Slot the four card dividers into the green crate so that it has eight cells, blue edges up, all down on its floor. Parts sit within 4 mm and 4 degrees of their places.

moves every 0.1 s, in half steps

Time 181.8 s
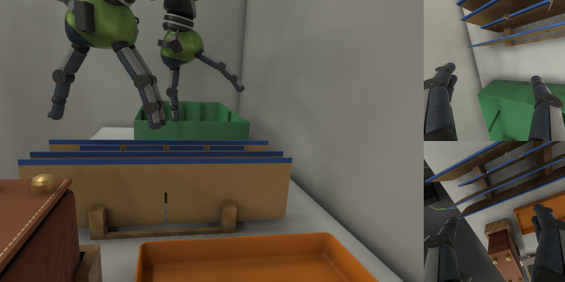C515 R464516344500600500599500487126t500425646i512574647m488574647e401433324 L497516395547588494413548511126t500575645i512426647m488426647e400453408

R494496498 L496498499
B504500500
B513500500
B524500500
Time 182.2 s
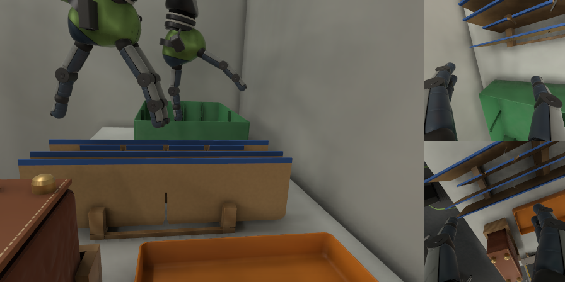C515 R467515344500600500599500487126t500425646i512574647m488574647e403432324 L499515395548588494413548511126t500575645i512426647m488426647e402453407

B531500500
B531500500
B524500500
B512500500
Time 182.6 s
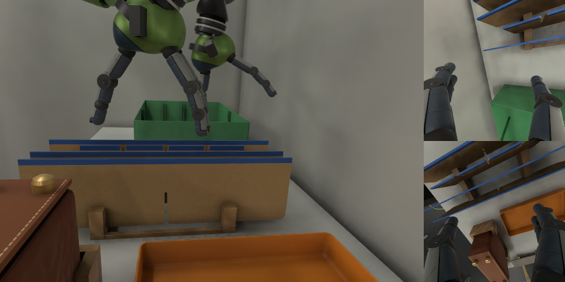C515 R480516342499600500599501487126t500425646i512574647m488574647e416432322 L513517393546588494412547511126t500575645i512426647m488426647e414452406

hold
hold
hold
hold
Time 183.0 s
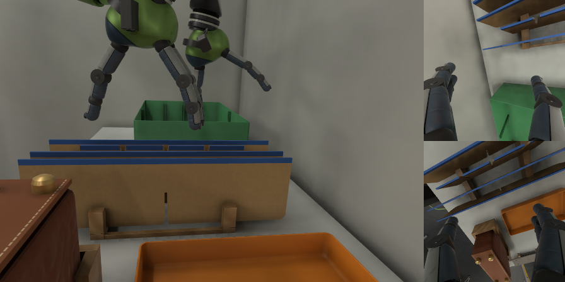C515 R478515343500600500599500487126t500425646i512574647m488574647e415433322 L510515394548588494413548511126t500575645i512426647m488426647e414454406

hold
hold
hold
hold
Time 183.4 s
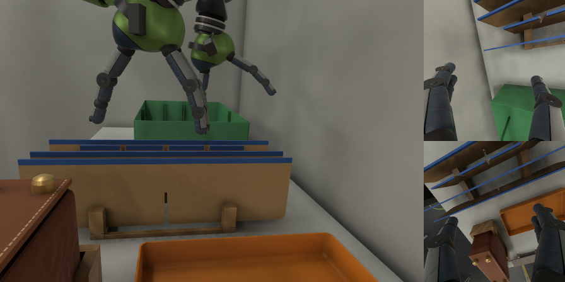C515 R480516342499600500599501487126t500425646i512574647m488574647e416432322 L513516393547588494413547511126t500575645i512426647m488426647e415453406

hold
hold
hold
R503498484504506499500 L497498495499494502500t500497500i500504500m500504500
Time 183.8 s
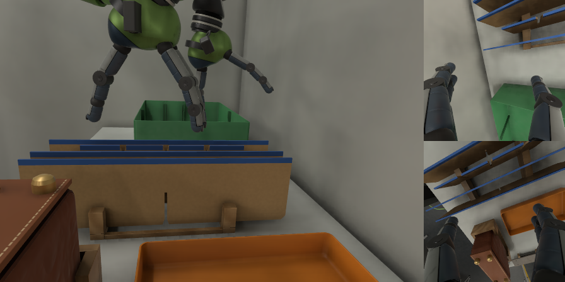C515 R479515342500600500599500487126t500425646i512574647m488574647e416432322 L511516394547588494413548511126t500575645i512426647m488426647e414453406

R512496468509512499500 L494496492497486503500t500488500i500512500m500512500
R521492448517522499500 L486492485494474505500t500488500i500512500m500512500
R526488431522528496500 L481490481492464504500t500489500i500511500m500511500
R532484410529536494500 L476490476490454505500t500489500i500511500m500511500
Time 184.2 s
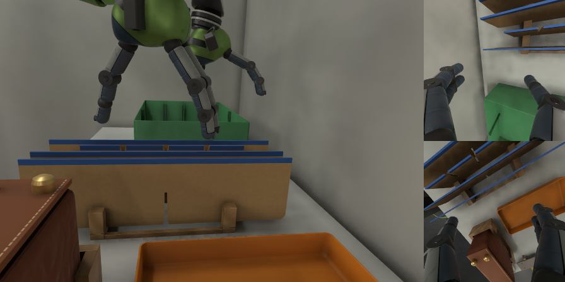C515 R483515335501600508597501476126t500425646i512574647m488574647e417432316 L510515392546589498411546498107t500563646i512439647m488439647e414453405

R538480392531542493500 L475492473487448507500t500489500i500511500m500511500
R544472380534546492500 L474494471487444508500t500489500i500511500m500511500
R545468376533548489500 L474494469487442508500t500489500i500511500m500511500
R538466384529544488500 L474496471487442508500t500489500i500511500m500511500
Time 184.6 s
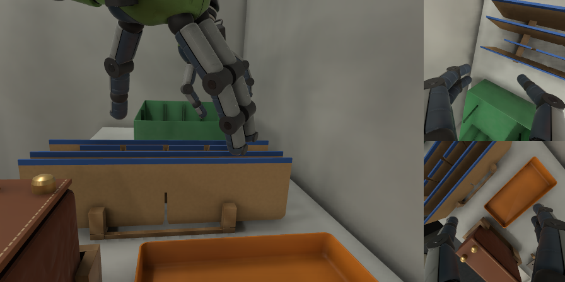C515 R493510313512595528586504449126t500425646i512574647m488574647e419430299 L505514386540591507417540461077t500548646i512454647m488454647e412455404

R529470400524536491500 L473498473485442508500t500489500i500511500m500511500
R519476426519526491500 L474500475485442508500t500489500i500512500m500512500
R510482449513518493500 L474500477485442508500t500489500i500512500m500512500
R500490473506512495500 L476500476487442508500t500488500i500512500m500512500
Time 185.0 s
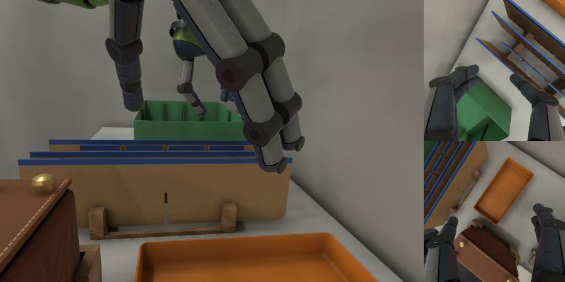C515 R497507300521591536577507436126t500425646i512574647m488574647e419427287 L501514381532594512435531431050t500535646i512467647m488467647e409457403

L474502475487442508500t500488500i500512500m500512500
L475504473487442508500t500487500i500513500m500513500
R493496502500500500500 L473506473485442508500t500490500i500509500m500509500
L474508475485442508500t500491497i500507498m500507498
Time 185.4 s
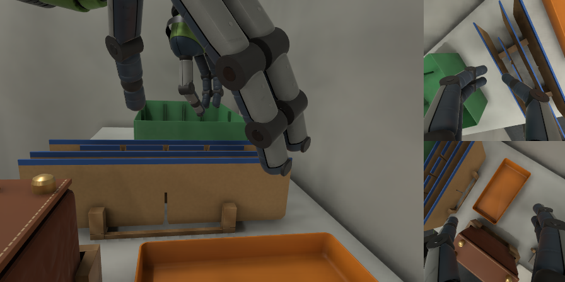C515 R498507299522591536576507435126t500425646i512574647m488574647e418429286 L497515376522596514463522410023t500521646i512480647m488480647e406459403

L474510475485442508500t500496500i500504500m500504500
L474512475487442508500t500492497i500506498m500506498
L475516473487444507500t500483493i500513495m500513495
L476520476487448507500t500497499i500503499m500503499
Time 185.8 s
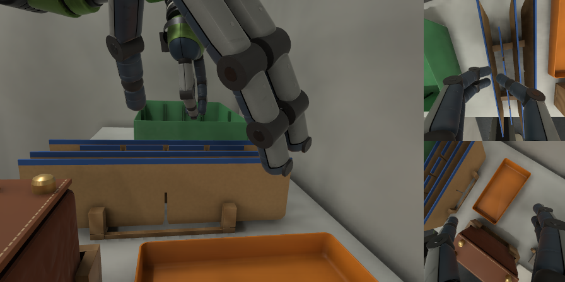C515 R498507299522591536576507435126t500425646i512574647m488574647e419427286 L492518371512598512496513401001t500508641i512489644m488489644e402462402

L477520478488454505500t500493497i500507498m500507498
L481522486491464503500t500510504i500494503m500494503
L486524491493474502500t500508504
L491524495497486501500
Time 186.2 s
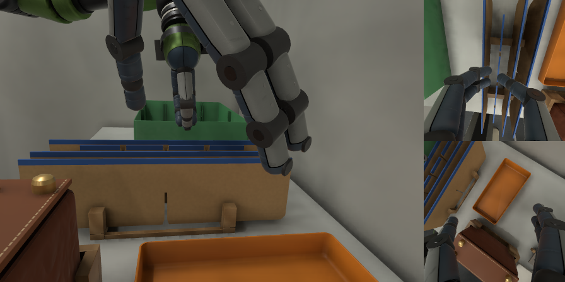C515 R498507299522591536576507435126t500425646i512574647m488574647e419427286 L490522369508599509517508402012t500515645i512486646m488486646e398464402

L494520498
L498514499500498500500
L500510500
hold
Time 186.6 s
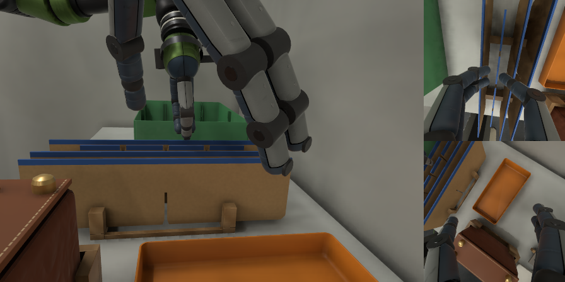C515 R498507299522591536576507435126t500425646i512574647m488574647e419427286 L489525368507599509518508402015t500517646i512485646m488485646e398464402

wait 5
L496498501
hold
hold
L497496501
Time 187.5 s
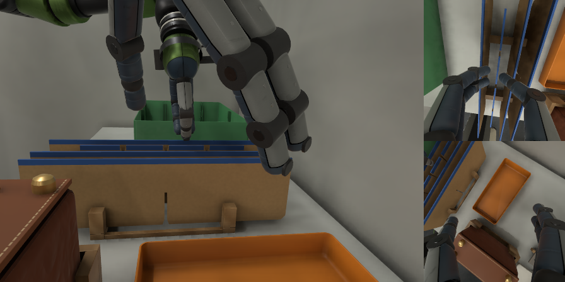C515 R498507299522591536576507435126t500425646i512574647m488574647e419427286 L489525368507599509518508402015t500517646i512485646m488485646e398464402

hold
hold
hold
L499516497
L502534494
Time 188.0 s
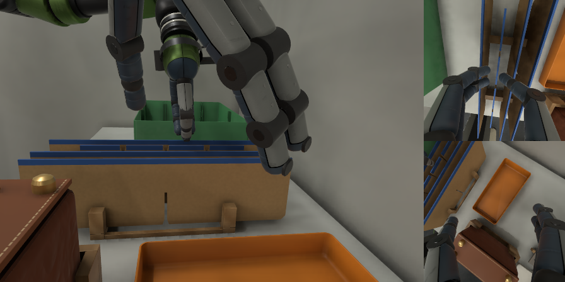C515 R498507299522591536576507435126t500425646i512574647m488574647e419427286 L489526368507599509518508402015t500517646i512485646m488485646e398464402

L500546494
L497542497
L496528501498502499500
hold
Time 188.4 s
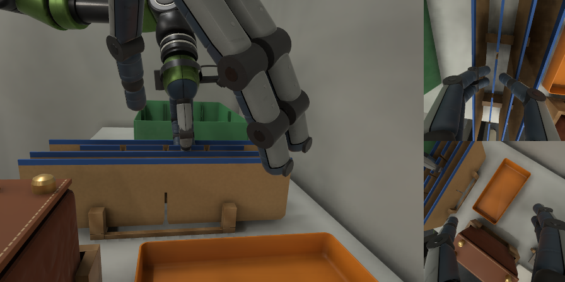C515 R498507299522591536576507435126t500425646i512574647m488574647e419427286 L490533367507599509518508402015t500517646i512485646m488485646e399464402

hold
Lt500495500i500503501m500503501
Lt500494500i500504501m500504501
Lt500494500i500505500m500505500
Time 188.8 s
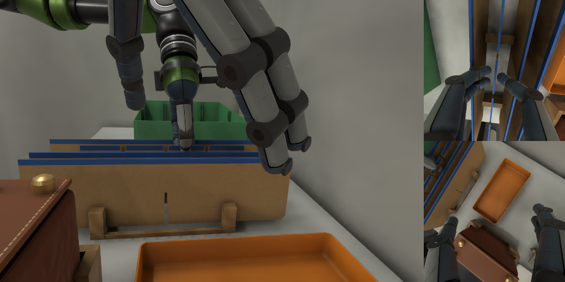C515 R498507299522591536576507435126t500425646i512574647m488574647e419427286 L489534368507599509517507402008t500512646i512487647m488487647e399464402

Lt500494500i500506500m500506500
Lt500494500i500506500m500506500
Li500506500m500506500
Lt500494497i500505498m500505498
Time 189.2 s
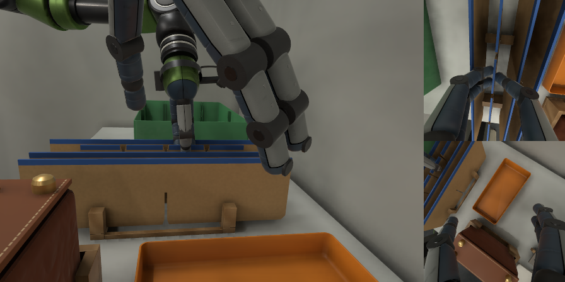C515 R498507299522591536576507435126t500425646i512574647m488574647e419427286 L490533367507599508517507402000t500508647i512492648m488492648e399464402

Lt500484490i500513493m500513493
Lt500474483i500520488m500520488
Lt500472481i500522487m500522487
Lt500473483i500522488m500522488
hold
L498496499
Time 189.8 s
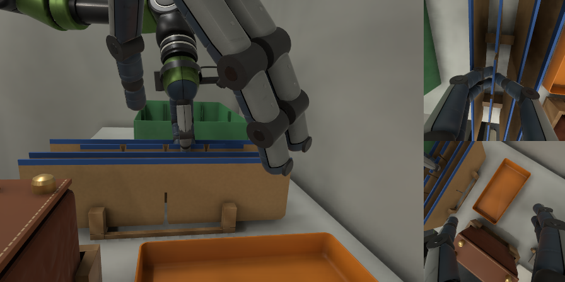C515 R498507299522591536576507435126t500425646i512574647m488574647e419427286 L490534368507599509518507402000t500506644i512493646m488493646e399464402

L497482501
L497464501
L499438502
L501418503
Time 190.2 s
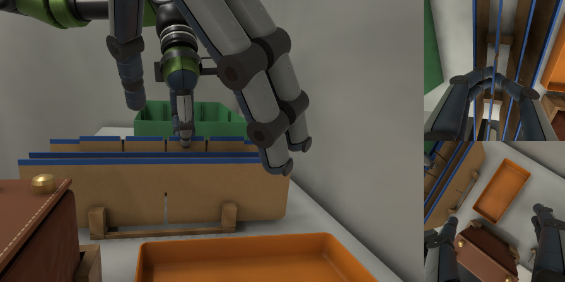C515 R498507299522591536576507435126t500425646i512574647m488574647e419427286 L490530368507599508517507402000t500506644i512492646m488493646e398464402

L499402502
L497396501
L496398501
L497404501
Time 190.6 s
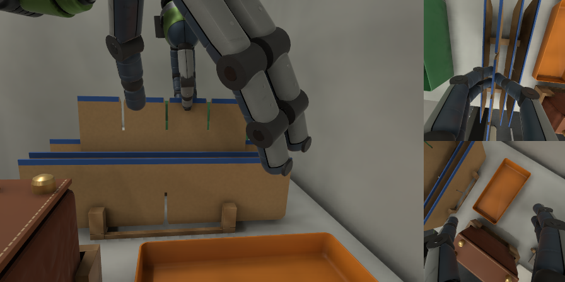C515 R498507299522591536576507435126t500425646i512574647m488574647e419427286 L490511368508599508518507402000t500506644i512493646m488493646e399464402

L497420501
L497438501
L497464501
hold
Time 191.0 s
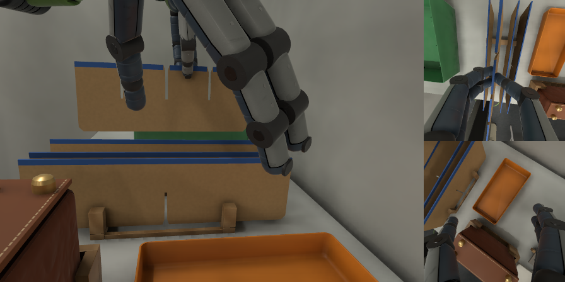C515 R498507299522591536576507435126t500425646i512574647m488574647e419427286 L490499368507599508517507402000t500506644i512493646m488493646e401463402

hold
L497498501
hold
L497498503
L497496518
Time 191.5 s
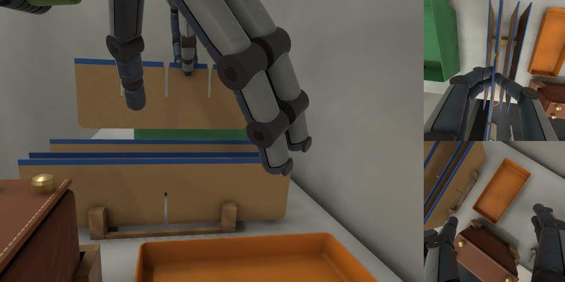C515 R498507299522591536576507435126t500425646i512574647m488574647e419427286 L490499368507599509517507402000t500506644i512493646m488493646e401463402

L497492537t500475484
L497488564
L499486590502500501500
L500490613501500503500
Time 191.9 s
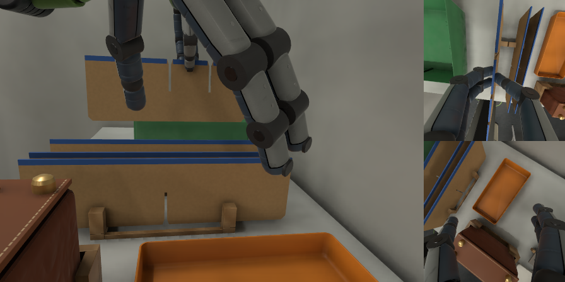C515 R498507299522591536576507435126t500425646i512574647m488574647e419427286 L490497380507599509517508402000t500506644i512493646m488493646e400464405

L501494632503500503500
L500498640503498505500
L497498644
L495496643503500505500
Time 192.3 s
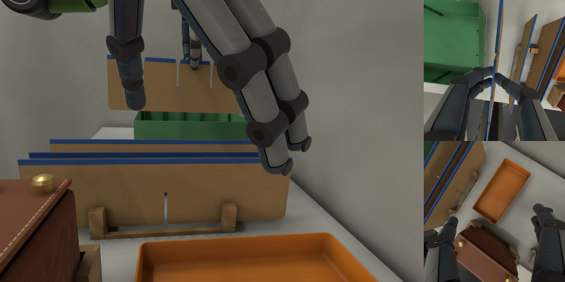C515 R498507299522591536576507435126t500425646i512574647m488574647e419427286 L490497404505599510518509402000t500506644i512493646m488493646e401464414

L494494645
L495494643503500505500
L498496642
L498498640503500505500
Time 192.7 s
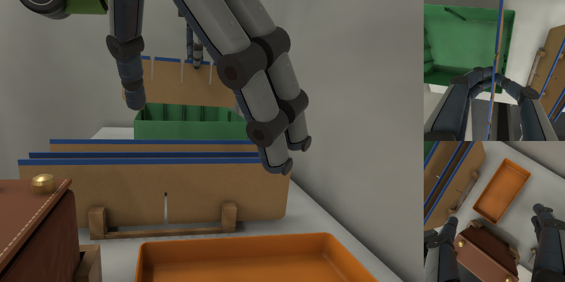C515 R498507299522591536576507435126t500425646i512574647m488574647e419427286 L489496430502599511518510402000t500506644i512493646m488493646e403462423

L499500638503500503500
R491496501 L498500640503500503500
L497500637503500503500
L497500629
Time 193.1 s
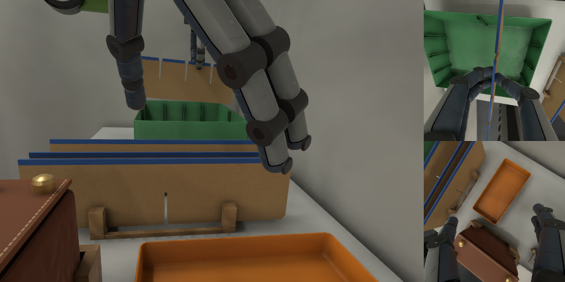C515 R498506299522591536576507435126t500425646i512574647m488574647e418428286 L490497452500599512517511402000t500506644i512493646m488493646e406457434

L498500613
L498508585
L499514558502500501500
L497518530
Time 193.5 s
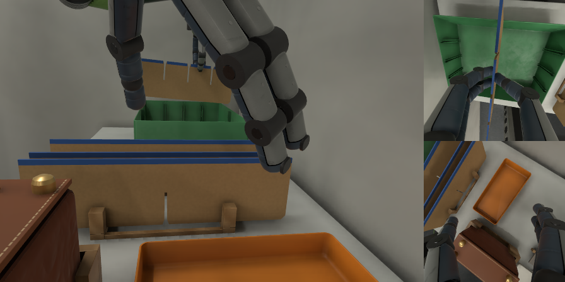C515 R497507300522591536576507435126t500425646i512574647m488574647e418428286 L490499470499599512517512402000t500506644i512493646m488493646e409452442

L498514512t500475485i500523487m500523487
L497512501
L497508497
L497506497
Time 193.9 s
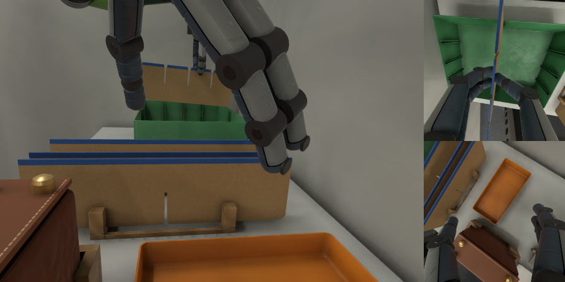C515 R497507299522591536576507435126t500425646i512574647m488574647e418428286 L490501470499599512517512402000t500506644i512493646m488493646e410452443

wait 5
L497496497
hold
L497496497
hold
hold
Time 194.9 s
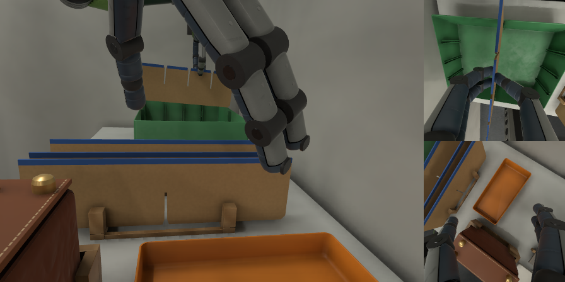C515 R497507300522591536576507435126t500425646i512574647m488574647e418428286 L490502470500599513517512402000t500506644i512493646m488493646e409452443

L497506497
L497516497
L497524497
L498526499
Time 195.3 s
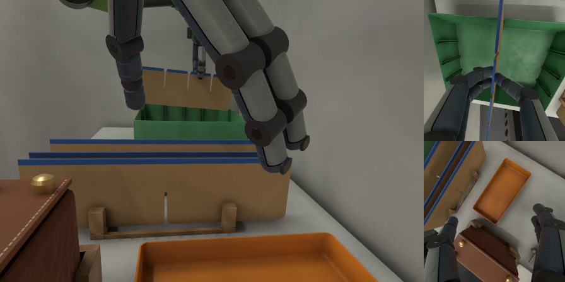C515 R497507300522591536576507435126t500425646i512574647m488574647e418428286 L490505470499599513517512402000t500506644i512493646m488493646e409452442

L500520500
L504516499501498498500
L501510498500498494500
L495510496500500492500
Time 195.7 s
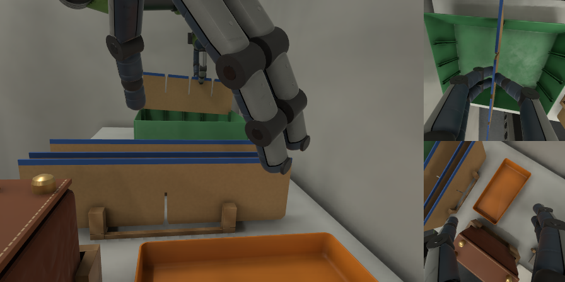C515 R497507300522591536576507435126t500425646i512574647m488574647e418428286 L491508470501599512518512402000t500506644i512493646m488493646e409452442

L489510496501500490500
L488510498502500492500
L488510498t500476486
L492508498501500498500
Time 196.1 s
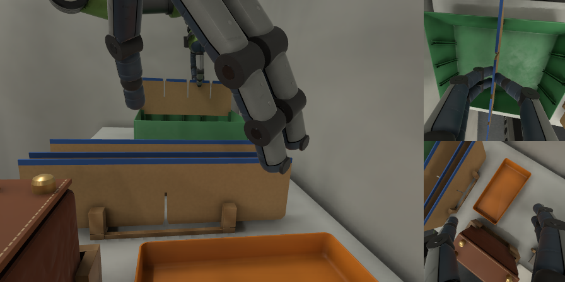C515 R497507300522591536576507435126t500425646i512574647m488574647e418428286 L489510470505599513518512402000t500506644i512493646m488493646e406456441

L494506498
hold
hold
hold
L499510497
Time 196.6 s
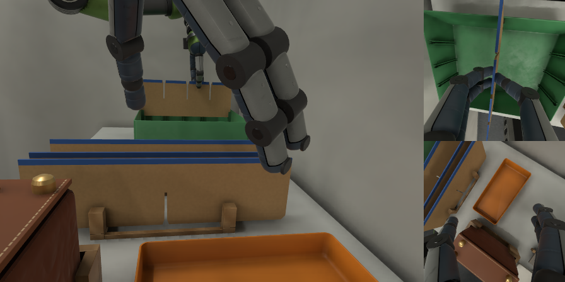C515 R497507300522591536576507435126t500425646i512574647m488574647e418428286 L489511470505599513518512402000t500506644i512493646m488493646e405456441

L501528498
L501548498
L503562499
L500572500
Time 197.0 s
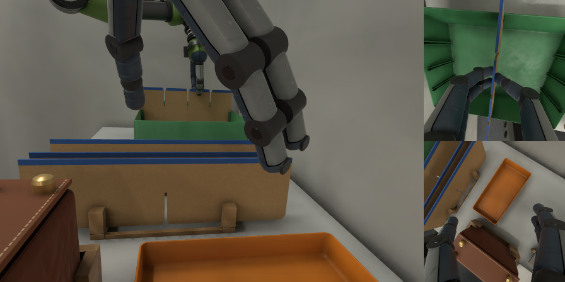C515 R497507299522591536576507435126t500425646i512574647m488574647e418428286 L489517470505599513518512402000t500506644i512493646m488493646e406455441

L500574500
L497566501
L498554499
L496542499
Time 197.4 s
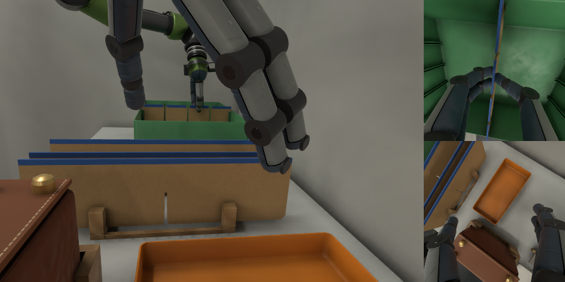C515 R497507300522591536576507435126t500425646i512574647m488574647e418428286 L490530470505599513518512402000t500506644i512493646m488493646e408453443

L497532497t500482490i500518490m500518490
L497518497t500494497i500506497m500506497
Lt500501500i500499500m500499500
Lt500502500i500498500m500498500
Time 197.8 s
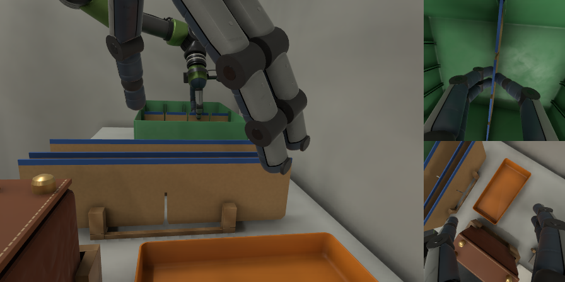C515 R497507300522591536576507435126t500425646i512574647m488574647e418428286 L490535470505599513518512402000t500507644i512492646m488492646e409452443

L496498499t500503500i500497500m500497500
Lt500504500i500496500m500496500
Lt500507500i500494500m500494500
R494496500 Lt500506501i500496500
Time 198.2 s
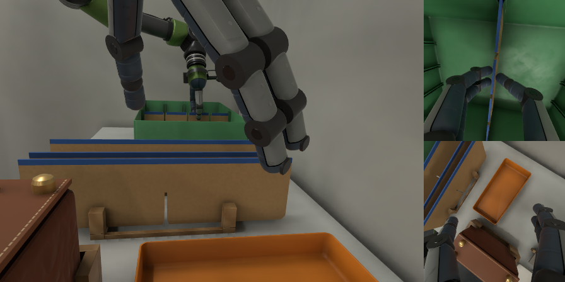C515 R497507300522591536576507435126t500425646i512574647m488574647e418428286 L490536470505599513518512402008t500512645i512487646m488487646e409452443

Lm500497500
Li500499500
hold
Lt500501500
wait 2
L499480497
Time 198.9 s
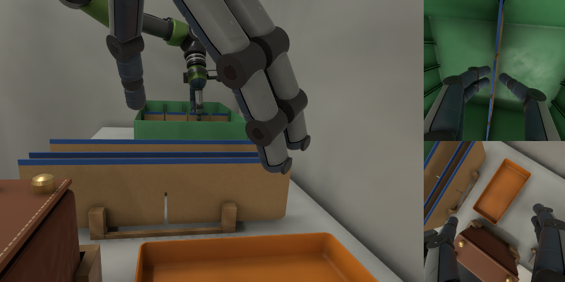C515 R497507300522591536576507435126t500425646i512574647m488574647e418428286 L489536470505599513518512402015t500517645i512485646m488485646e409452443

L497460497
L496430492
L493414483
L495420444498500499500
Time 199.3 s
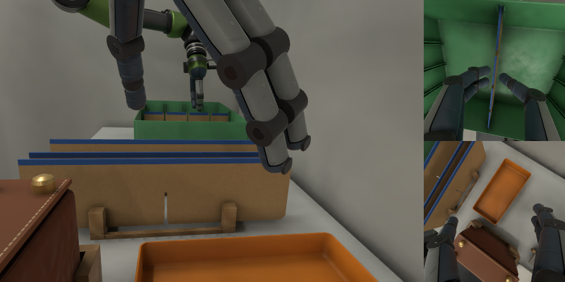C515 R498507300522591536576507435126t500425646i512574647m488574647e418428286 L489528470505599513518512402015t500517645i512485646m488485646e406455441

L494442400
L492468365
L490484350498500499500
L493494349
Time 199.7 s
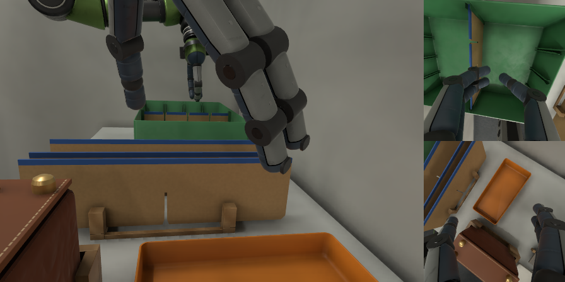C515 R497507299522591536576507435126t500425646i512574647m488574647e418428286 L489518449506599513519511402015t500517645i512485646m488484646e400462431

L497498348
L497500348496500499500
L495502348
L493500349
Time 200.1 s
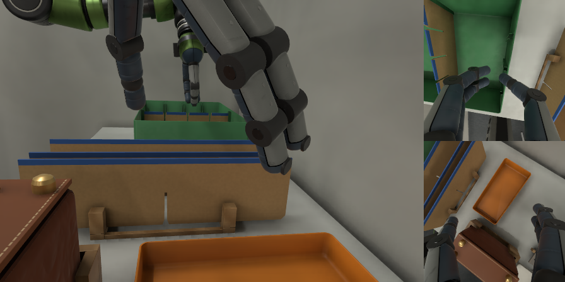C515 R497507299522591536576507435126t500425646i512574647m488574647e418428286 L488518425506599512519510402015t500517645i512485646m488484646e396466421

L492498351
L490498352496502499500
L489500354
L492504365
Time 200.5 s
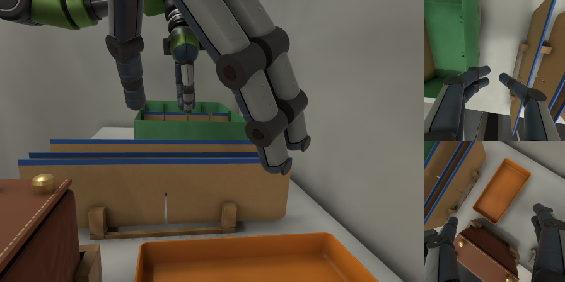C515 R497507299522591536576507435126t500425646i512574647m488574647e418428286 L487518399507599511518509402015t500517645i512485646m488484646e394468412

L495510381
L496518411
L496524440
L495524469
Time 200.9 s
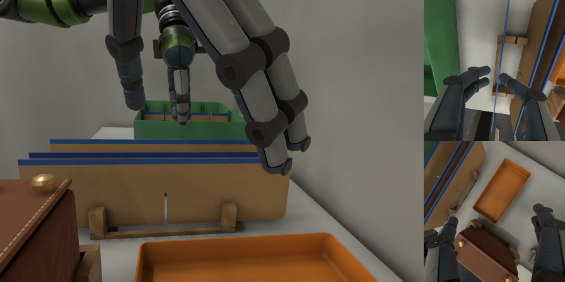C515 R497507299522591536576507435126t500425646i512574647m488574647e418428286 L487521378507599510518509402015t500517645i512485646m488484646e394467406

L495520488
L499514497
L499512502498500499500
L499506502
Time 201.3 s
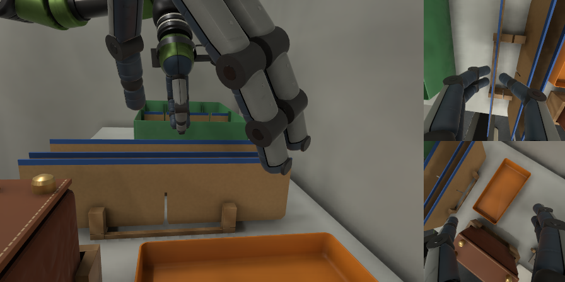C515 R497507299522591536576507435126t500425646i512574647m488574647e418428286 L486524376507599510518508402015t500517645i512485646m488484646e394467405

hold
hold
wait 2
L497498503
hold
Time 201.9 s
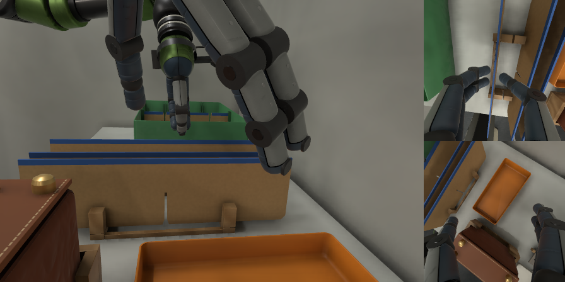C515 R497507299522591536576507435126t500425646i512574647m488574647e418428286 L487525376507599509518508402015t500517645i512485646m488484646e394467406

L499500504
hold
hold
hold
L499508502
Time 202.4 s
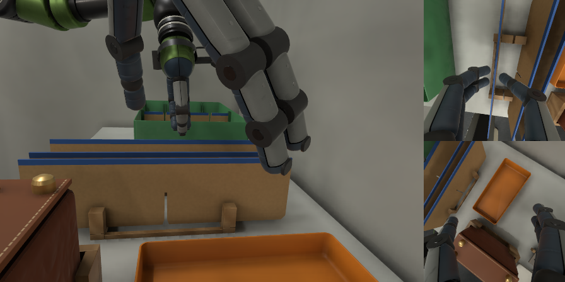C515 R497507299522591536576507435126t500425646i512574647m488574647e418428286 L487525377507599509518508402015t500517645i512485646m488484646e394467406

L499520504
L499534504
L497540503
L497540501
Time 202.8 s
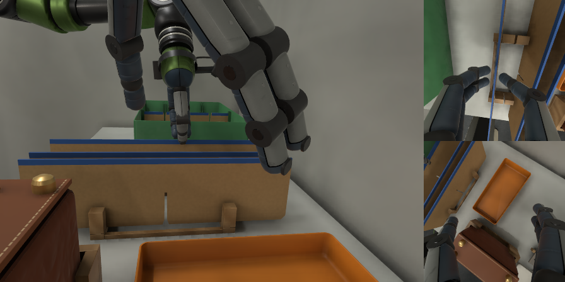C515 R497507299522591536576507435126t500425646i512574647m488574647e418428286 L487531377507599509518508402015t500517645i512485646m488484646e395467406

L498532499
L498520499
hold
hold
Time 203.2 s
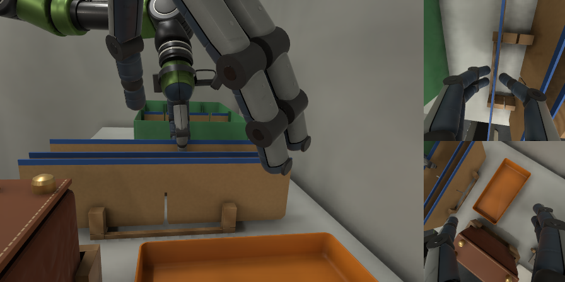C515 R497507299522591536576507435126t500425646i512574647m488574647e418428286 L487535377507599509518508402015t500517645i512485646m488484646e395466406

Lt500496500i500504500m500504500
Lt500495500m500505500
Lt500495500i500504500
Lt500495500i500505500m500505500
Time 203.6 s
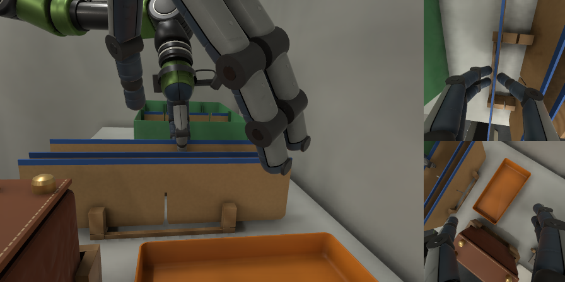C515 R497507299522591536576507435126t500425646i512574647m488574647e418428286 L487535377507599509518508402007t500512645i512488646m488488647e395466406

Lt500495500m500505500
Lt500495500i500505500m500505500
Lt500499500i500505500m500505500
Lt500495497i500504498m500504498
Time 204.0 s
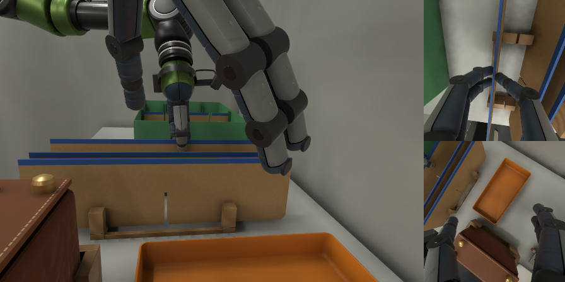C515 R497507299522591536576507435126t500425646i512574647m488574647e418428286 L487535377507599509518508402000t500509646i512492647m488492647e395466406

Lt500484491i500512494m500512494
Lt500473484i500518490m500519489
Lt500472482i500521488m500522488
Lt500473483
L497496501
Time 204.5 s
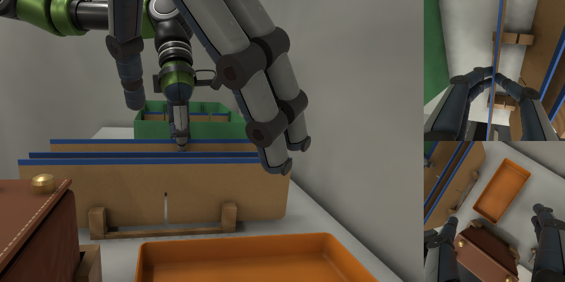C515 R497507299522591536576507435126t500425646i512574647m488574647e418428286 L487535377507599509518508402000t500507644i512493646m488493646e395466406

L497482501t500474484
L498464499
L500438500
L497420501
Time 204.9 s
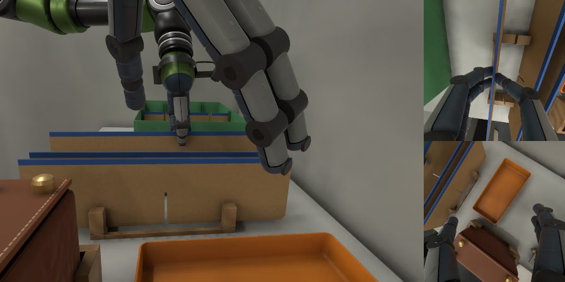C515 R497507299522591536576507435126t500425646i512574647m488574647e418428286 L487530377507599509518508402000t500507644i512493646m488493646e395467406

L497404501
L496398501
L497398501
L497404501
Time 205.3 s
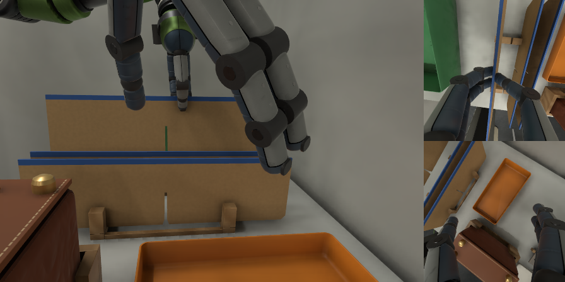C515 R497507299522591536576507435126t500425646i512574647m488574647e418428286 L487513377507599509518507402000t500507644i512493646m488493646e395467406

L497420501
L497438501
L498462499
hold
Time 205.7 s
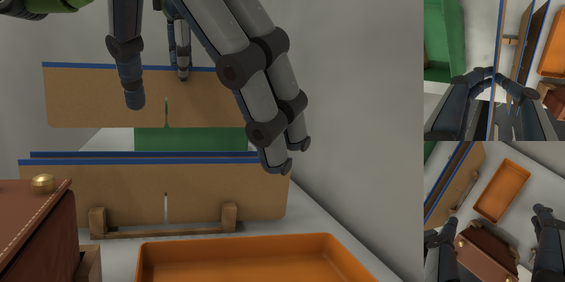C515 R497507299522591536576507435126t500425646i512574647m488574647e418428286 L487501377507599509518508402000t500507644i512493646m488493646e397465405

hold
L497498501
hold
L496498505
L493496517500498500500
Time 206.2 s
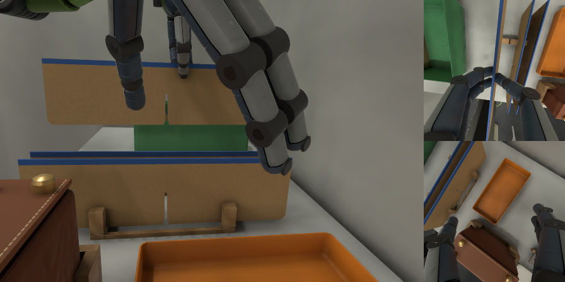C515 R497507299522591536576507435126t500425646i512574647m488574647e418428286 L487500377507599509518508402000t500507644i512493646m488493646e397465405

L489492536500496500500
L482488564500486500500
L479484588499474502500
L474486603499458502500
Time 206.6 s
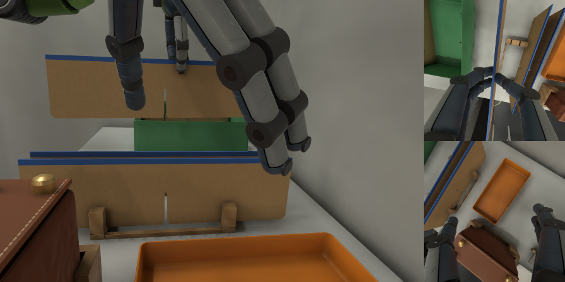C515 R497507299522591536576507435126t500425646i512574647m488574647e418428286 L484498389506599509528508404000t500507644i512493646m488493646e394467409

L472490609499448504500
L472494611501440504500
L471496613501438504500t500475485m500522487
L469496614501438504500
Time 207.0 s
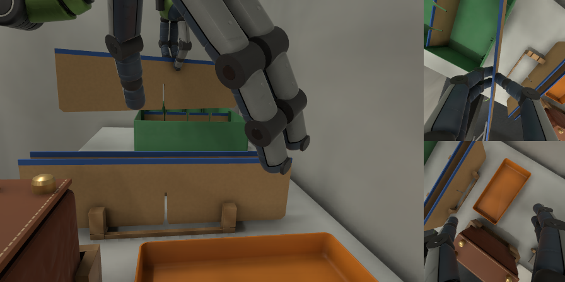C515 R497507299522591536576507435126t500425646i512574647m488574647e418428286 L479498408499600510560508420000t500507644i512493646m488493646e388470414

L469498614501438504500
L467498611501438504500
L470500610501438503500
L470498610501438503500
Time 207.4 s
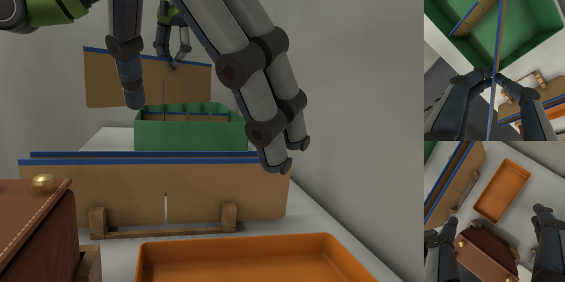C515 R497507299522591536576507435126t500425646i512574647m488574647e418428286 L474498428494599508585510448000t500507644i512493646m488494646e384472419

L469500612501438504500
L469498614501436504500
L468498616501438504500
L466498615501438504500
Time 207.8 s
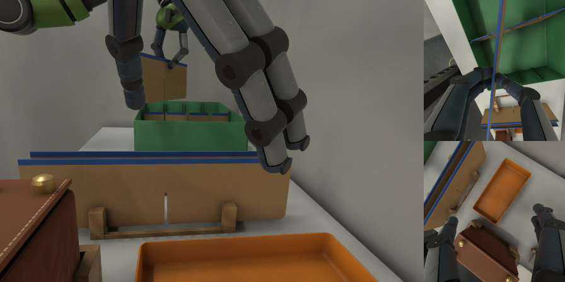C515 R497507299522591536576507435126t500425646i512574647m488574647e418428286 L469498449488599504598512484000t500507644i512493646m488494646e382472424

L466498615501440503500
L467500613501448503500
L469502606501460503500
L476508585501476503500
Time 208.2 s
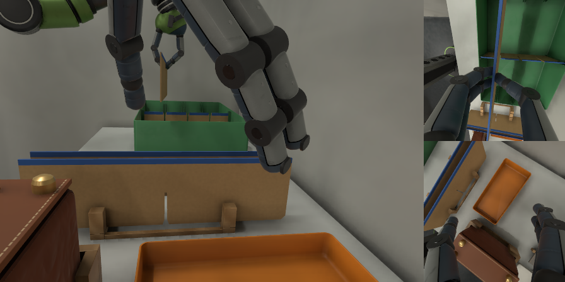C515 R497506299522591536576507435126t500425646i512574647m488574647e418428286 L464498469486599500598514515000t500507644i512493646m488494646e382471429

L483514560502488501500
L490518532502496501500
L496518511
L497514501
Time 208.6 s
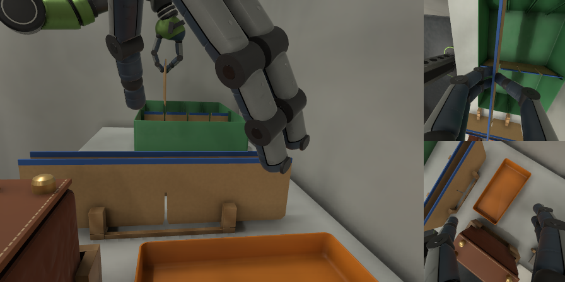C515 R497506300522591536576507435126t500425646i512574647m488574647e418428286 L462501475486599500597514518000t500507644i512493646m488494646e382471431

L499510497
hold
L497502497
L496500499
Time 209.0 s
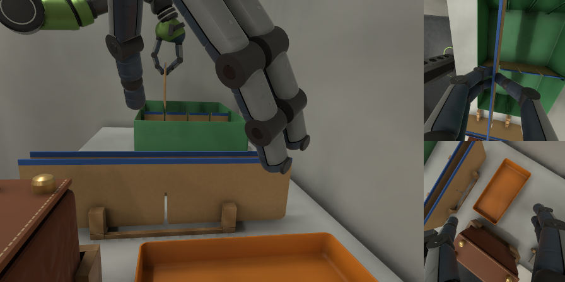C515 R497506299522591536576507435126t500425646i512574647m488574647e418428286 L462503474486599500597514518000t500507644i512493646m488494646e381471431

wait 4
L499498497
hold
Lt500476486i500522488m500523487
hold
hold
L499506497
L499516496501502498500
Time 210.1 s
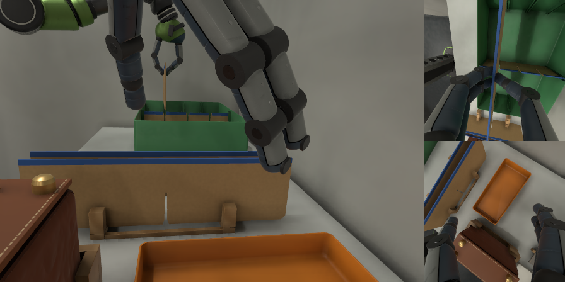C515 R497506299522591536576507435126t500425646i512574647m488574647e418428286 L462503474486599500597514518000t500507644i512493646m488494646e381471431

L499526496
L499528497
L497524503502500501500
L496518507
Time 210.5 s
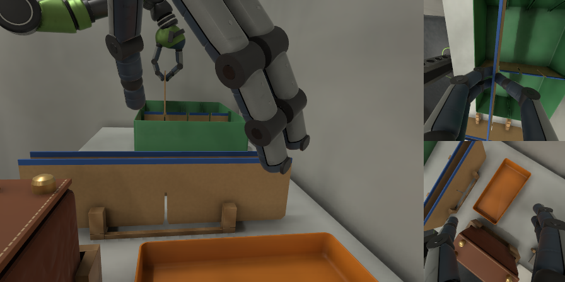C515 R497506299522591536576507435126t500425646i512574647m488574647e418428286 L463508474486599501598514517000t500507644i512493646m488494646e380472430

L496514505504500499500
L496512499506500500500
L498512493
L498512493506500500500
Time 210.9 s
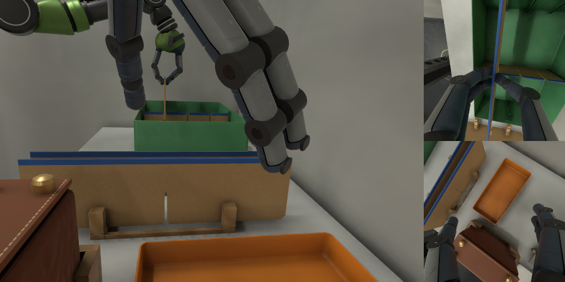C515 R497507299522591536576507435126t500425646i512574647m488574647e418428286 L463511474486599503598513518000t500507644i512493646m488494646e379472429

L498512493
L499510496
L499506497
hold
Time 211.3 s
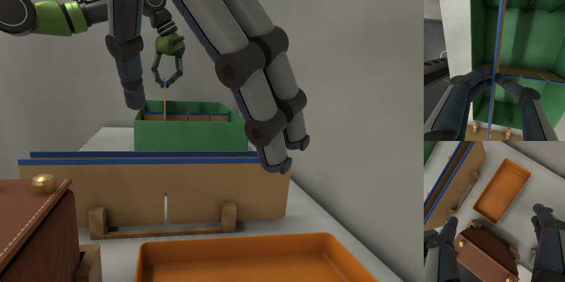C515 R497506299522591536576507435126t500425646i512574647m488574647e418428286 L463513474486599505598513518000t500507644i512493646m488494646e378473428

hold
hold
L496512499
L496530499
L496550499
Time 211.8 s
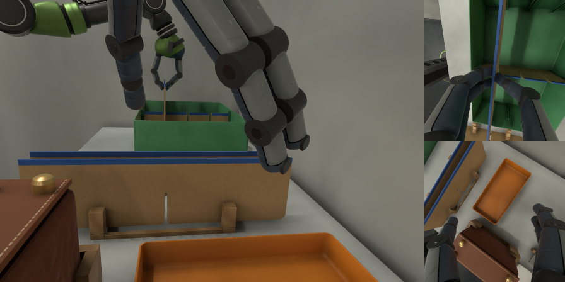C515 R497506299522591536576507435126t500425646i512574647m488574647e418428286 L463515474486599505598513518000t500507644i512493646m488494646e378473428

L496564499
L498572499
L498574499
L499564497
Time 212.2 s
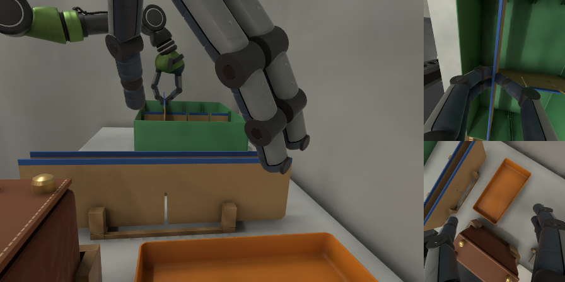C515 R497506299522591536576507435126t500425646i512574647m488574647e418428286 L463527474485599505597513518000t500507644i512493646m488494646e376473427

L497552497
L497540497
L496530499t500482491i500517491m500518491
L498518499t500494497i500506497m500506497
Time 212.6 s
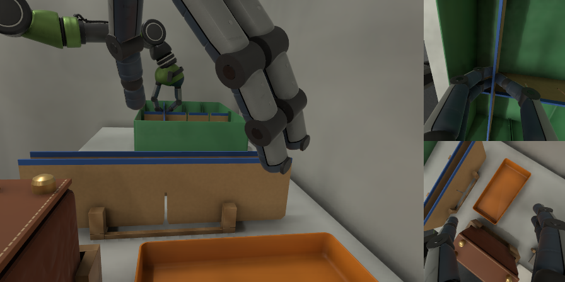C515 R497506299522591536576507435126t500425646i512574647m488574647e418428286 L462535473486599505598513518000t500507644i512493646m488494646e376473427

Lt500501500i500499500m500499500
L498500499t500502500i500498500m500498500
Lt500503500i500497500m500497500
Lt500504500i500496500m500496500
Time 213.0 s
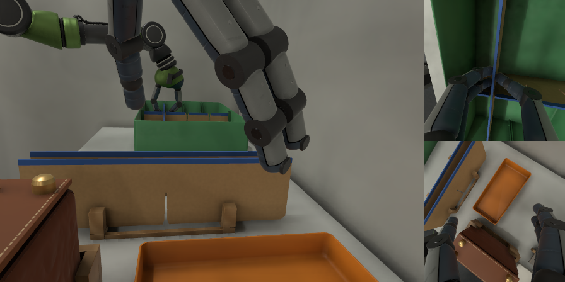C515 R497507299522591536576507435126t500425646i512574647m488574647e418428286 L462537473486599505598513518002t500510645i512491646m488491646e376473427

Lt500507500i500494500m500494500
Lt500505500
Lt500503500
Lt500501501
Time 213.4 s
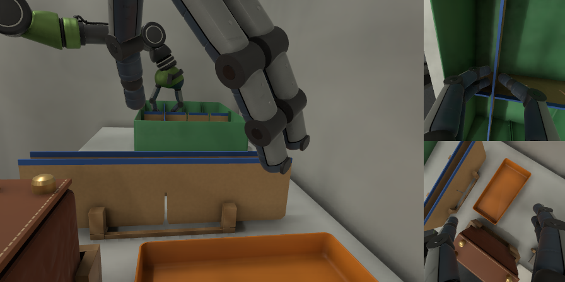C515 R497506299522591536576507435126t500425646i512574647m488574647e418428286 L462537473486599505598513518013t500516645i512485646m488486646e376473427

Lm500499500
hold
hold
L498480499
L498458499
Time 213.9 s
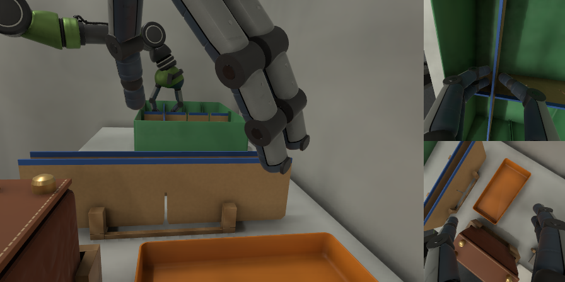C515 R497507299522591536576507435126t500425646i512574647m488574647e418428286 L462536473486599505598513518014t500516646i512485646m488485646e376473427

L499428497
L500410487500504500500
L509412452500514500500
L517430411500528500500
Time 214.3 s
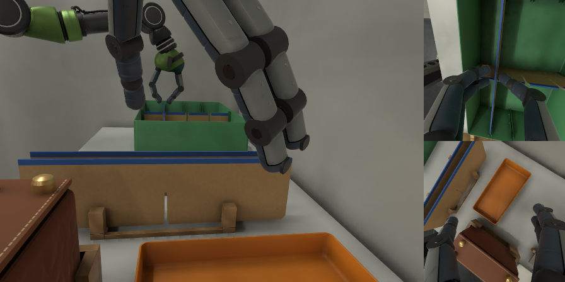C515 R497506300522591536576507435126t500425646i512574647m488574647e418428286 L463523471487599506598512515014t500516646i512485646m488485646e376473426

L526460376500544500500
L529482360499556497500
L532496357499562497500
L533502355499564497500
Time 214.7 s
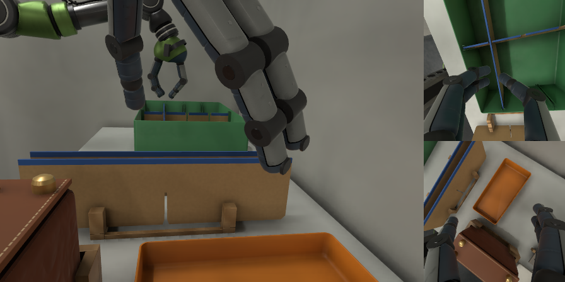C515 R497507299522591536576507435126t500425646i512574647m488574647e418428286 L468518448490599510598512485014t500516646i512485646m488485646e375474421

L533504353498562499500
L533502353496562499500
L535500356496564499500
L537500356497564497500
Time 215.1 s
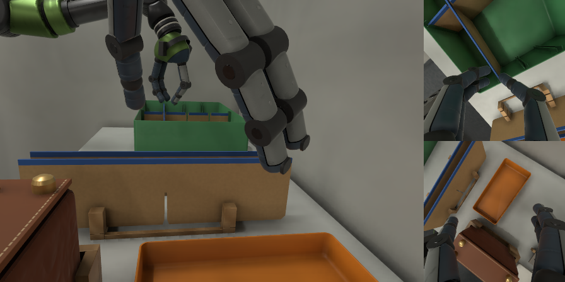C515 R497506299522591536576507435126t500425646i512574647m488574647e418428286 L475518422494599512585511449014t500516646i512485646m488485646e377474417

L537498356497564497500
L535498354497564497500
L533496353497564497500
L533496353497562497500
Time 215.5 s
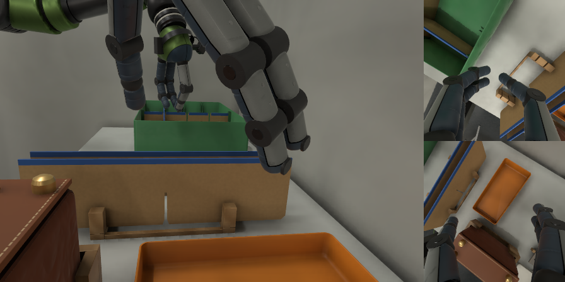C515 R497507299522591536576507435126t500425646i512574647m488574647e418428286 L481518396501599513559510420014t500516646i512485646m488485646e384472411

L533496355496562499500
L532498357496560499500
L529504367496548499500
L524510382499534497500
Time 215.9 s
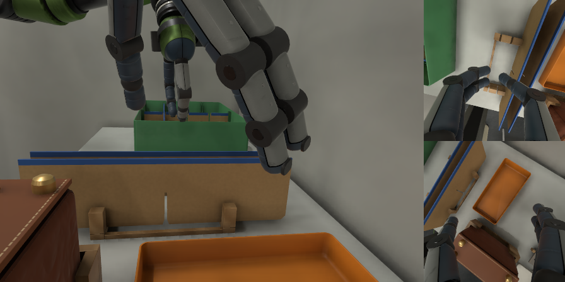C515 R497507299522591536576507435126t500425646i512574647m488574647e418428286 L487518371506599510527509404014t500516646i512485646m488485646e395466403

L519520412499520497500
L512524441
L505524472
L499520489
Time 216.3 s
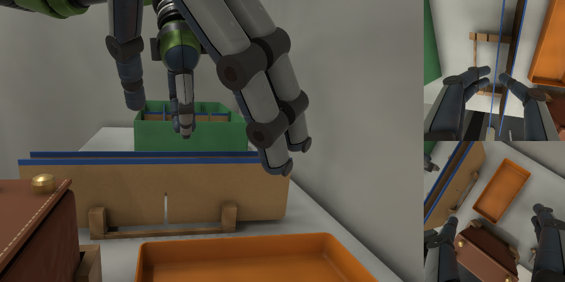C515 R498507299522591536576507435126t500425646i512574647m488574647e418428286 L490522358507599510518508402014t500516646i512485646m488485646e401462398

L498516499
L497510501
hold
hold
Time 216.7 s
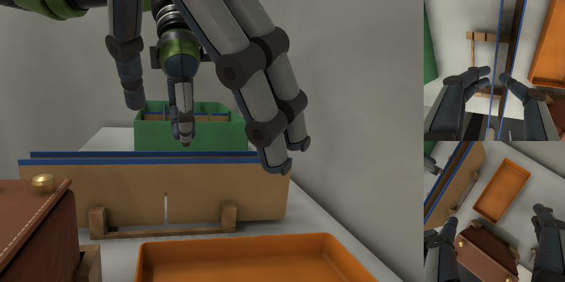C515 R497507299522591536576507435126t500425646i512574647m488574647e418428286 L490525357507599509518508402014t500516646i512485646m488485646e401462398

L497500501
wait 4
L499498504
hold
hold
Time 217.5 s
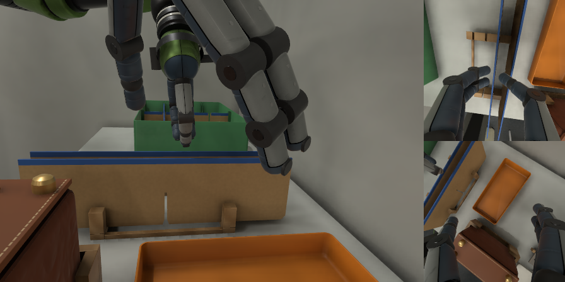C515 R497507299522591536576507435126t500425646i512574647m488574647e418428286 L490525358507599509518508402014t500516646i512485646m488485646e401462398

hold
L499508504
L498520506
L498532506
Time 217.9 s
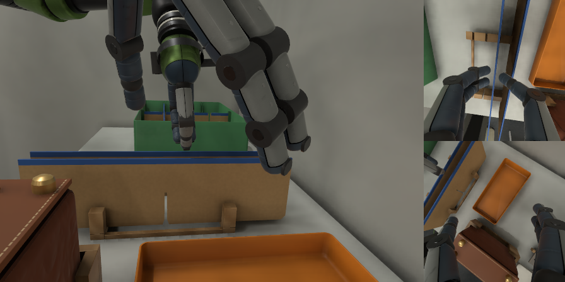C515 R497507299522591536576507435126t500425646i512574647m488574647e418428286 L490527358507599509518508402014t500516646i512485646m488485646e401462398

L499538504
L499534502
L499528502
L497516501
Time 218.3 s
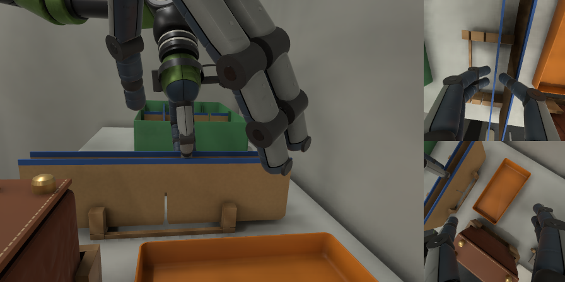C515 R497507299522591536576507435126t500425646i512574647m488574647e418428286 L491533359507599509518508402014t500516646i512485646m488485646e402461398

hold
hold
Lt500496500i500503500m500504500
Lt500495500i500504500
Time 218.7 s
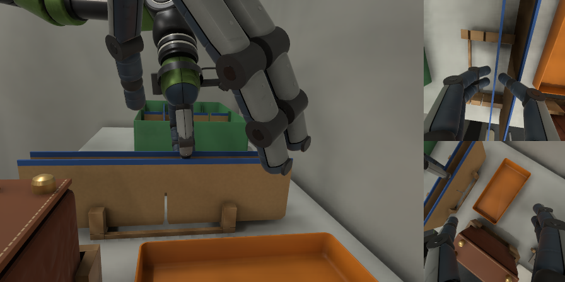C515 R497507299522591536576507435126t500425646i512574647m488574647e418428286 L490534359507599509518508402011t500515646i512486646m488486646e402461398

Lt500495500m500504500
Lt500495500i500504500m500505500
Lt500495500i500504500
Lt500495500i500504500m500505500
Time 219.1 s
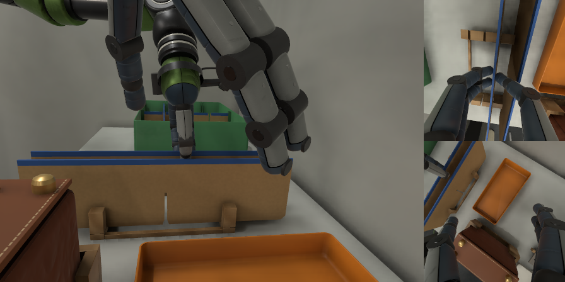C515 R497507299522591536576507435126t500425646i512574647m488574647e418428286 L490534359507599509518508402001t500509646i512490646m488491647e402461398

Lt500498500i500504500m500502500
Lt500495498i500503499m500504499
Lt500484491i500511495m500512494
Lt500474484i500519490m500520489
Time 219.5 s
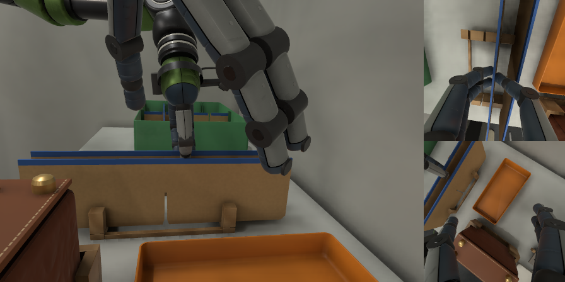C515 R497507299522591536576507435126t500425646i512574647m488574647e418428286 L490534359507599509518508402000t500507645i512492646m488492646e402461398

Lt500472481i500522488m500523487
Lt500473483
L497496501t500474483
L497482501
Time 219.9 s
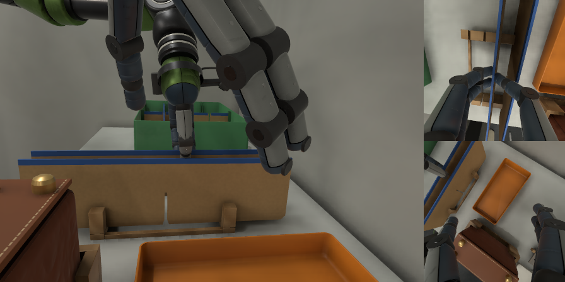C515 R497507299522591536576507435126t500425646i512574647m488574647e418428286 L490534359507599509518508402000t500506644i512492646m488492646e402461398

L497464501
L497438503
L497418503
L497402501499500502500
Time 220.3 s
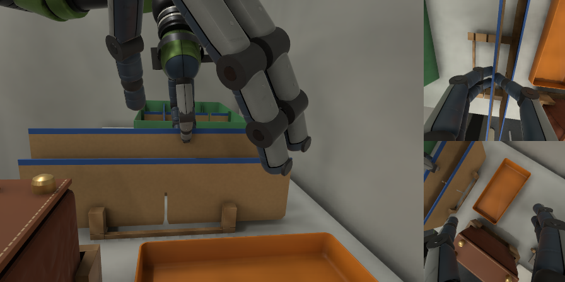C515 R497507299522591536576507435126t500425646i512574647m488574647e418428286 L490523359508599509518508402000t500506644i512492646m488492646e400462398

L497398501
L498398499
L498404499
L498420499
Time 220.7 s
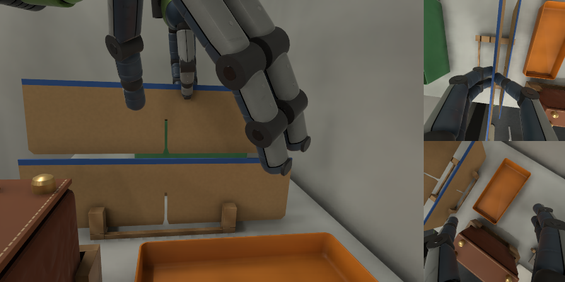C515 R497507299522591536576507435126t500425646i512574647m488574647e418428286 L490506359507599509518507402000t500506644i512492646m488492646e401462398

L497438501
L497464501
L497484501500500500500
L497496501t500475485i500522488
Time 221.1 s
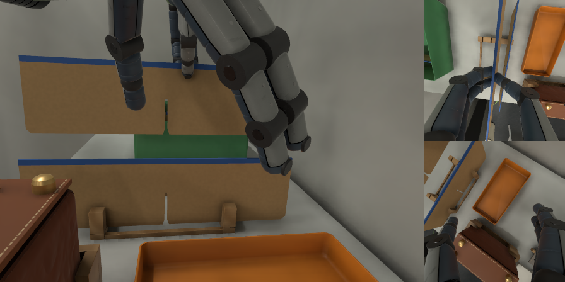C515 R497507299522591536576507435126t500425646i512574647m488574647e418428286 L490500359507599509518508402000t500506644i512492646m488492646e403461397

hold
hold
L495494517
L493490536500498500500
L491486562500492500500
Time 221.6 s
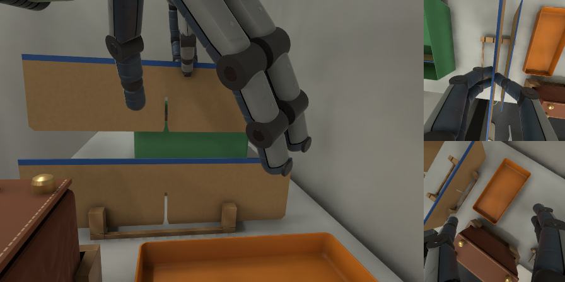C515 R497507299522591536576507435126t500425646i512574647m488574647e418428286 L490499361507599509518508402000t500506644i512492646m488492646e402461399

L489484582500484500500
L488488605499470502500
L487492622499456502500
L489496631499446504500
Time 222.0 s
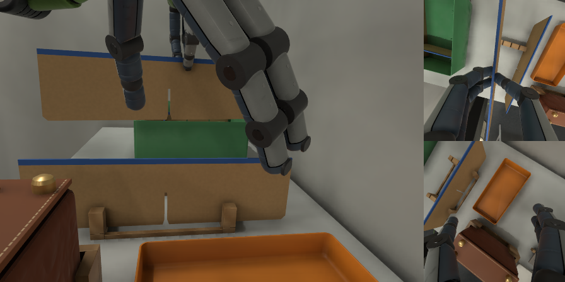C515 R497507299522591536576507435126t500425646i512574647m488574647e418428286 L488497381504599509537507408000t500506644i512492646m488492646e398465405

L489498635501442504500
L487498634501440504500
L486496632501440503500
L486498632501440503500
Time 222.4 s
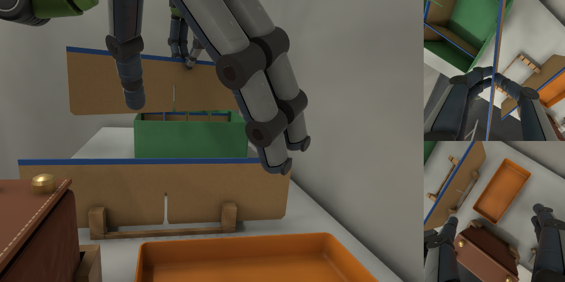C515 R497507299522591536576507435126t500425646i512574647m488574647e418428286 L486497404498600509568508427000t500506644i512492646m488492646e394468413

L488498632501442503500
L489496635501442503500
L487496634501442503500
L486496632501440503500
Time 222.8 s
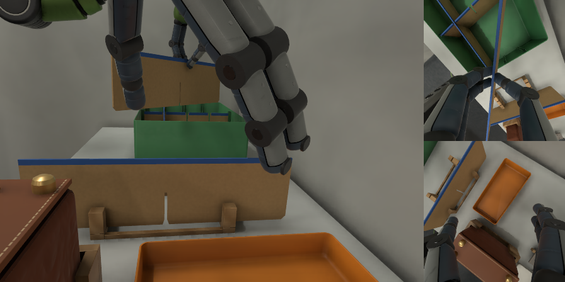C515 R497507299522591536576507435126t500425646i512574647m488574647e418428286 L485496428493599508589509456000t500506644i512492646m488492646e392468419

L485496629501440503500
L487498630501440503500
L489500631501442504500
L488500632501442504500
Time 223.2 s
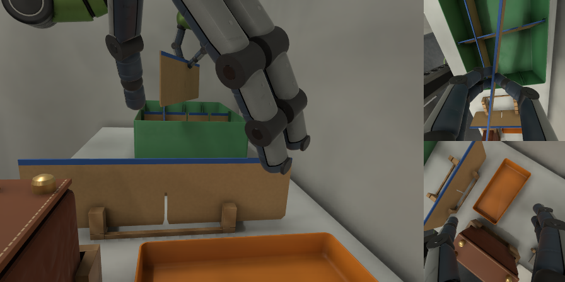C515 R497507299522591536576507435126t500425646i512574647m488574647e418428286 L483497452489599504599512491000t500506644i512492646m488492646e393467426

L488502632503446503500
L485504621504458501500
L486506605502470501500
L488510580t500476486i500523487m500523487
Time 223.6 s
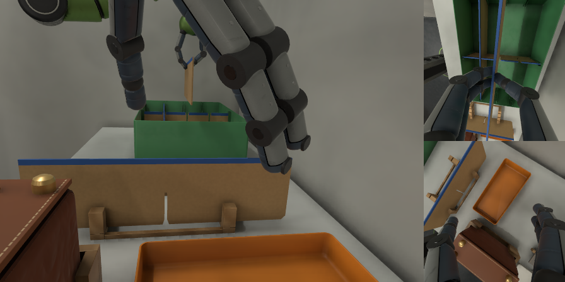C515 R497507300522591536576507435126t500425646i512574647m488574647e418428286 L481498473487599501598513516000t500506644i512492646m488492646e395465434

L491514556
L493518529
L497516510
L498512499
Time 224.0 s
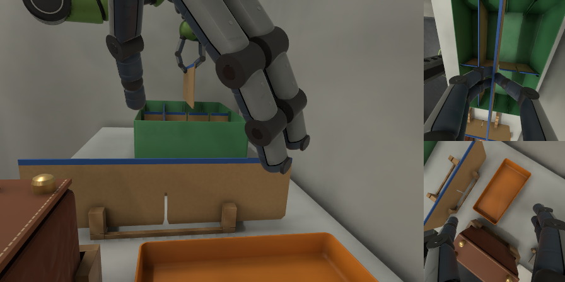C515 R497507300522591536576507435126t500425646i512574647m488574647e418428286 L480501478486599501598513517000t500506644i512492646m488492646e395464436

L499508496
L497504497
hold
hold
hold
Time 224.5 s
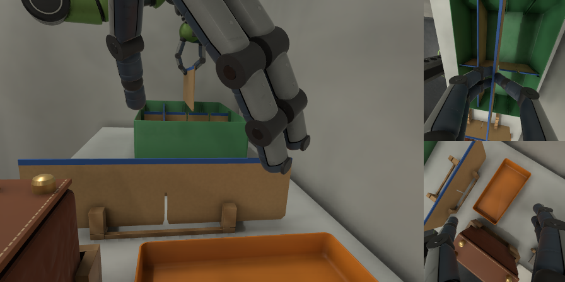C515 R497507300522591536576507435126t500425646i512574647m488574647e418428286 L480502478487599502598513517000t500506644i512492646m488492646e395464436

L498498499500498500500
L499498497
L497498495498498499500
L498498493494500498500
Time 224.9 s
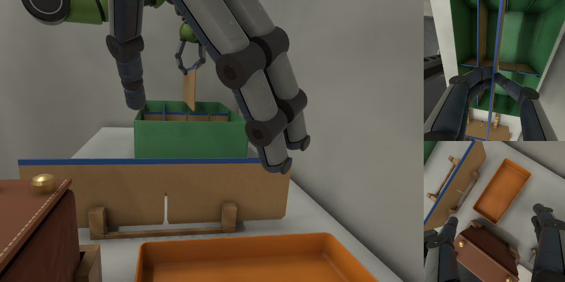C515 R497507300522591536576507435126t500425646i512574647m488574647e418428286 L480502478487599501598513518000t500506644i512492646m488492646e395464436

L499498491492500498500
L499500491490500497500
L499502491492498498500
L498506493494498498500
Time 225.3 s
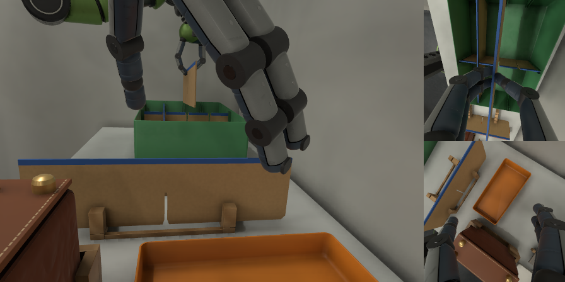C515 R497506300522591536576507435126t500425646i512574647m488574647e418428286 L481503476488599496598512518000t500506644i512492646m488492646e395464437

L497516495
L497526497
L497526501
L498520506
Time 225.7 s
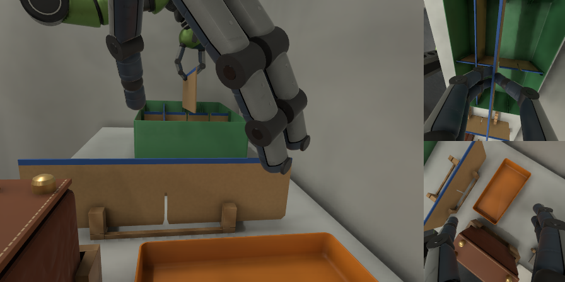C515 R497507299522591536576507435126t500425646i512574647m488574647e418428286 L481507476488599495598513518000t500506644i512492646m488492646e394464436

L499512504504500499500
L498512499506500500500
L498512493
L499512491504500501500
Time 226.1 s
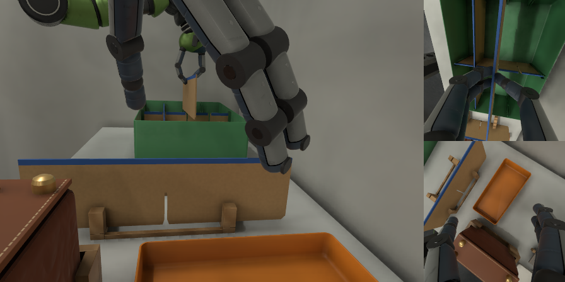C515 R497507300522591536576507435126t500425646i512574647m488574647e418428286 L481510476488599498598512518000t500506644i512492646m488492646e393465436

L499510491
L498510493502500501500
L497506495
hold
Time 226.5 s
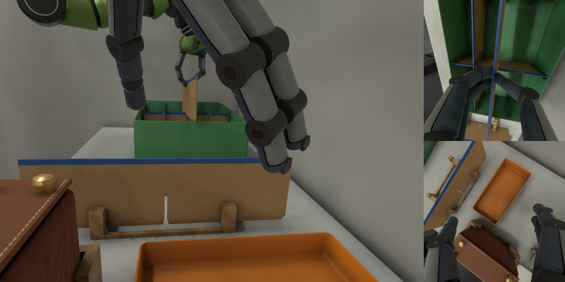C515 R497507299522591536576507435126t500425646i512574647m488574647e418428286 L481511475487599499597513518000t500506644i512492646m488493646e393465435

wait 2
L498498499
L498496499
L496484499
L496472499t500477486i500523486m500524486
L496458499
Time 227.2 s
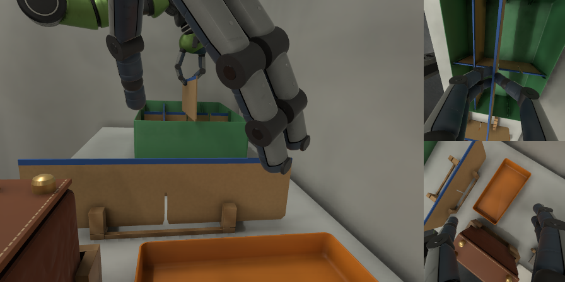C515 R497507300522591536576507435126t500425646i512574647m488574647e418428286 L481510475487599499597513518000t500506644i512492646m488493646e393465435

L496452499
L496454499
L496460499
L497474501
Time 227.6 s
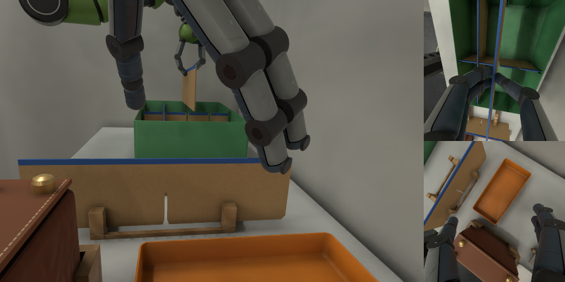C515 R497507299522591536576507435126t500425646i512574647m488574647e418428286 L481503475488599499597512518000t500506644i512493645m488493646e394465435

hold
hold
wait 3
L497498497
L497498495
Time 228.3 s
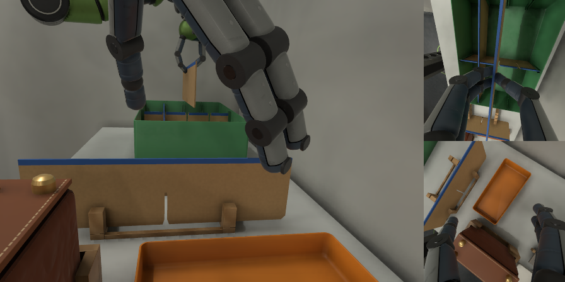C515 R497507299522591536576507435126t500425646i512574647m488574647e418428286 L481501475487599499597513518000t500506644i512493645m488493646e395464436

hold
hold
hold
L498510499497500497500
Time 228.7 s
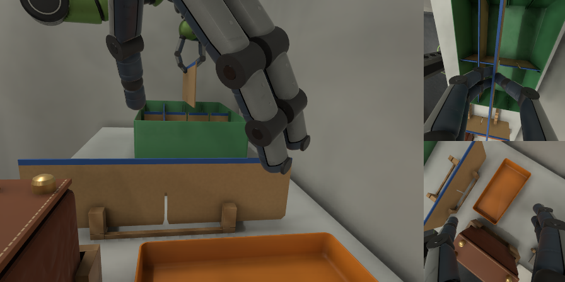C515 R497507299522591536576507435126t500425646i512574647m488574647e418428286 L481501475487599499597513518000t500506644i512493645m488493646e395464435

L499522502493500496500
L499530502
L500528500
L499522504
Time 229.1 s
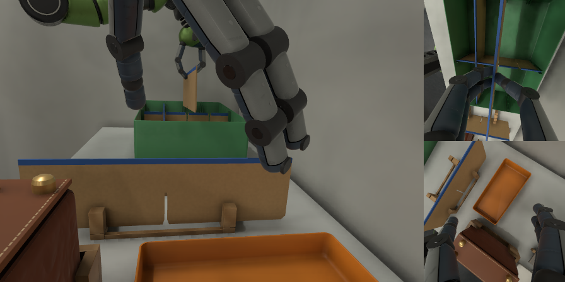C515 R497506300522591536576507435126t500425646i512574647m488574647e418428286 L481506475489599496598512518000t500506644i512493645m488493646e394465436

L496516505
L497512503503500499500
L498512499504500499500t500477487
L497514495506500502500
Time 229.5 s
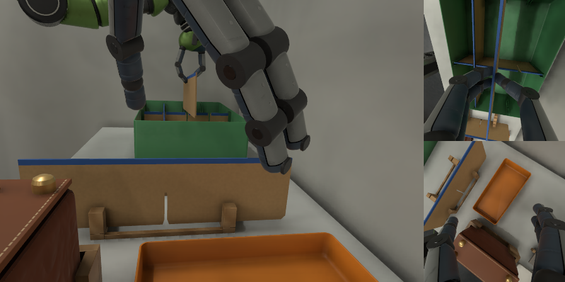C515 R497507300522591536576507435126t500425646i512574647m488574647e418428286 L481509476489599497598511518000t500506644i512493645m488493646e393465436

L498514493506500502500
L500512492
L500510494
hold
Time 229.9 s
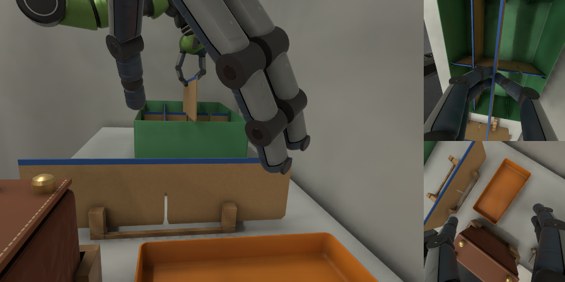C515 R497507299522591536576507435126t500425646i512574647m488574647e418428286 L481511475488599499598512518000t500506644i512493645m488493646e393465435

hold
hold
L497512497
L497528497
L495550496501500498500
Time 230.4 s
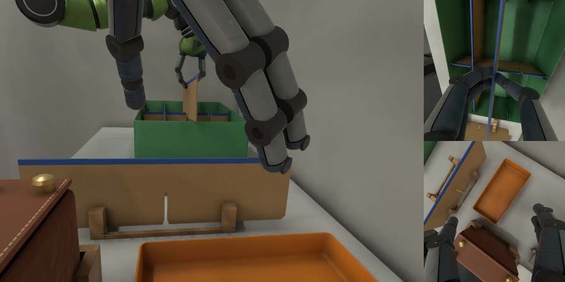C515 R497506300522591536576507435126t500425646i512574647m488574647e418428286 L481513475488599499598512518000t500506644i512493645m488493646e393466434

L495564496
L496574499
L498574499503500499500
L498566499
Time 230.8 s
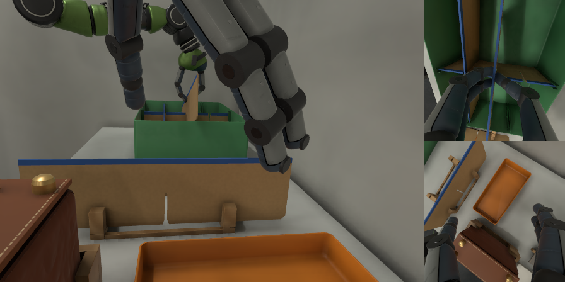C515 R497506300522591536576507435126t500425646i512574647m488574647e418428286 L481524475490599499598510518000t500506644i512493645m488493645e392466434

L493574496t500474483i500520490m500521490
L494580494
L497562497t500480489i500516493m500517493
L494546494t500495498i500507497m500507497
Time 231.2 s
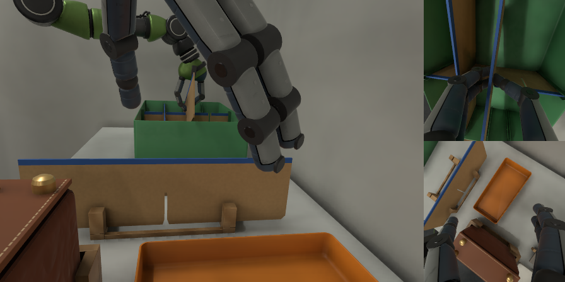C515 R496506299522591536576507435126t500425646i512574647m488574647e419427286 L481531476490600500598510518000t500502641i512491645m488492645e393465435

L489536495t500505503i500502499m500501499
Lt500507503i500501499m500500499
Lt500505501i500499499m500499499
Lt500504500i500497499m500498499
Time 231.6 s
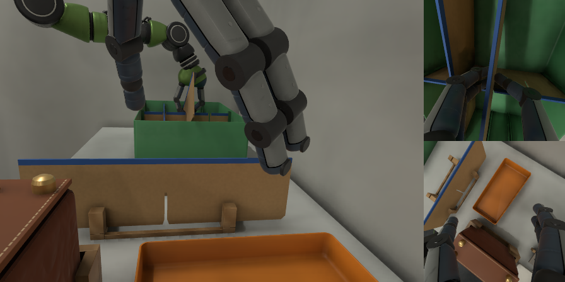C515 R498507299522591536576507435126t500425646i512574647m488574647e418428286 L481536475489599499598511518002t500508644i512490645m488489645e392466434

Li500497500m500498500
Lt500504501
Lt500504501i500498501m500498501
Lt500504501i500498501m500498501
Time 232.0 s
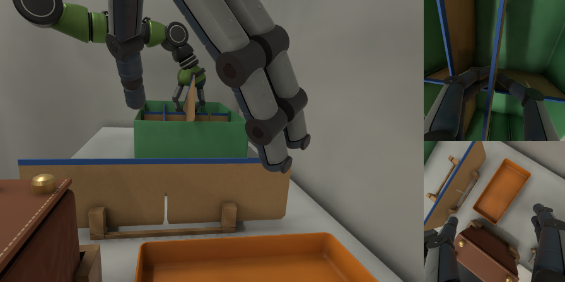C515 R497506299522591536576507435126t500425646i512574647m488574647e418428286 L481536475489599499598511518008t500513644i512487645m488488645e392466434

Lt500504501i500498501m500497501
Li500498501m500498501
hold
Li500499501
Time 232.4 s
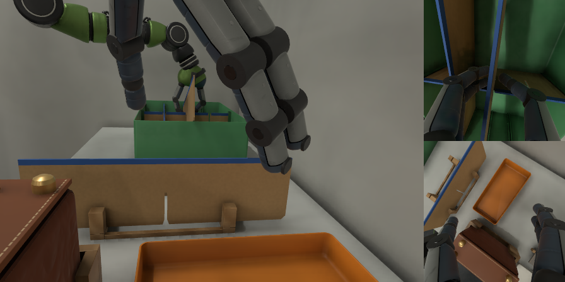C515 R498506300522591536576507435126t500425646i512574647m488574647e418428286 L481536475489599500598511518014t500516645i512485646m488485646e392466434

hold
L497490501494500498500
L496482505489502496500
L496472507478500495500
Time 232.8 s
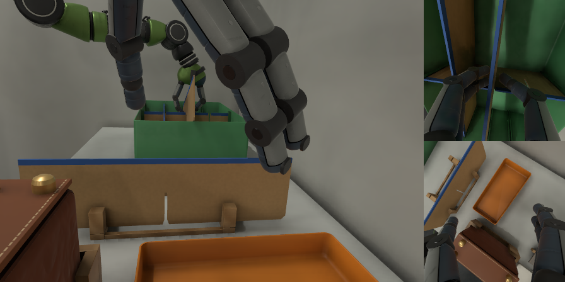C515 R497507299522591536576507435126t500425646i512574647m488574647e418428286 L481534475490599497598510518014t500516645i512484647m488485646e392466435

L494468506469500492500
L495464509463500491500
L496466507459500489500
L496468505459502489500
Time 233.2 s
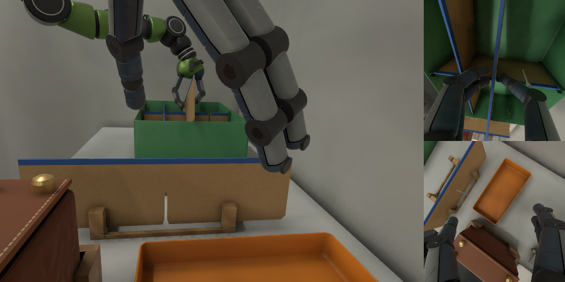C515 R497506300522591536576507435126t500425646i512574647m488574647e418428286 L480528476496596474598509516014t500516645i512484647m488485646e392464440

L497474503461500490500
L497480503467500492500
L495488503475500494500
hold
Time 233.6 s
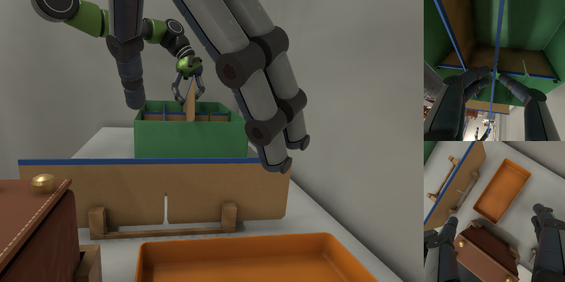C515 R497506300522591536576507435126t500425646i512574647m488574647e418428286 L480525476500590457599507514014t500516645i512484647m488485646e394461447

L496496499494500498500
hold
Lt500497500i500504500m500504500
Lt500496500i500505500
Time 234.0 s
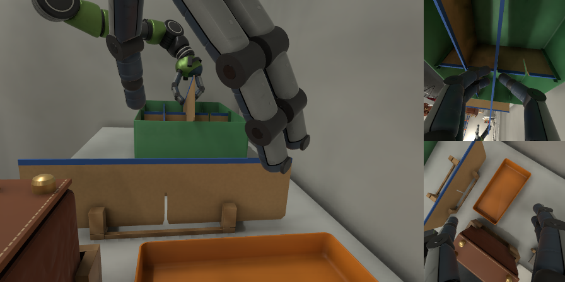C515 R497506300522591536576507435126t500425646i512574647m488574647e418428286 L480525476500589454599507514012t500515645i512486647m488486646e394460447

Li500505500m500505500
Lt500496500i500505500m500505500
Lt500496500i500505500m500505500
Lt500496500i500505500m500505500
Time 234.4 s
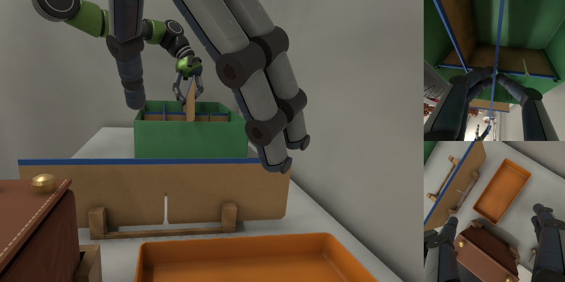C515 R497506300522591536576507435126t500425646i512574647m488574647e418428286 L480525476500589455599507514003t500511645i512491647m488491647e394460447

Lt500496500i500505500m500505500
Lt500495498i500504498m500504498
Lt500485492i500513494m500512494
Lt500475484i500520488m500519489
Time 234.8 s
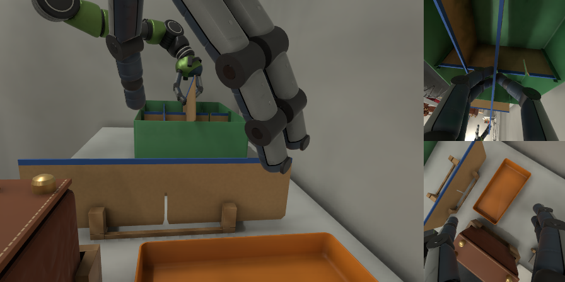C515 R497506300522591536576507435126t500425646i512574647m488574647e418428286 L480525476500589455599507514000t500508645i512494647m488494646e394460447

Lt500474483i500522487m500521488
Lt500474484m500522488
Li500522488
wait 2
L497488495503500499500
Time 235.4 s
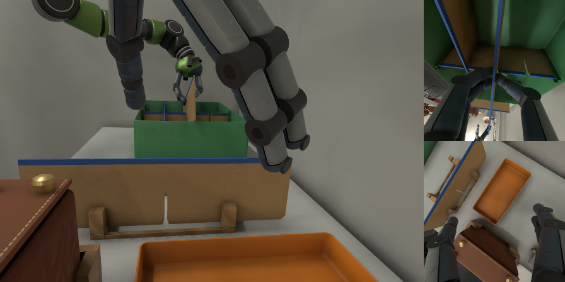C515 R497506300522591536576507435126t500425646i512574647m488574647e418428286 L480525476500589455599507514000t500507644i512494646m488494646e394460447

L498476493506500500500
L499462491512500502500
L499450491515500505500
L499442491520500504500
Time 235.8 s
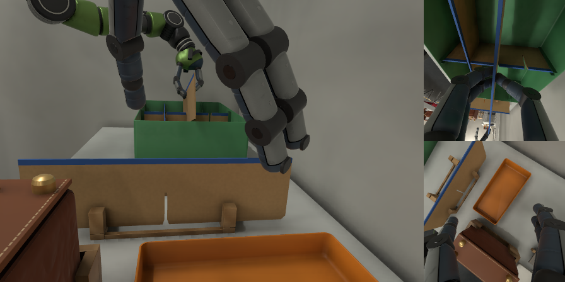C515 R497506300522591536576507435126t500425646i512574647m488574647e418428286 L480520476499592460599507514000t500507644i512494646m488494646e393462445

L499438489522500505500
L500436492522500505500
L501436496521500507500
L499444502518500508500
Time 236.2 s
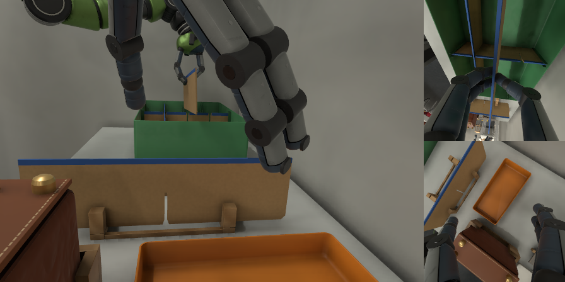C515 R497507299522591536576507435126t500425646i512574647m488574647e418428286 L481508475496596474599508515000t500507644i512494646m488494646e392464441

L496452505515500507500
L495468509511500505500
L496482511
L497492510504500501500
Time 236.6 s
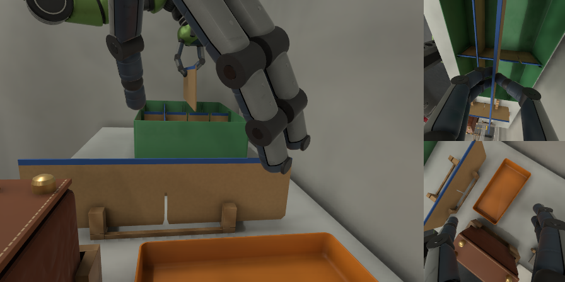C515 R497506300522591536576507435126t500425646i512574647m488574647e418428286 L480503477493598480598510516000t500507644i512494646m488494646e394463441

hold
hold
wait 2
L496502499497500501500
L497508501497500503500t500476485m500523487
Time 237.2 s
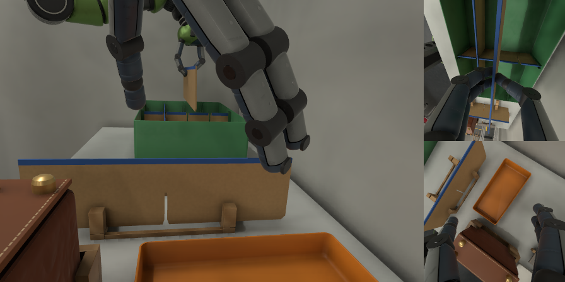C515 R497507300522591536576507435126t500425646i512574647m488574647e418428286 L480503477493598480598510516000t500507644i512494646m488494646e394463441

L497512501495500503500
L498516499
L499522497497500501500
L497526497
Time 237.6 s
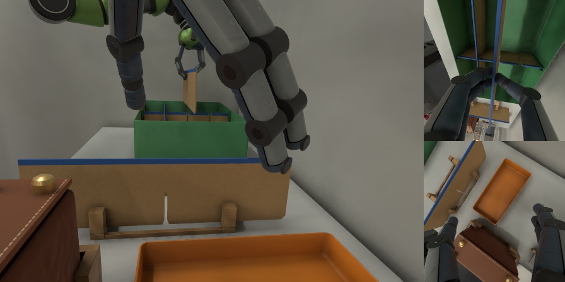C515 R497507300522591536576507435126t500425646i512574647m488574647e418428286 L480506478492597478598512516000t500507644i512494646m488494646e395462442

L496524501
L494518506502500501500
L494514505504500499500
L496510499506500500500
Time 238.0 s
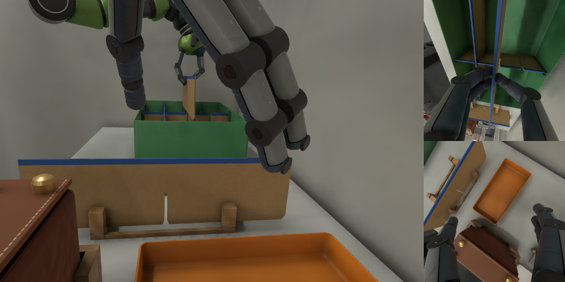C515 R497507300522591536576507435126t500425646i512574647m488574647e418428286 L480510478491597478598513516000t500507644i512494646m488494646e394463442

L499512491506500500500
L501510490
L500510492504500501500
L499510496
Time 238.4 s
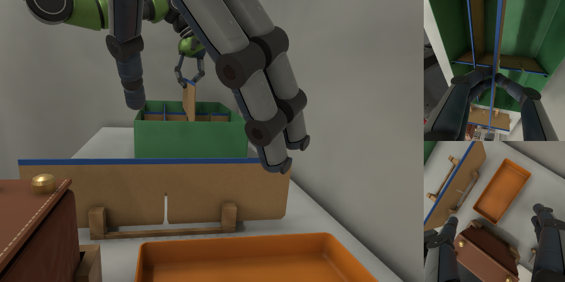C515 R497507300522591536576507435126t500425646i512574647m488574647e418428286 L480513477490598481598513516000t500507644i512494646m488494646e394463440

L499506497
hold
hold
hold
L498512499
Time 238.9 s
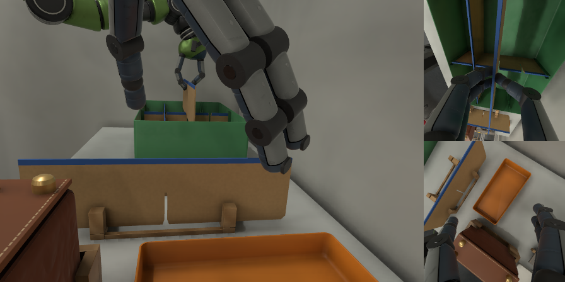C515 R497506300522591536576507435126t500425646i512574647m488574647e418428286 L480514477490598482598513516000t500507644i512494646m488494646e394463440

L498528499
L496550499
L496562501
L494572500
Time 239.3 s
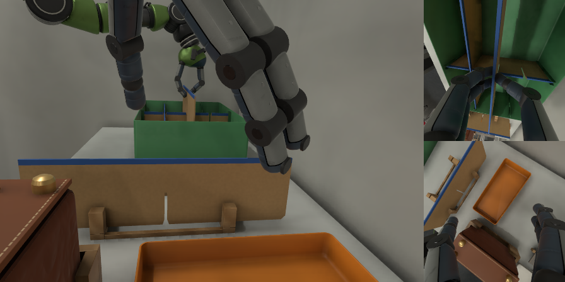C515 R497507300522591536576507435126t500425646i512574647m488574647e418428286 L480521477490598482598513516000t500507644i512494646m488494646e394463440

L496574501
L496566499501500498500
L496552499
L497538497
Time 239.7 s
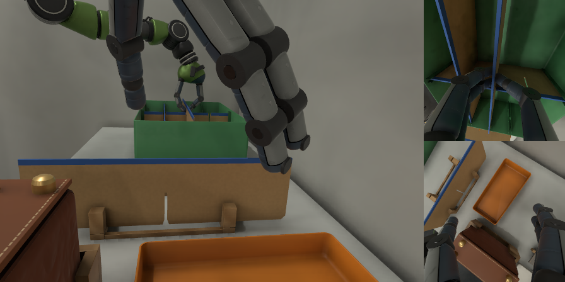C515 R497507300522591536576507435126t500425646i512574647m488574647e418428286 L480534477490598482598513516000t500507644i512494646m488494646e394463440

L497528497t500482490i500517491m500518490
L497516497t500494497i500506497m500506497
Lt500501500i500499500m500499500
Lt500502500i500498500m500498500
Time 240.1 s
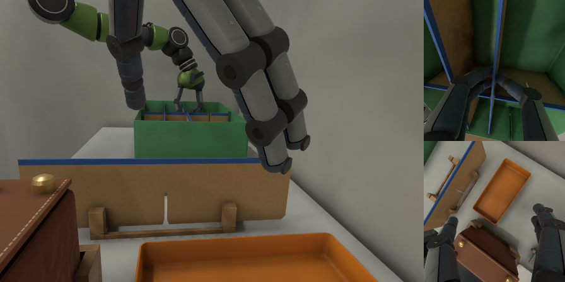C515 R497507300522591536576507435126t500425646i512574647m488574647e418428286 L480538477491598482598512516000t500509644i512493647m488492646e395463441

Lt500503500i500497500m500497500
Lt500503500i500496500m500496500
Lt500506500i500493500m500493500
Lt500505501
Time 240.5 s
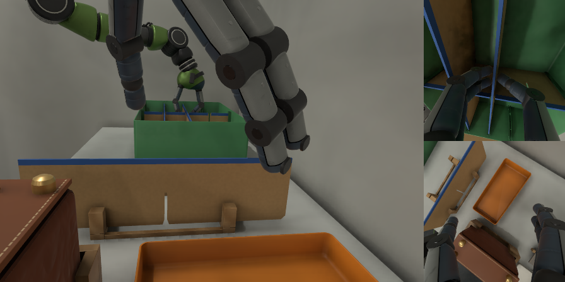C515 R497507300522591536576507435126t500425646i512574647m488574647e418428286 L480538477491598482598512516007t500513644i512489646m488489646e395463441

Lt500503501
Lt500501501
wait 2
L498480499
L498460499
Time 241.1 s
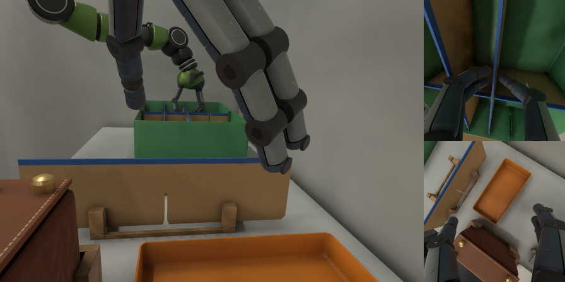C515 R497507300522591536576507435126t500425646i512574647m488574647e418428286 L480537477491598482598512516014t500516645i512485646m488485646e395463440

L499432497
L501414490500504500500
L504412455501512498500
L508424414503522499500
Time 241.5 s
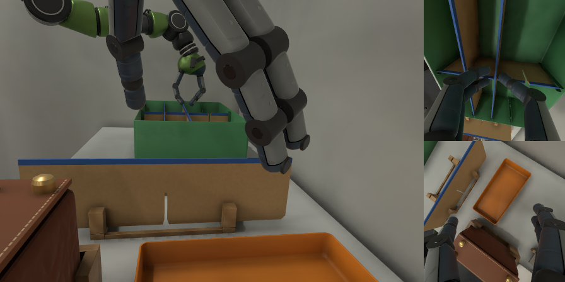C515 R497506300522591536576507435126t500425646i512574647m488574647e418428286 L480524475491598483598512514014t500516645i512485646m488485646e393464439

L509452377505536497500
L513474359506546495500
L509492352506554494500
L509496352506558494500
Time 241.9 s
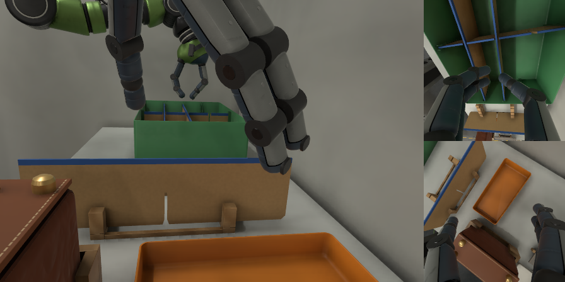C515 R497507299522591536576507435126t500425646i512574647m488574647e418428286 L483518452490599489599509489014t500516645i512485646m488485646e390468429

L510498354504558493500
L513498357504558493500
L513498357504558493500
L512500355507558492500
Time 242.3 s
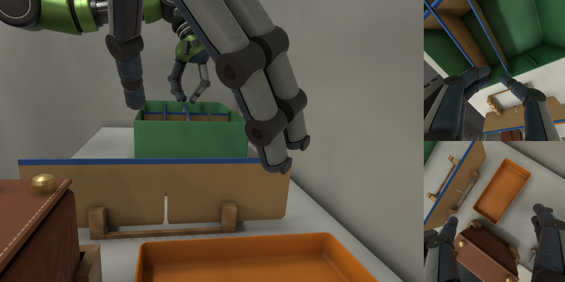C515 R497506299522591536576507435126t500425646i512574647m488574647e418428286 L485518427491600497589506455014t500516645i512485646m488485646e389470421

L511500352507556492500
L511500352505556491500
L512498353504558493500
L514498354504558493500
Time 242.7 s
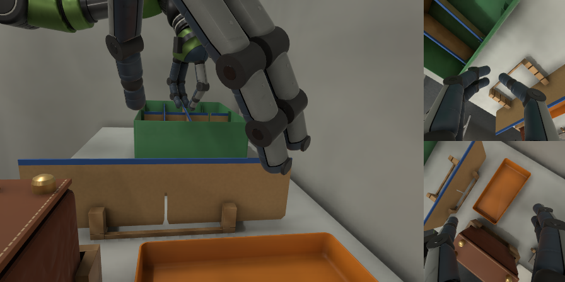C515 R497507299522591536576507435126t500425646i512574647m488574647e418428286 L487518401496600503568505427014t500516645i512485646m488485646e391469414

L512498353506558494500
L508500354506556494500
L509500352506556494500
L509500352504552493500
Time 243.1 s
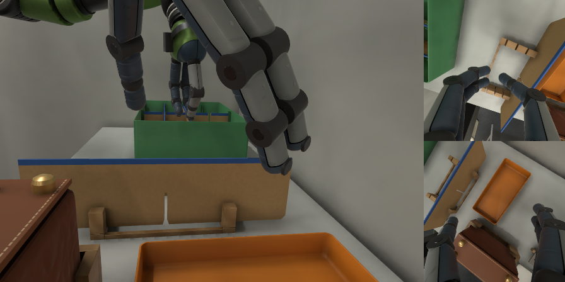C515 R497507299522591536576507435126t500425646i512574647m488574647e418428286 L489518378501600508543507410014t500516645i512485646m488485646e397466405

L509502363502542492500
L506508380502528494500
L505516411501516498500
L501524442
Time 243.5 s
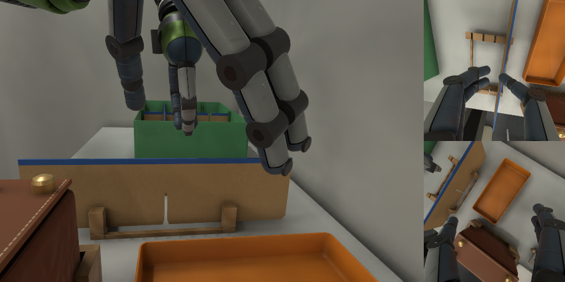C515 R497507299522591536576507435126t500425646i512574647m488574647e418428286 L491520353507599510519508402014t500516645i512485646m488485646e403460395

L500526473
L499522491
L498514499
L499508502
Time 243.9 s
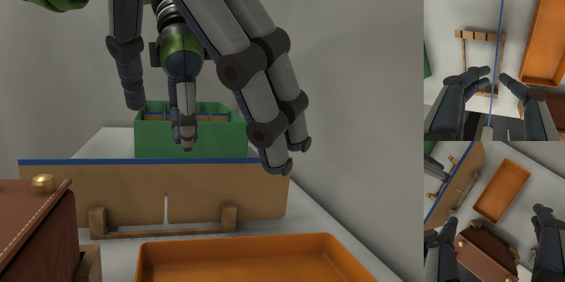C515 R498507299522591536576507435126t500425646i512574647m488574647e418428286 L492524349506599510518508402014t500516645i512485646m488485646e404459393

L499504502
hold
hold
hold
hold
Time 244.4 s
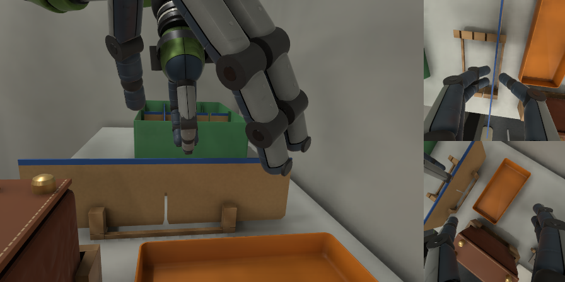C515 R497507299522591536576507435126t500425646i512574647m488574647e418428286 L492525349507599509518508402014t500516645i512485646m488485646e405458393

hold
L497498503
L496498505
hold
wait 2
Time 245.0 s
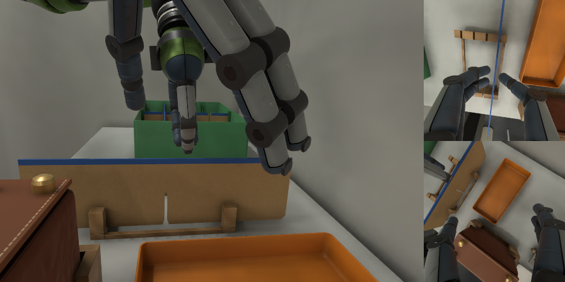C515 R497507299522591536576507435126t500425646i512574647m488574647e418428286 L492525349507599509518508402014t500516645i512485646m488485646e404459393

L497510503
L499524504
L498536506
L499538504499502497500
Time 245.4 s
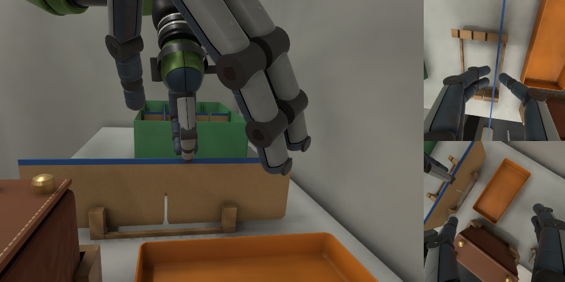C515 R497507299522591536576507435126t500425646i512574647m488574647e418428286 L492529350506599509518508402014t500516645i512485646m488485646e405458393

L497538503
L497532501
L498520499
hold
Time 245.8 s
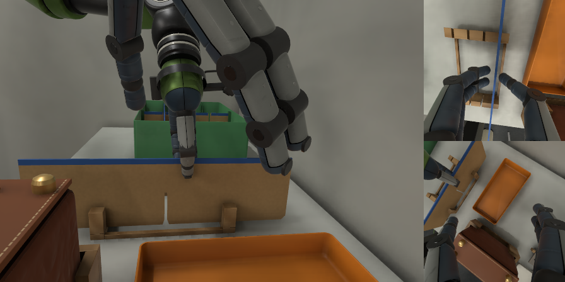C515 R497507299522591536576507435126t500425646i512574647m488574647e418428286 L492535350507599509518507402014t500516645i512485646m488485646e406457393

hold
Lt500496500i500504500m500504500
Lt500495500i500505500
Lm500504500
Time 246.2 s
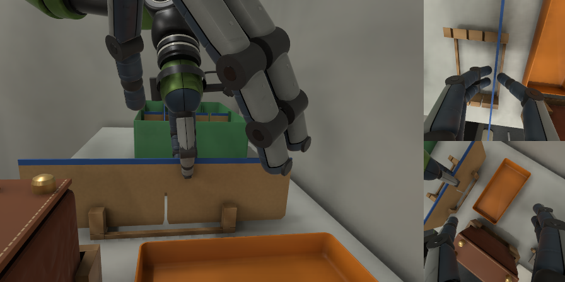C515 R497507299522591536576507435126t500425646i512574647m488574647e418428286 L492535350508599509518507402008t500513645i512488647m488488646e406457393

Lt500495500i500505500m500505500
Lt500495500i500505500
Lt500495500i500505500m500505500
Lt500499500i500501500m500505500
Lt500495498i500504498m500503499
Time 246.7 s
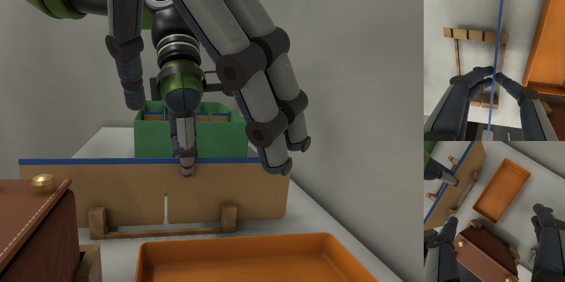C515 R497507299522591536576507435126t500425646i512574647m488574647e418428286 L492535350508599509518507402000t500509646i512492647m488492647e406457393

Lt500484491i500513494m500511494
Lt500474484i500521489m500519489
Lt500472482i500523488m500522488
hold
L497494501t500474484i500523488
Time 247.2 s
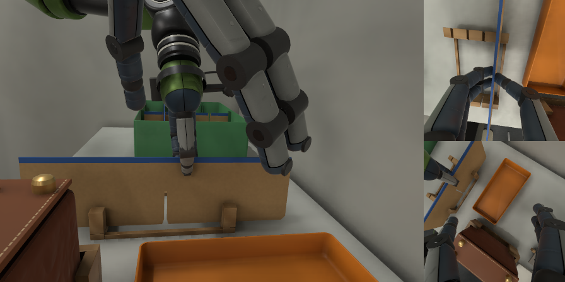C515 R497507299522591536576507435126t500425646i512574647m488574647e418428286 L492535350507599509518507402000t500506644i512493646m488493646e406457393

L497480501
L497462501
L497438501
L497418501
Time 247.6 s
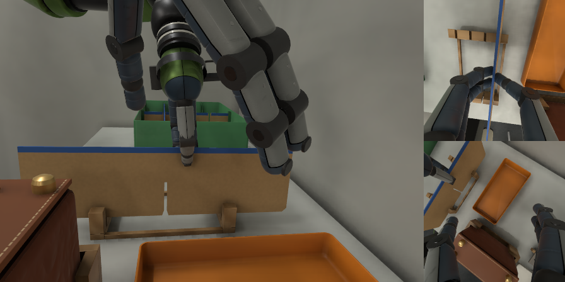C515 R498507299522591536576507435126t500425646i512574647m488574647e418428286 L492532350508599509518507402000t500506644i512493646m488493646e404459394

L497402501
L497396501
L497396501
L498402499
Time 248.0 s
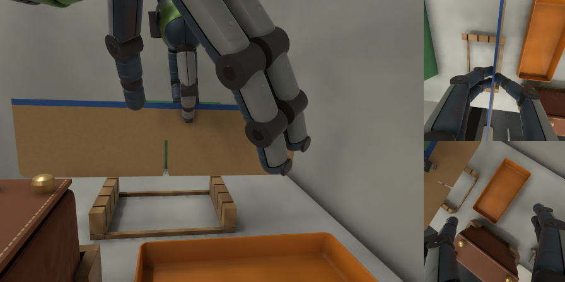C515 R497507299522591536576507435126t500425646i512574647m488574647e418428286 L492515350508599508518507402000t500506644i512493646m488493646e403459394

L500420500
L498440499
L497464501
hold
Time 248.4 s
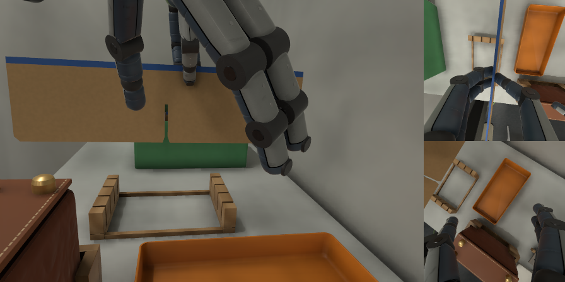C515 R497507299522591536576507435126t500425646i512574647m488574647e418428286 L492501349508599509518507402000t500506644i512493646m488493646e405458393

hold
hold
hold
L498496518
L498492539500498500500
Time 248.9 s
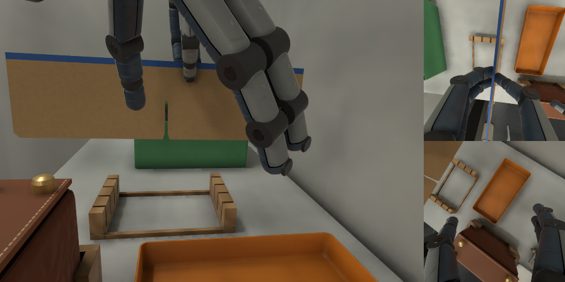C515 R497507299522591536576507435126t500425646i512574647m488574647e418428286 L492500350508599509518507402000t500506644i512493646m488493646e405458394

L499488569500492500500
L500486592499484502500
L503488618499468502500
L504490635501456503500
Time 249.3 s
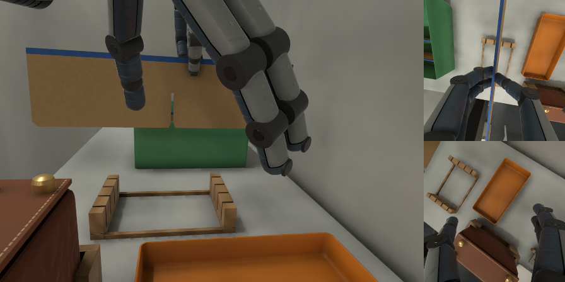C515 R497507299522591536576507435126t500425646i512574647m488574647e418428286 L492499362507599509523507403000t500506644i512493646m488493646e403461400

L505494644501446503500
L507492645501442503500
L507494647501440503500
L507496647501440503500
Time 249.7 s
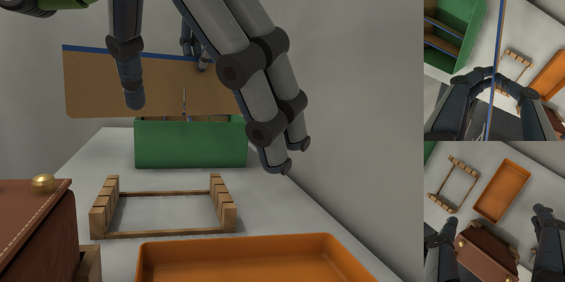C515 R497507299522591536576507435126t500425646i512574647m488574647e418428286 L494497387502599510553508416000t500506644i512493646m488493646e400464409

L505500646499440502500
L505502646499440502500
L504500648501440503500
L502498649501440503500
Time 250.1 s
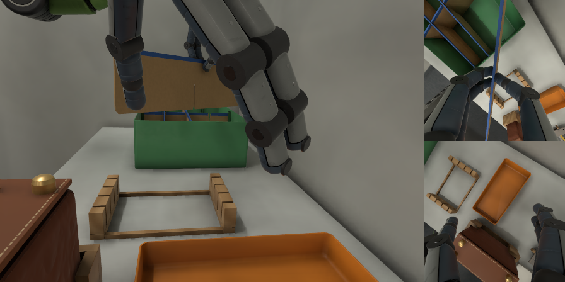C515 R497507299522591536576507435126t500425646i512574647m488574647e418428286 L495498413496600509580508441000t500506644i512493646m488493646e400464417

L502498649501440503500
L502500647501440503500
L503498645501440503500t500475485i500523487m500522488
L501498643501440503500
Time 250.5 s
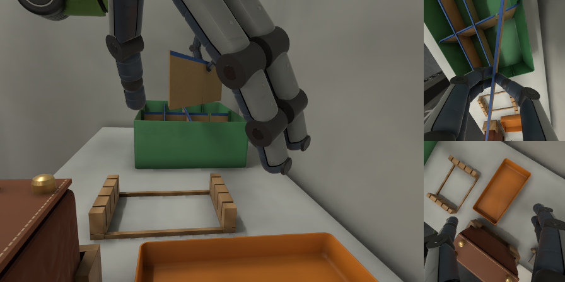C515 R497507299522591536576507435126t500425646i512574647m488574647e418428286 L496498443491599506597510479000t500506644i512493646m488493646e402462425

L500498642501442503500
L502498641502446501500
L503500631502458501500
L503504616502472501500
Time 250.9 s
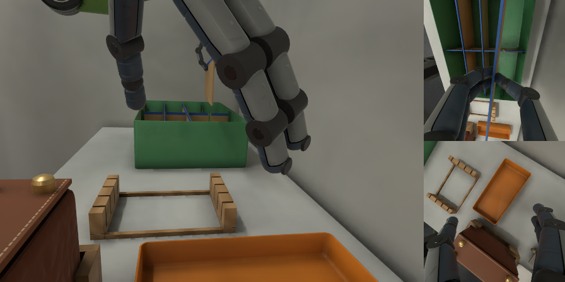C515 R497507299522591536576507435126t500425646i512574647m488574647e418428286 L497498465488599503599512509000t500506644i512493646m488493646e406457435

L504510587502484501500
L500516559
L499518529
L497516510
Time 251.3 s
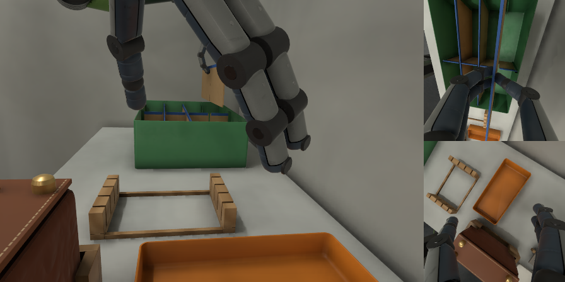C515 R498507300522591536576507435126t500425646i512574647m488574647e418428286 L498501480487599502597513519000t500506644i512493646m488493646e409453441

L498512499
L497508497
L497504497
hold
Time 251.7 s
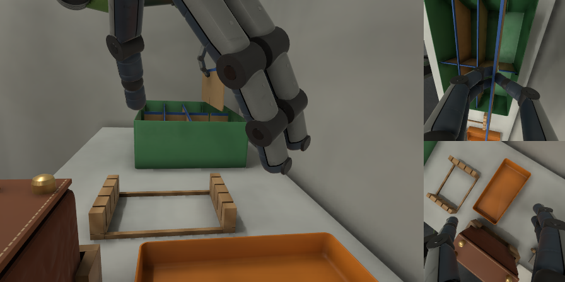C515 R497507299522591536576507435126t500425646i512574647m488574647e418428286 L498503481487599502597512519000t500506644i512493646m488493646e409453441

hold
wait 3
L497498495
hold
hold
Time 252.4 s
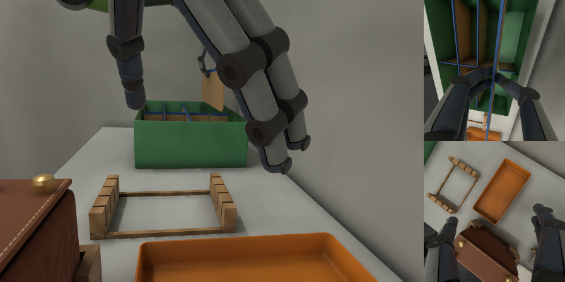C515 R497507300522591536576507435126t500425646i512574647m488574647e418428286 L498503480487599502597512519000t500506644i512493646m488493646e409453440

hold
L497506497
L497518497
L495526496
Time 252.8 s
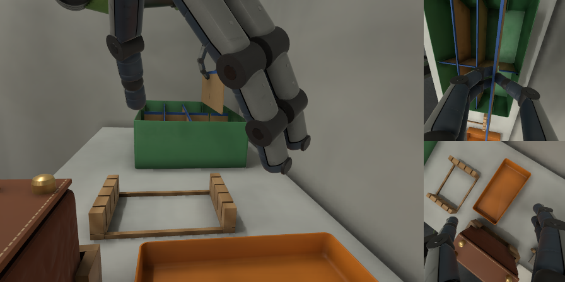C515 R497507299522591536576507435126t500425646i512574647m488574647e418428286 L498506480487599502597512519000t500506644i512493646m488493646e409454440

L496526499501500498500
L497522503
L496516507
L496512507504500499500t500476486m500523487
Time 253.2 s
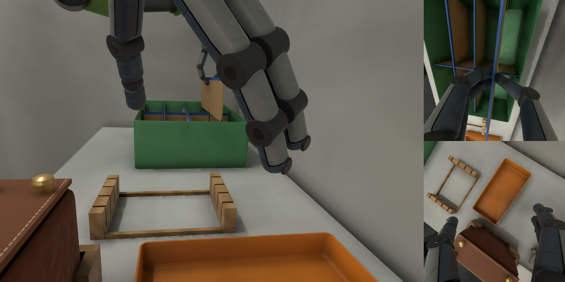C515 R497507299522591536576507435126t500425646i512574647m488574647e418428286 L498509481487599503598512519000t500506644i512493646m488493646e408454440

L497510501506500500500
L497510495
L499510491504500501500
L498510493504500501500
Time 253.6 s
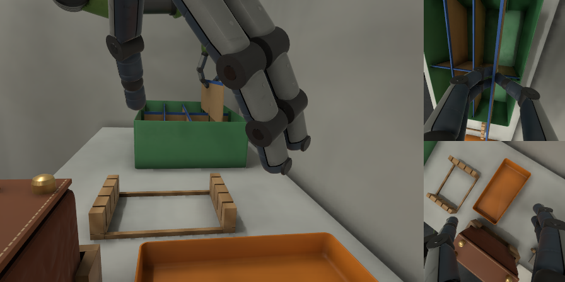C515 R497507299522591536576507435126t500425646i512574647m488574647e418428286 L498512480487599506597512519000t500507644i512493646m488493646e408455439

L498510493
hold
hold
hold
L499512497
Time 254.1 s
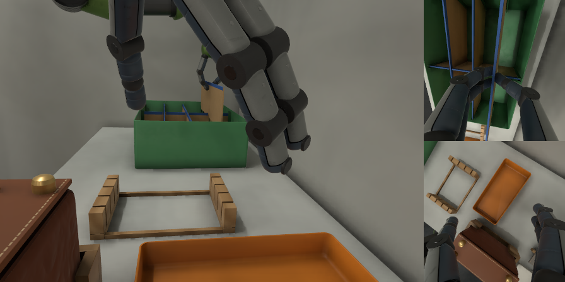C515 R498507300522591536576507435126t500425646i512574647m488574647e418428286 L498513480487599507597512519000t500507644i512493646m488493646e408455439

L499528497498500499500
L499550497
L498562499
L497572501
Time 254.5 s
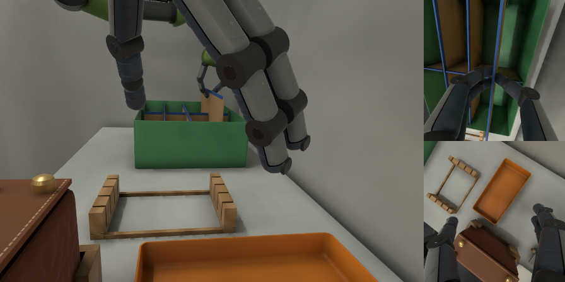C515 R497507299522591536576507435126t500425646i512574647m488574647e418428286 L498521480487599506597512519000t500507644i512493646m488493646e409454439

L497574501
L498566499
L497554497
L499538497
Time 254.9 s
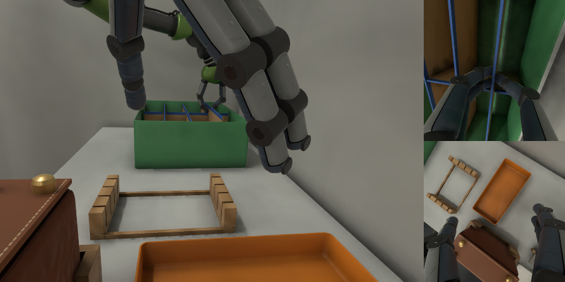C515 R498507300522591536576507435126t500425646i512574647m488574647e418428286 L498533480487599506597512519000t500506644i512493646m488493646e412451441

L497530497t500482491i500518491m500518491
L497516497t500494497i500506497m500506497
L497506497t500501500i500499500m500499500
Lt500502500i500498500m500498500
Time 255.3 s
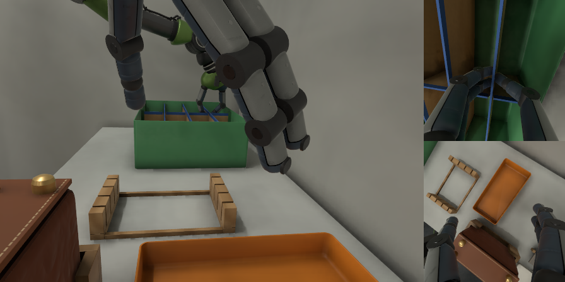C515 R497506299522591536576507435126t500425646i512574647m488574647e418428286 L498537480487599506597512519000t500507644i512492646m488492646e413449441

Lt500503500i500497500m500497500
Lt500504500i500497500m500497500
Lt500507500i500494500m500494500
Lt500506501m500495500
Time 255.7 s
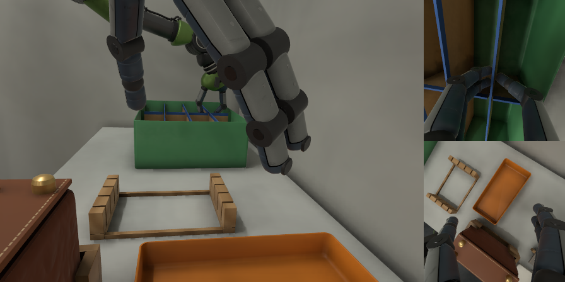C515 R498507300522591536576507435126t500425646i512574647m488574647e418428286 L499538480487599506597512519007t500512644i512488646m488488646e413449441

hold
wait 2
Lt500501500
hold
hold
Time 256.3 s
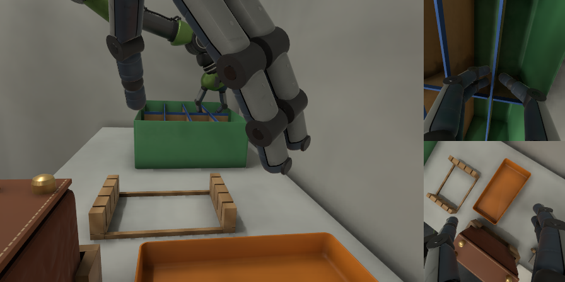C515 R498507300522591536576507435126t500425646i512574647m488574647e418428286 L498538480487599506597512519015t500517645i512484647m488484646e413449441

L496482499
L496464499t500505500i500495500m500495500
L496440501t500513500i500487500m500487500
L496422501t500521500i500479500m500479500
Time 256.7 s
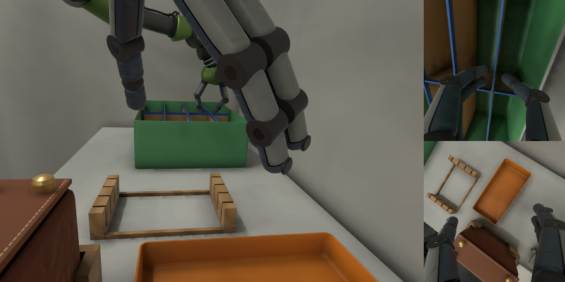C515 R498507300522591536576507435126t500425646i512574647m488574647e418428286 L498533480487599506598512519024t500521645i512480647m488480646e411452440

L494406498t500523500i500477500m500477500
L495396496
L497398495
L499406497m500496500
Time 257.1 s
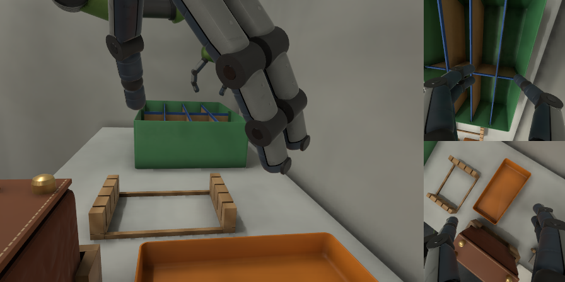C515 R497507299522591536576507435126t500425646i512574647m488574647e418428286 L498514480487599506598511519068t500544645i512458647m488458646e408455439

L499426497
L498444499
L498466499
hold
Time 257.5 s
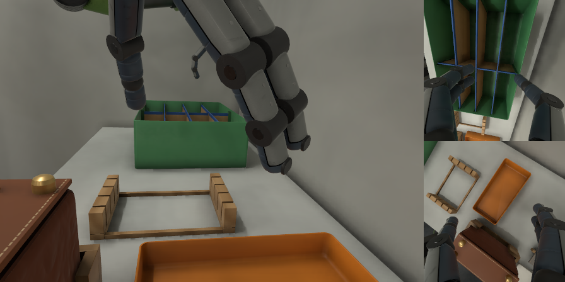C515 R497507299522591536576507435126t500425646i512574647m488574647e418428286 L498505480487599506598512519070t500544645i512457647m488457646e408454439

hold
hold
hold
hold
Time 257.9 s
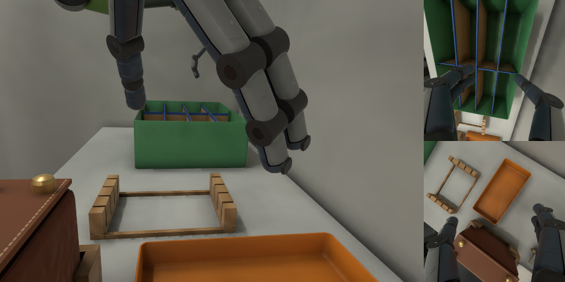C515 R497507300522591536576507435126t500425646i512574647m488574647e418428286 L498505480487599506597512519070t500544645i512457647m488457646e408454439

hold
hold
hold
hold
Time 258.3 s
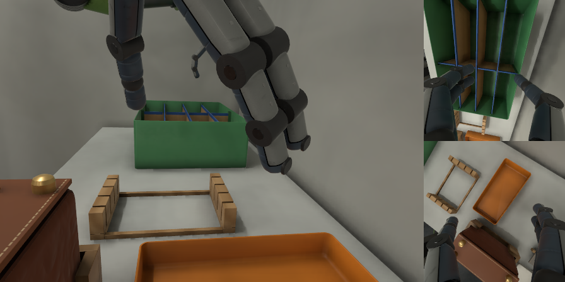C515 R497507299522591536576507435126t500425646i512574647m488574647e418428286 L498505480487599506597512519070t500544645i512457647m488457646e408454439

done
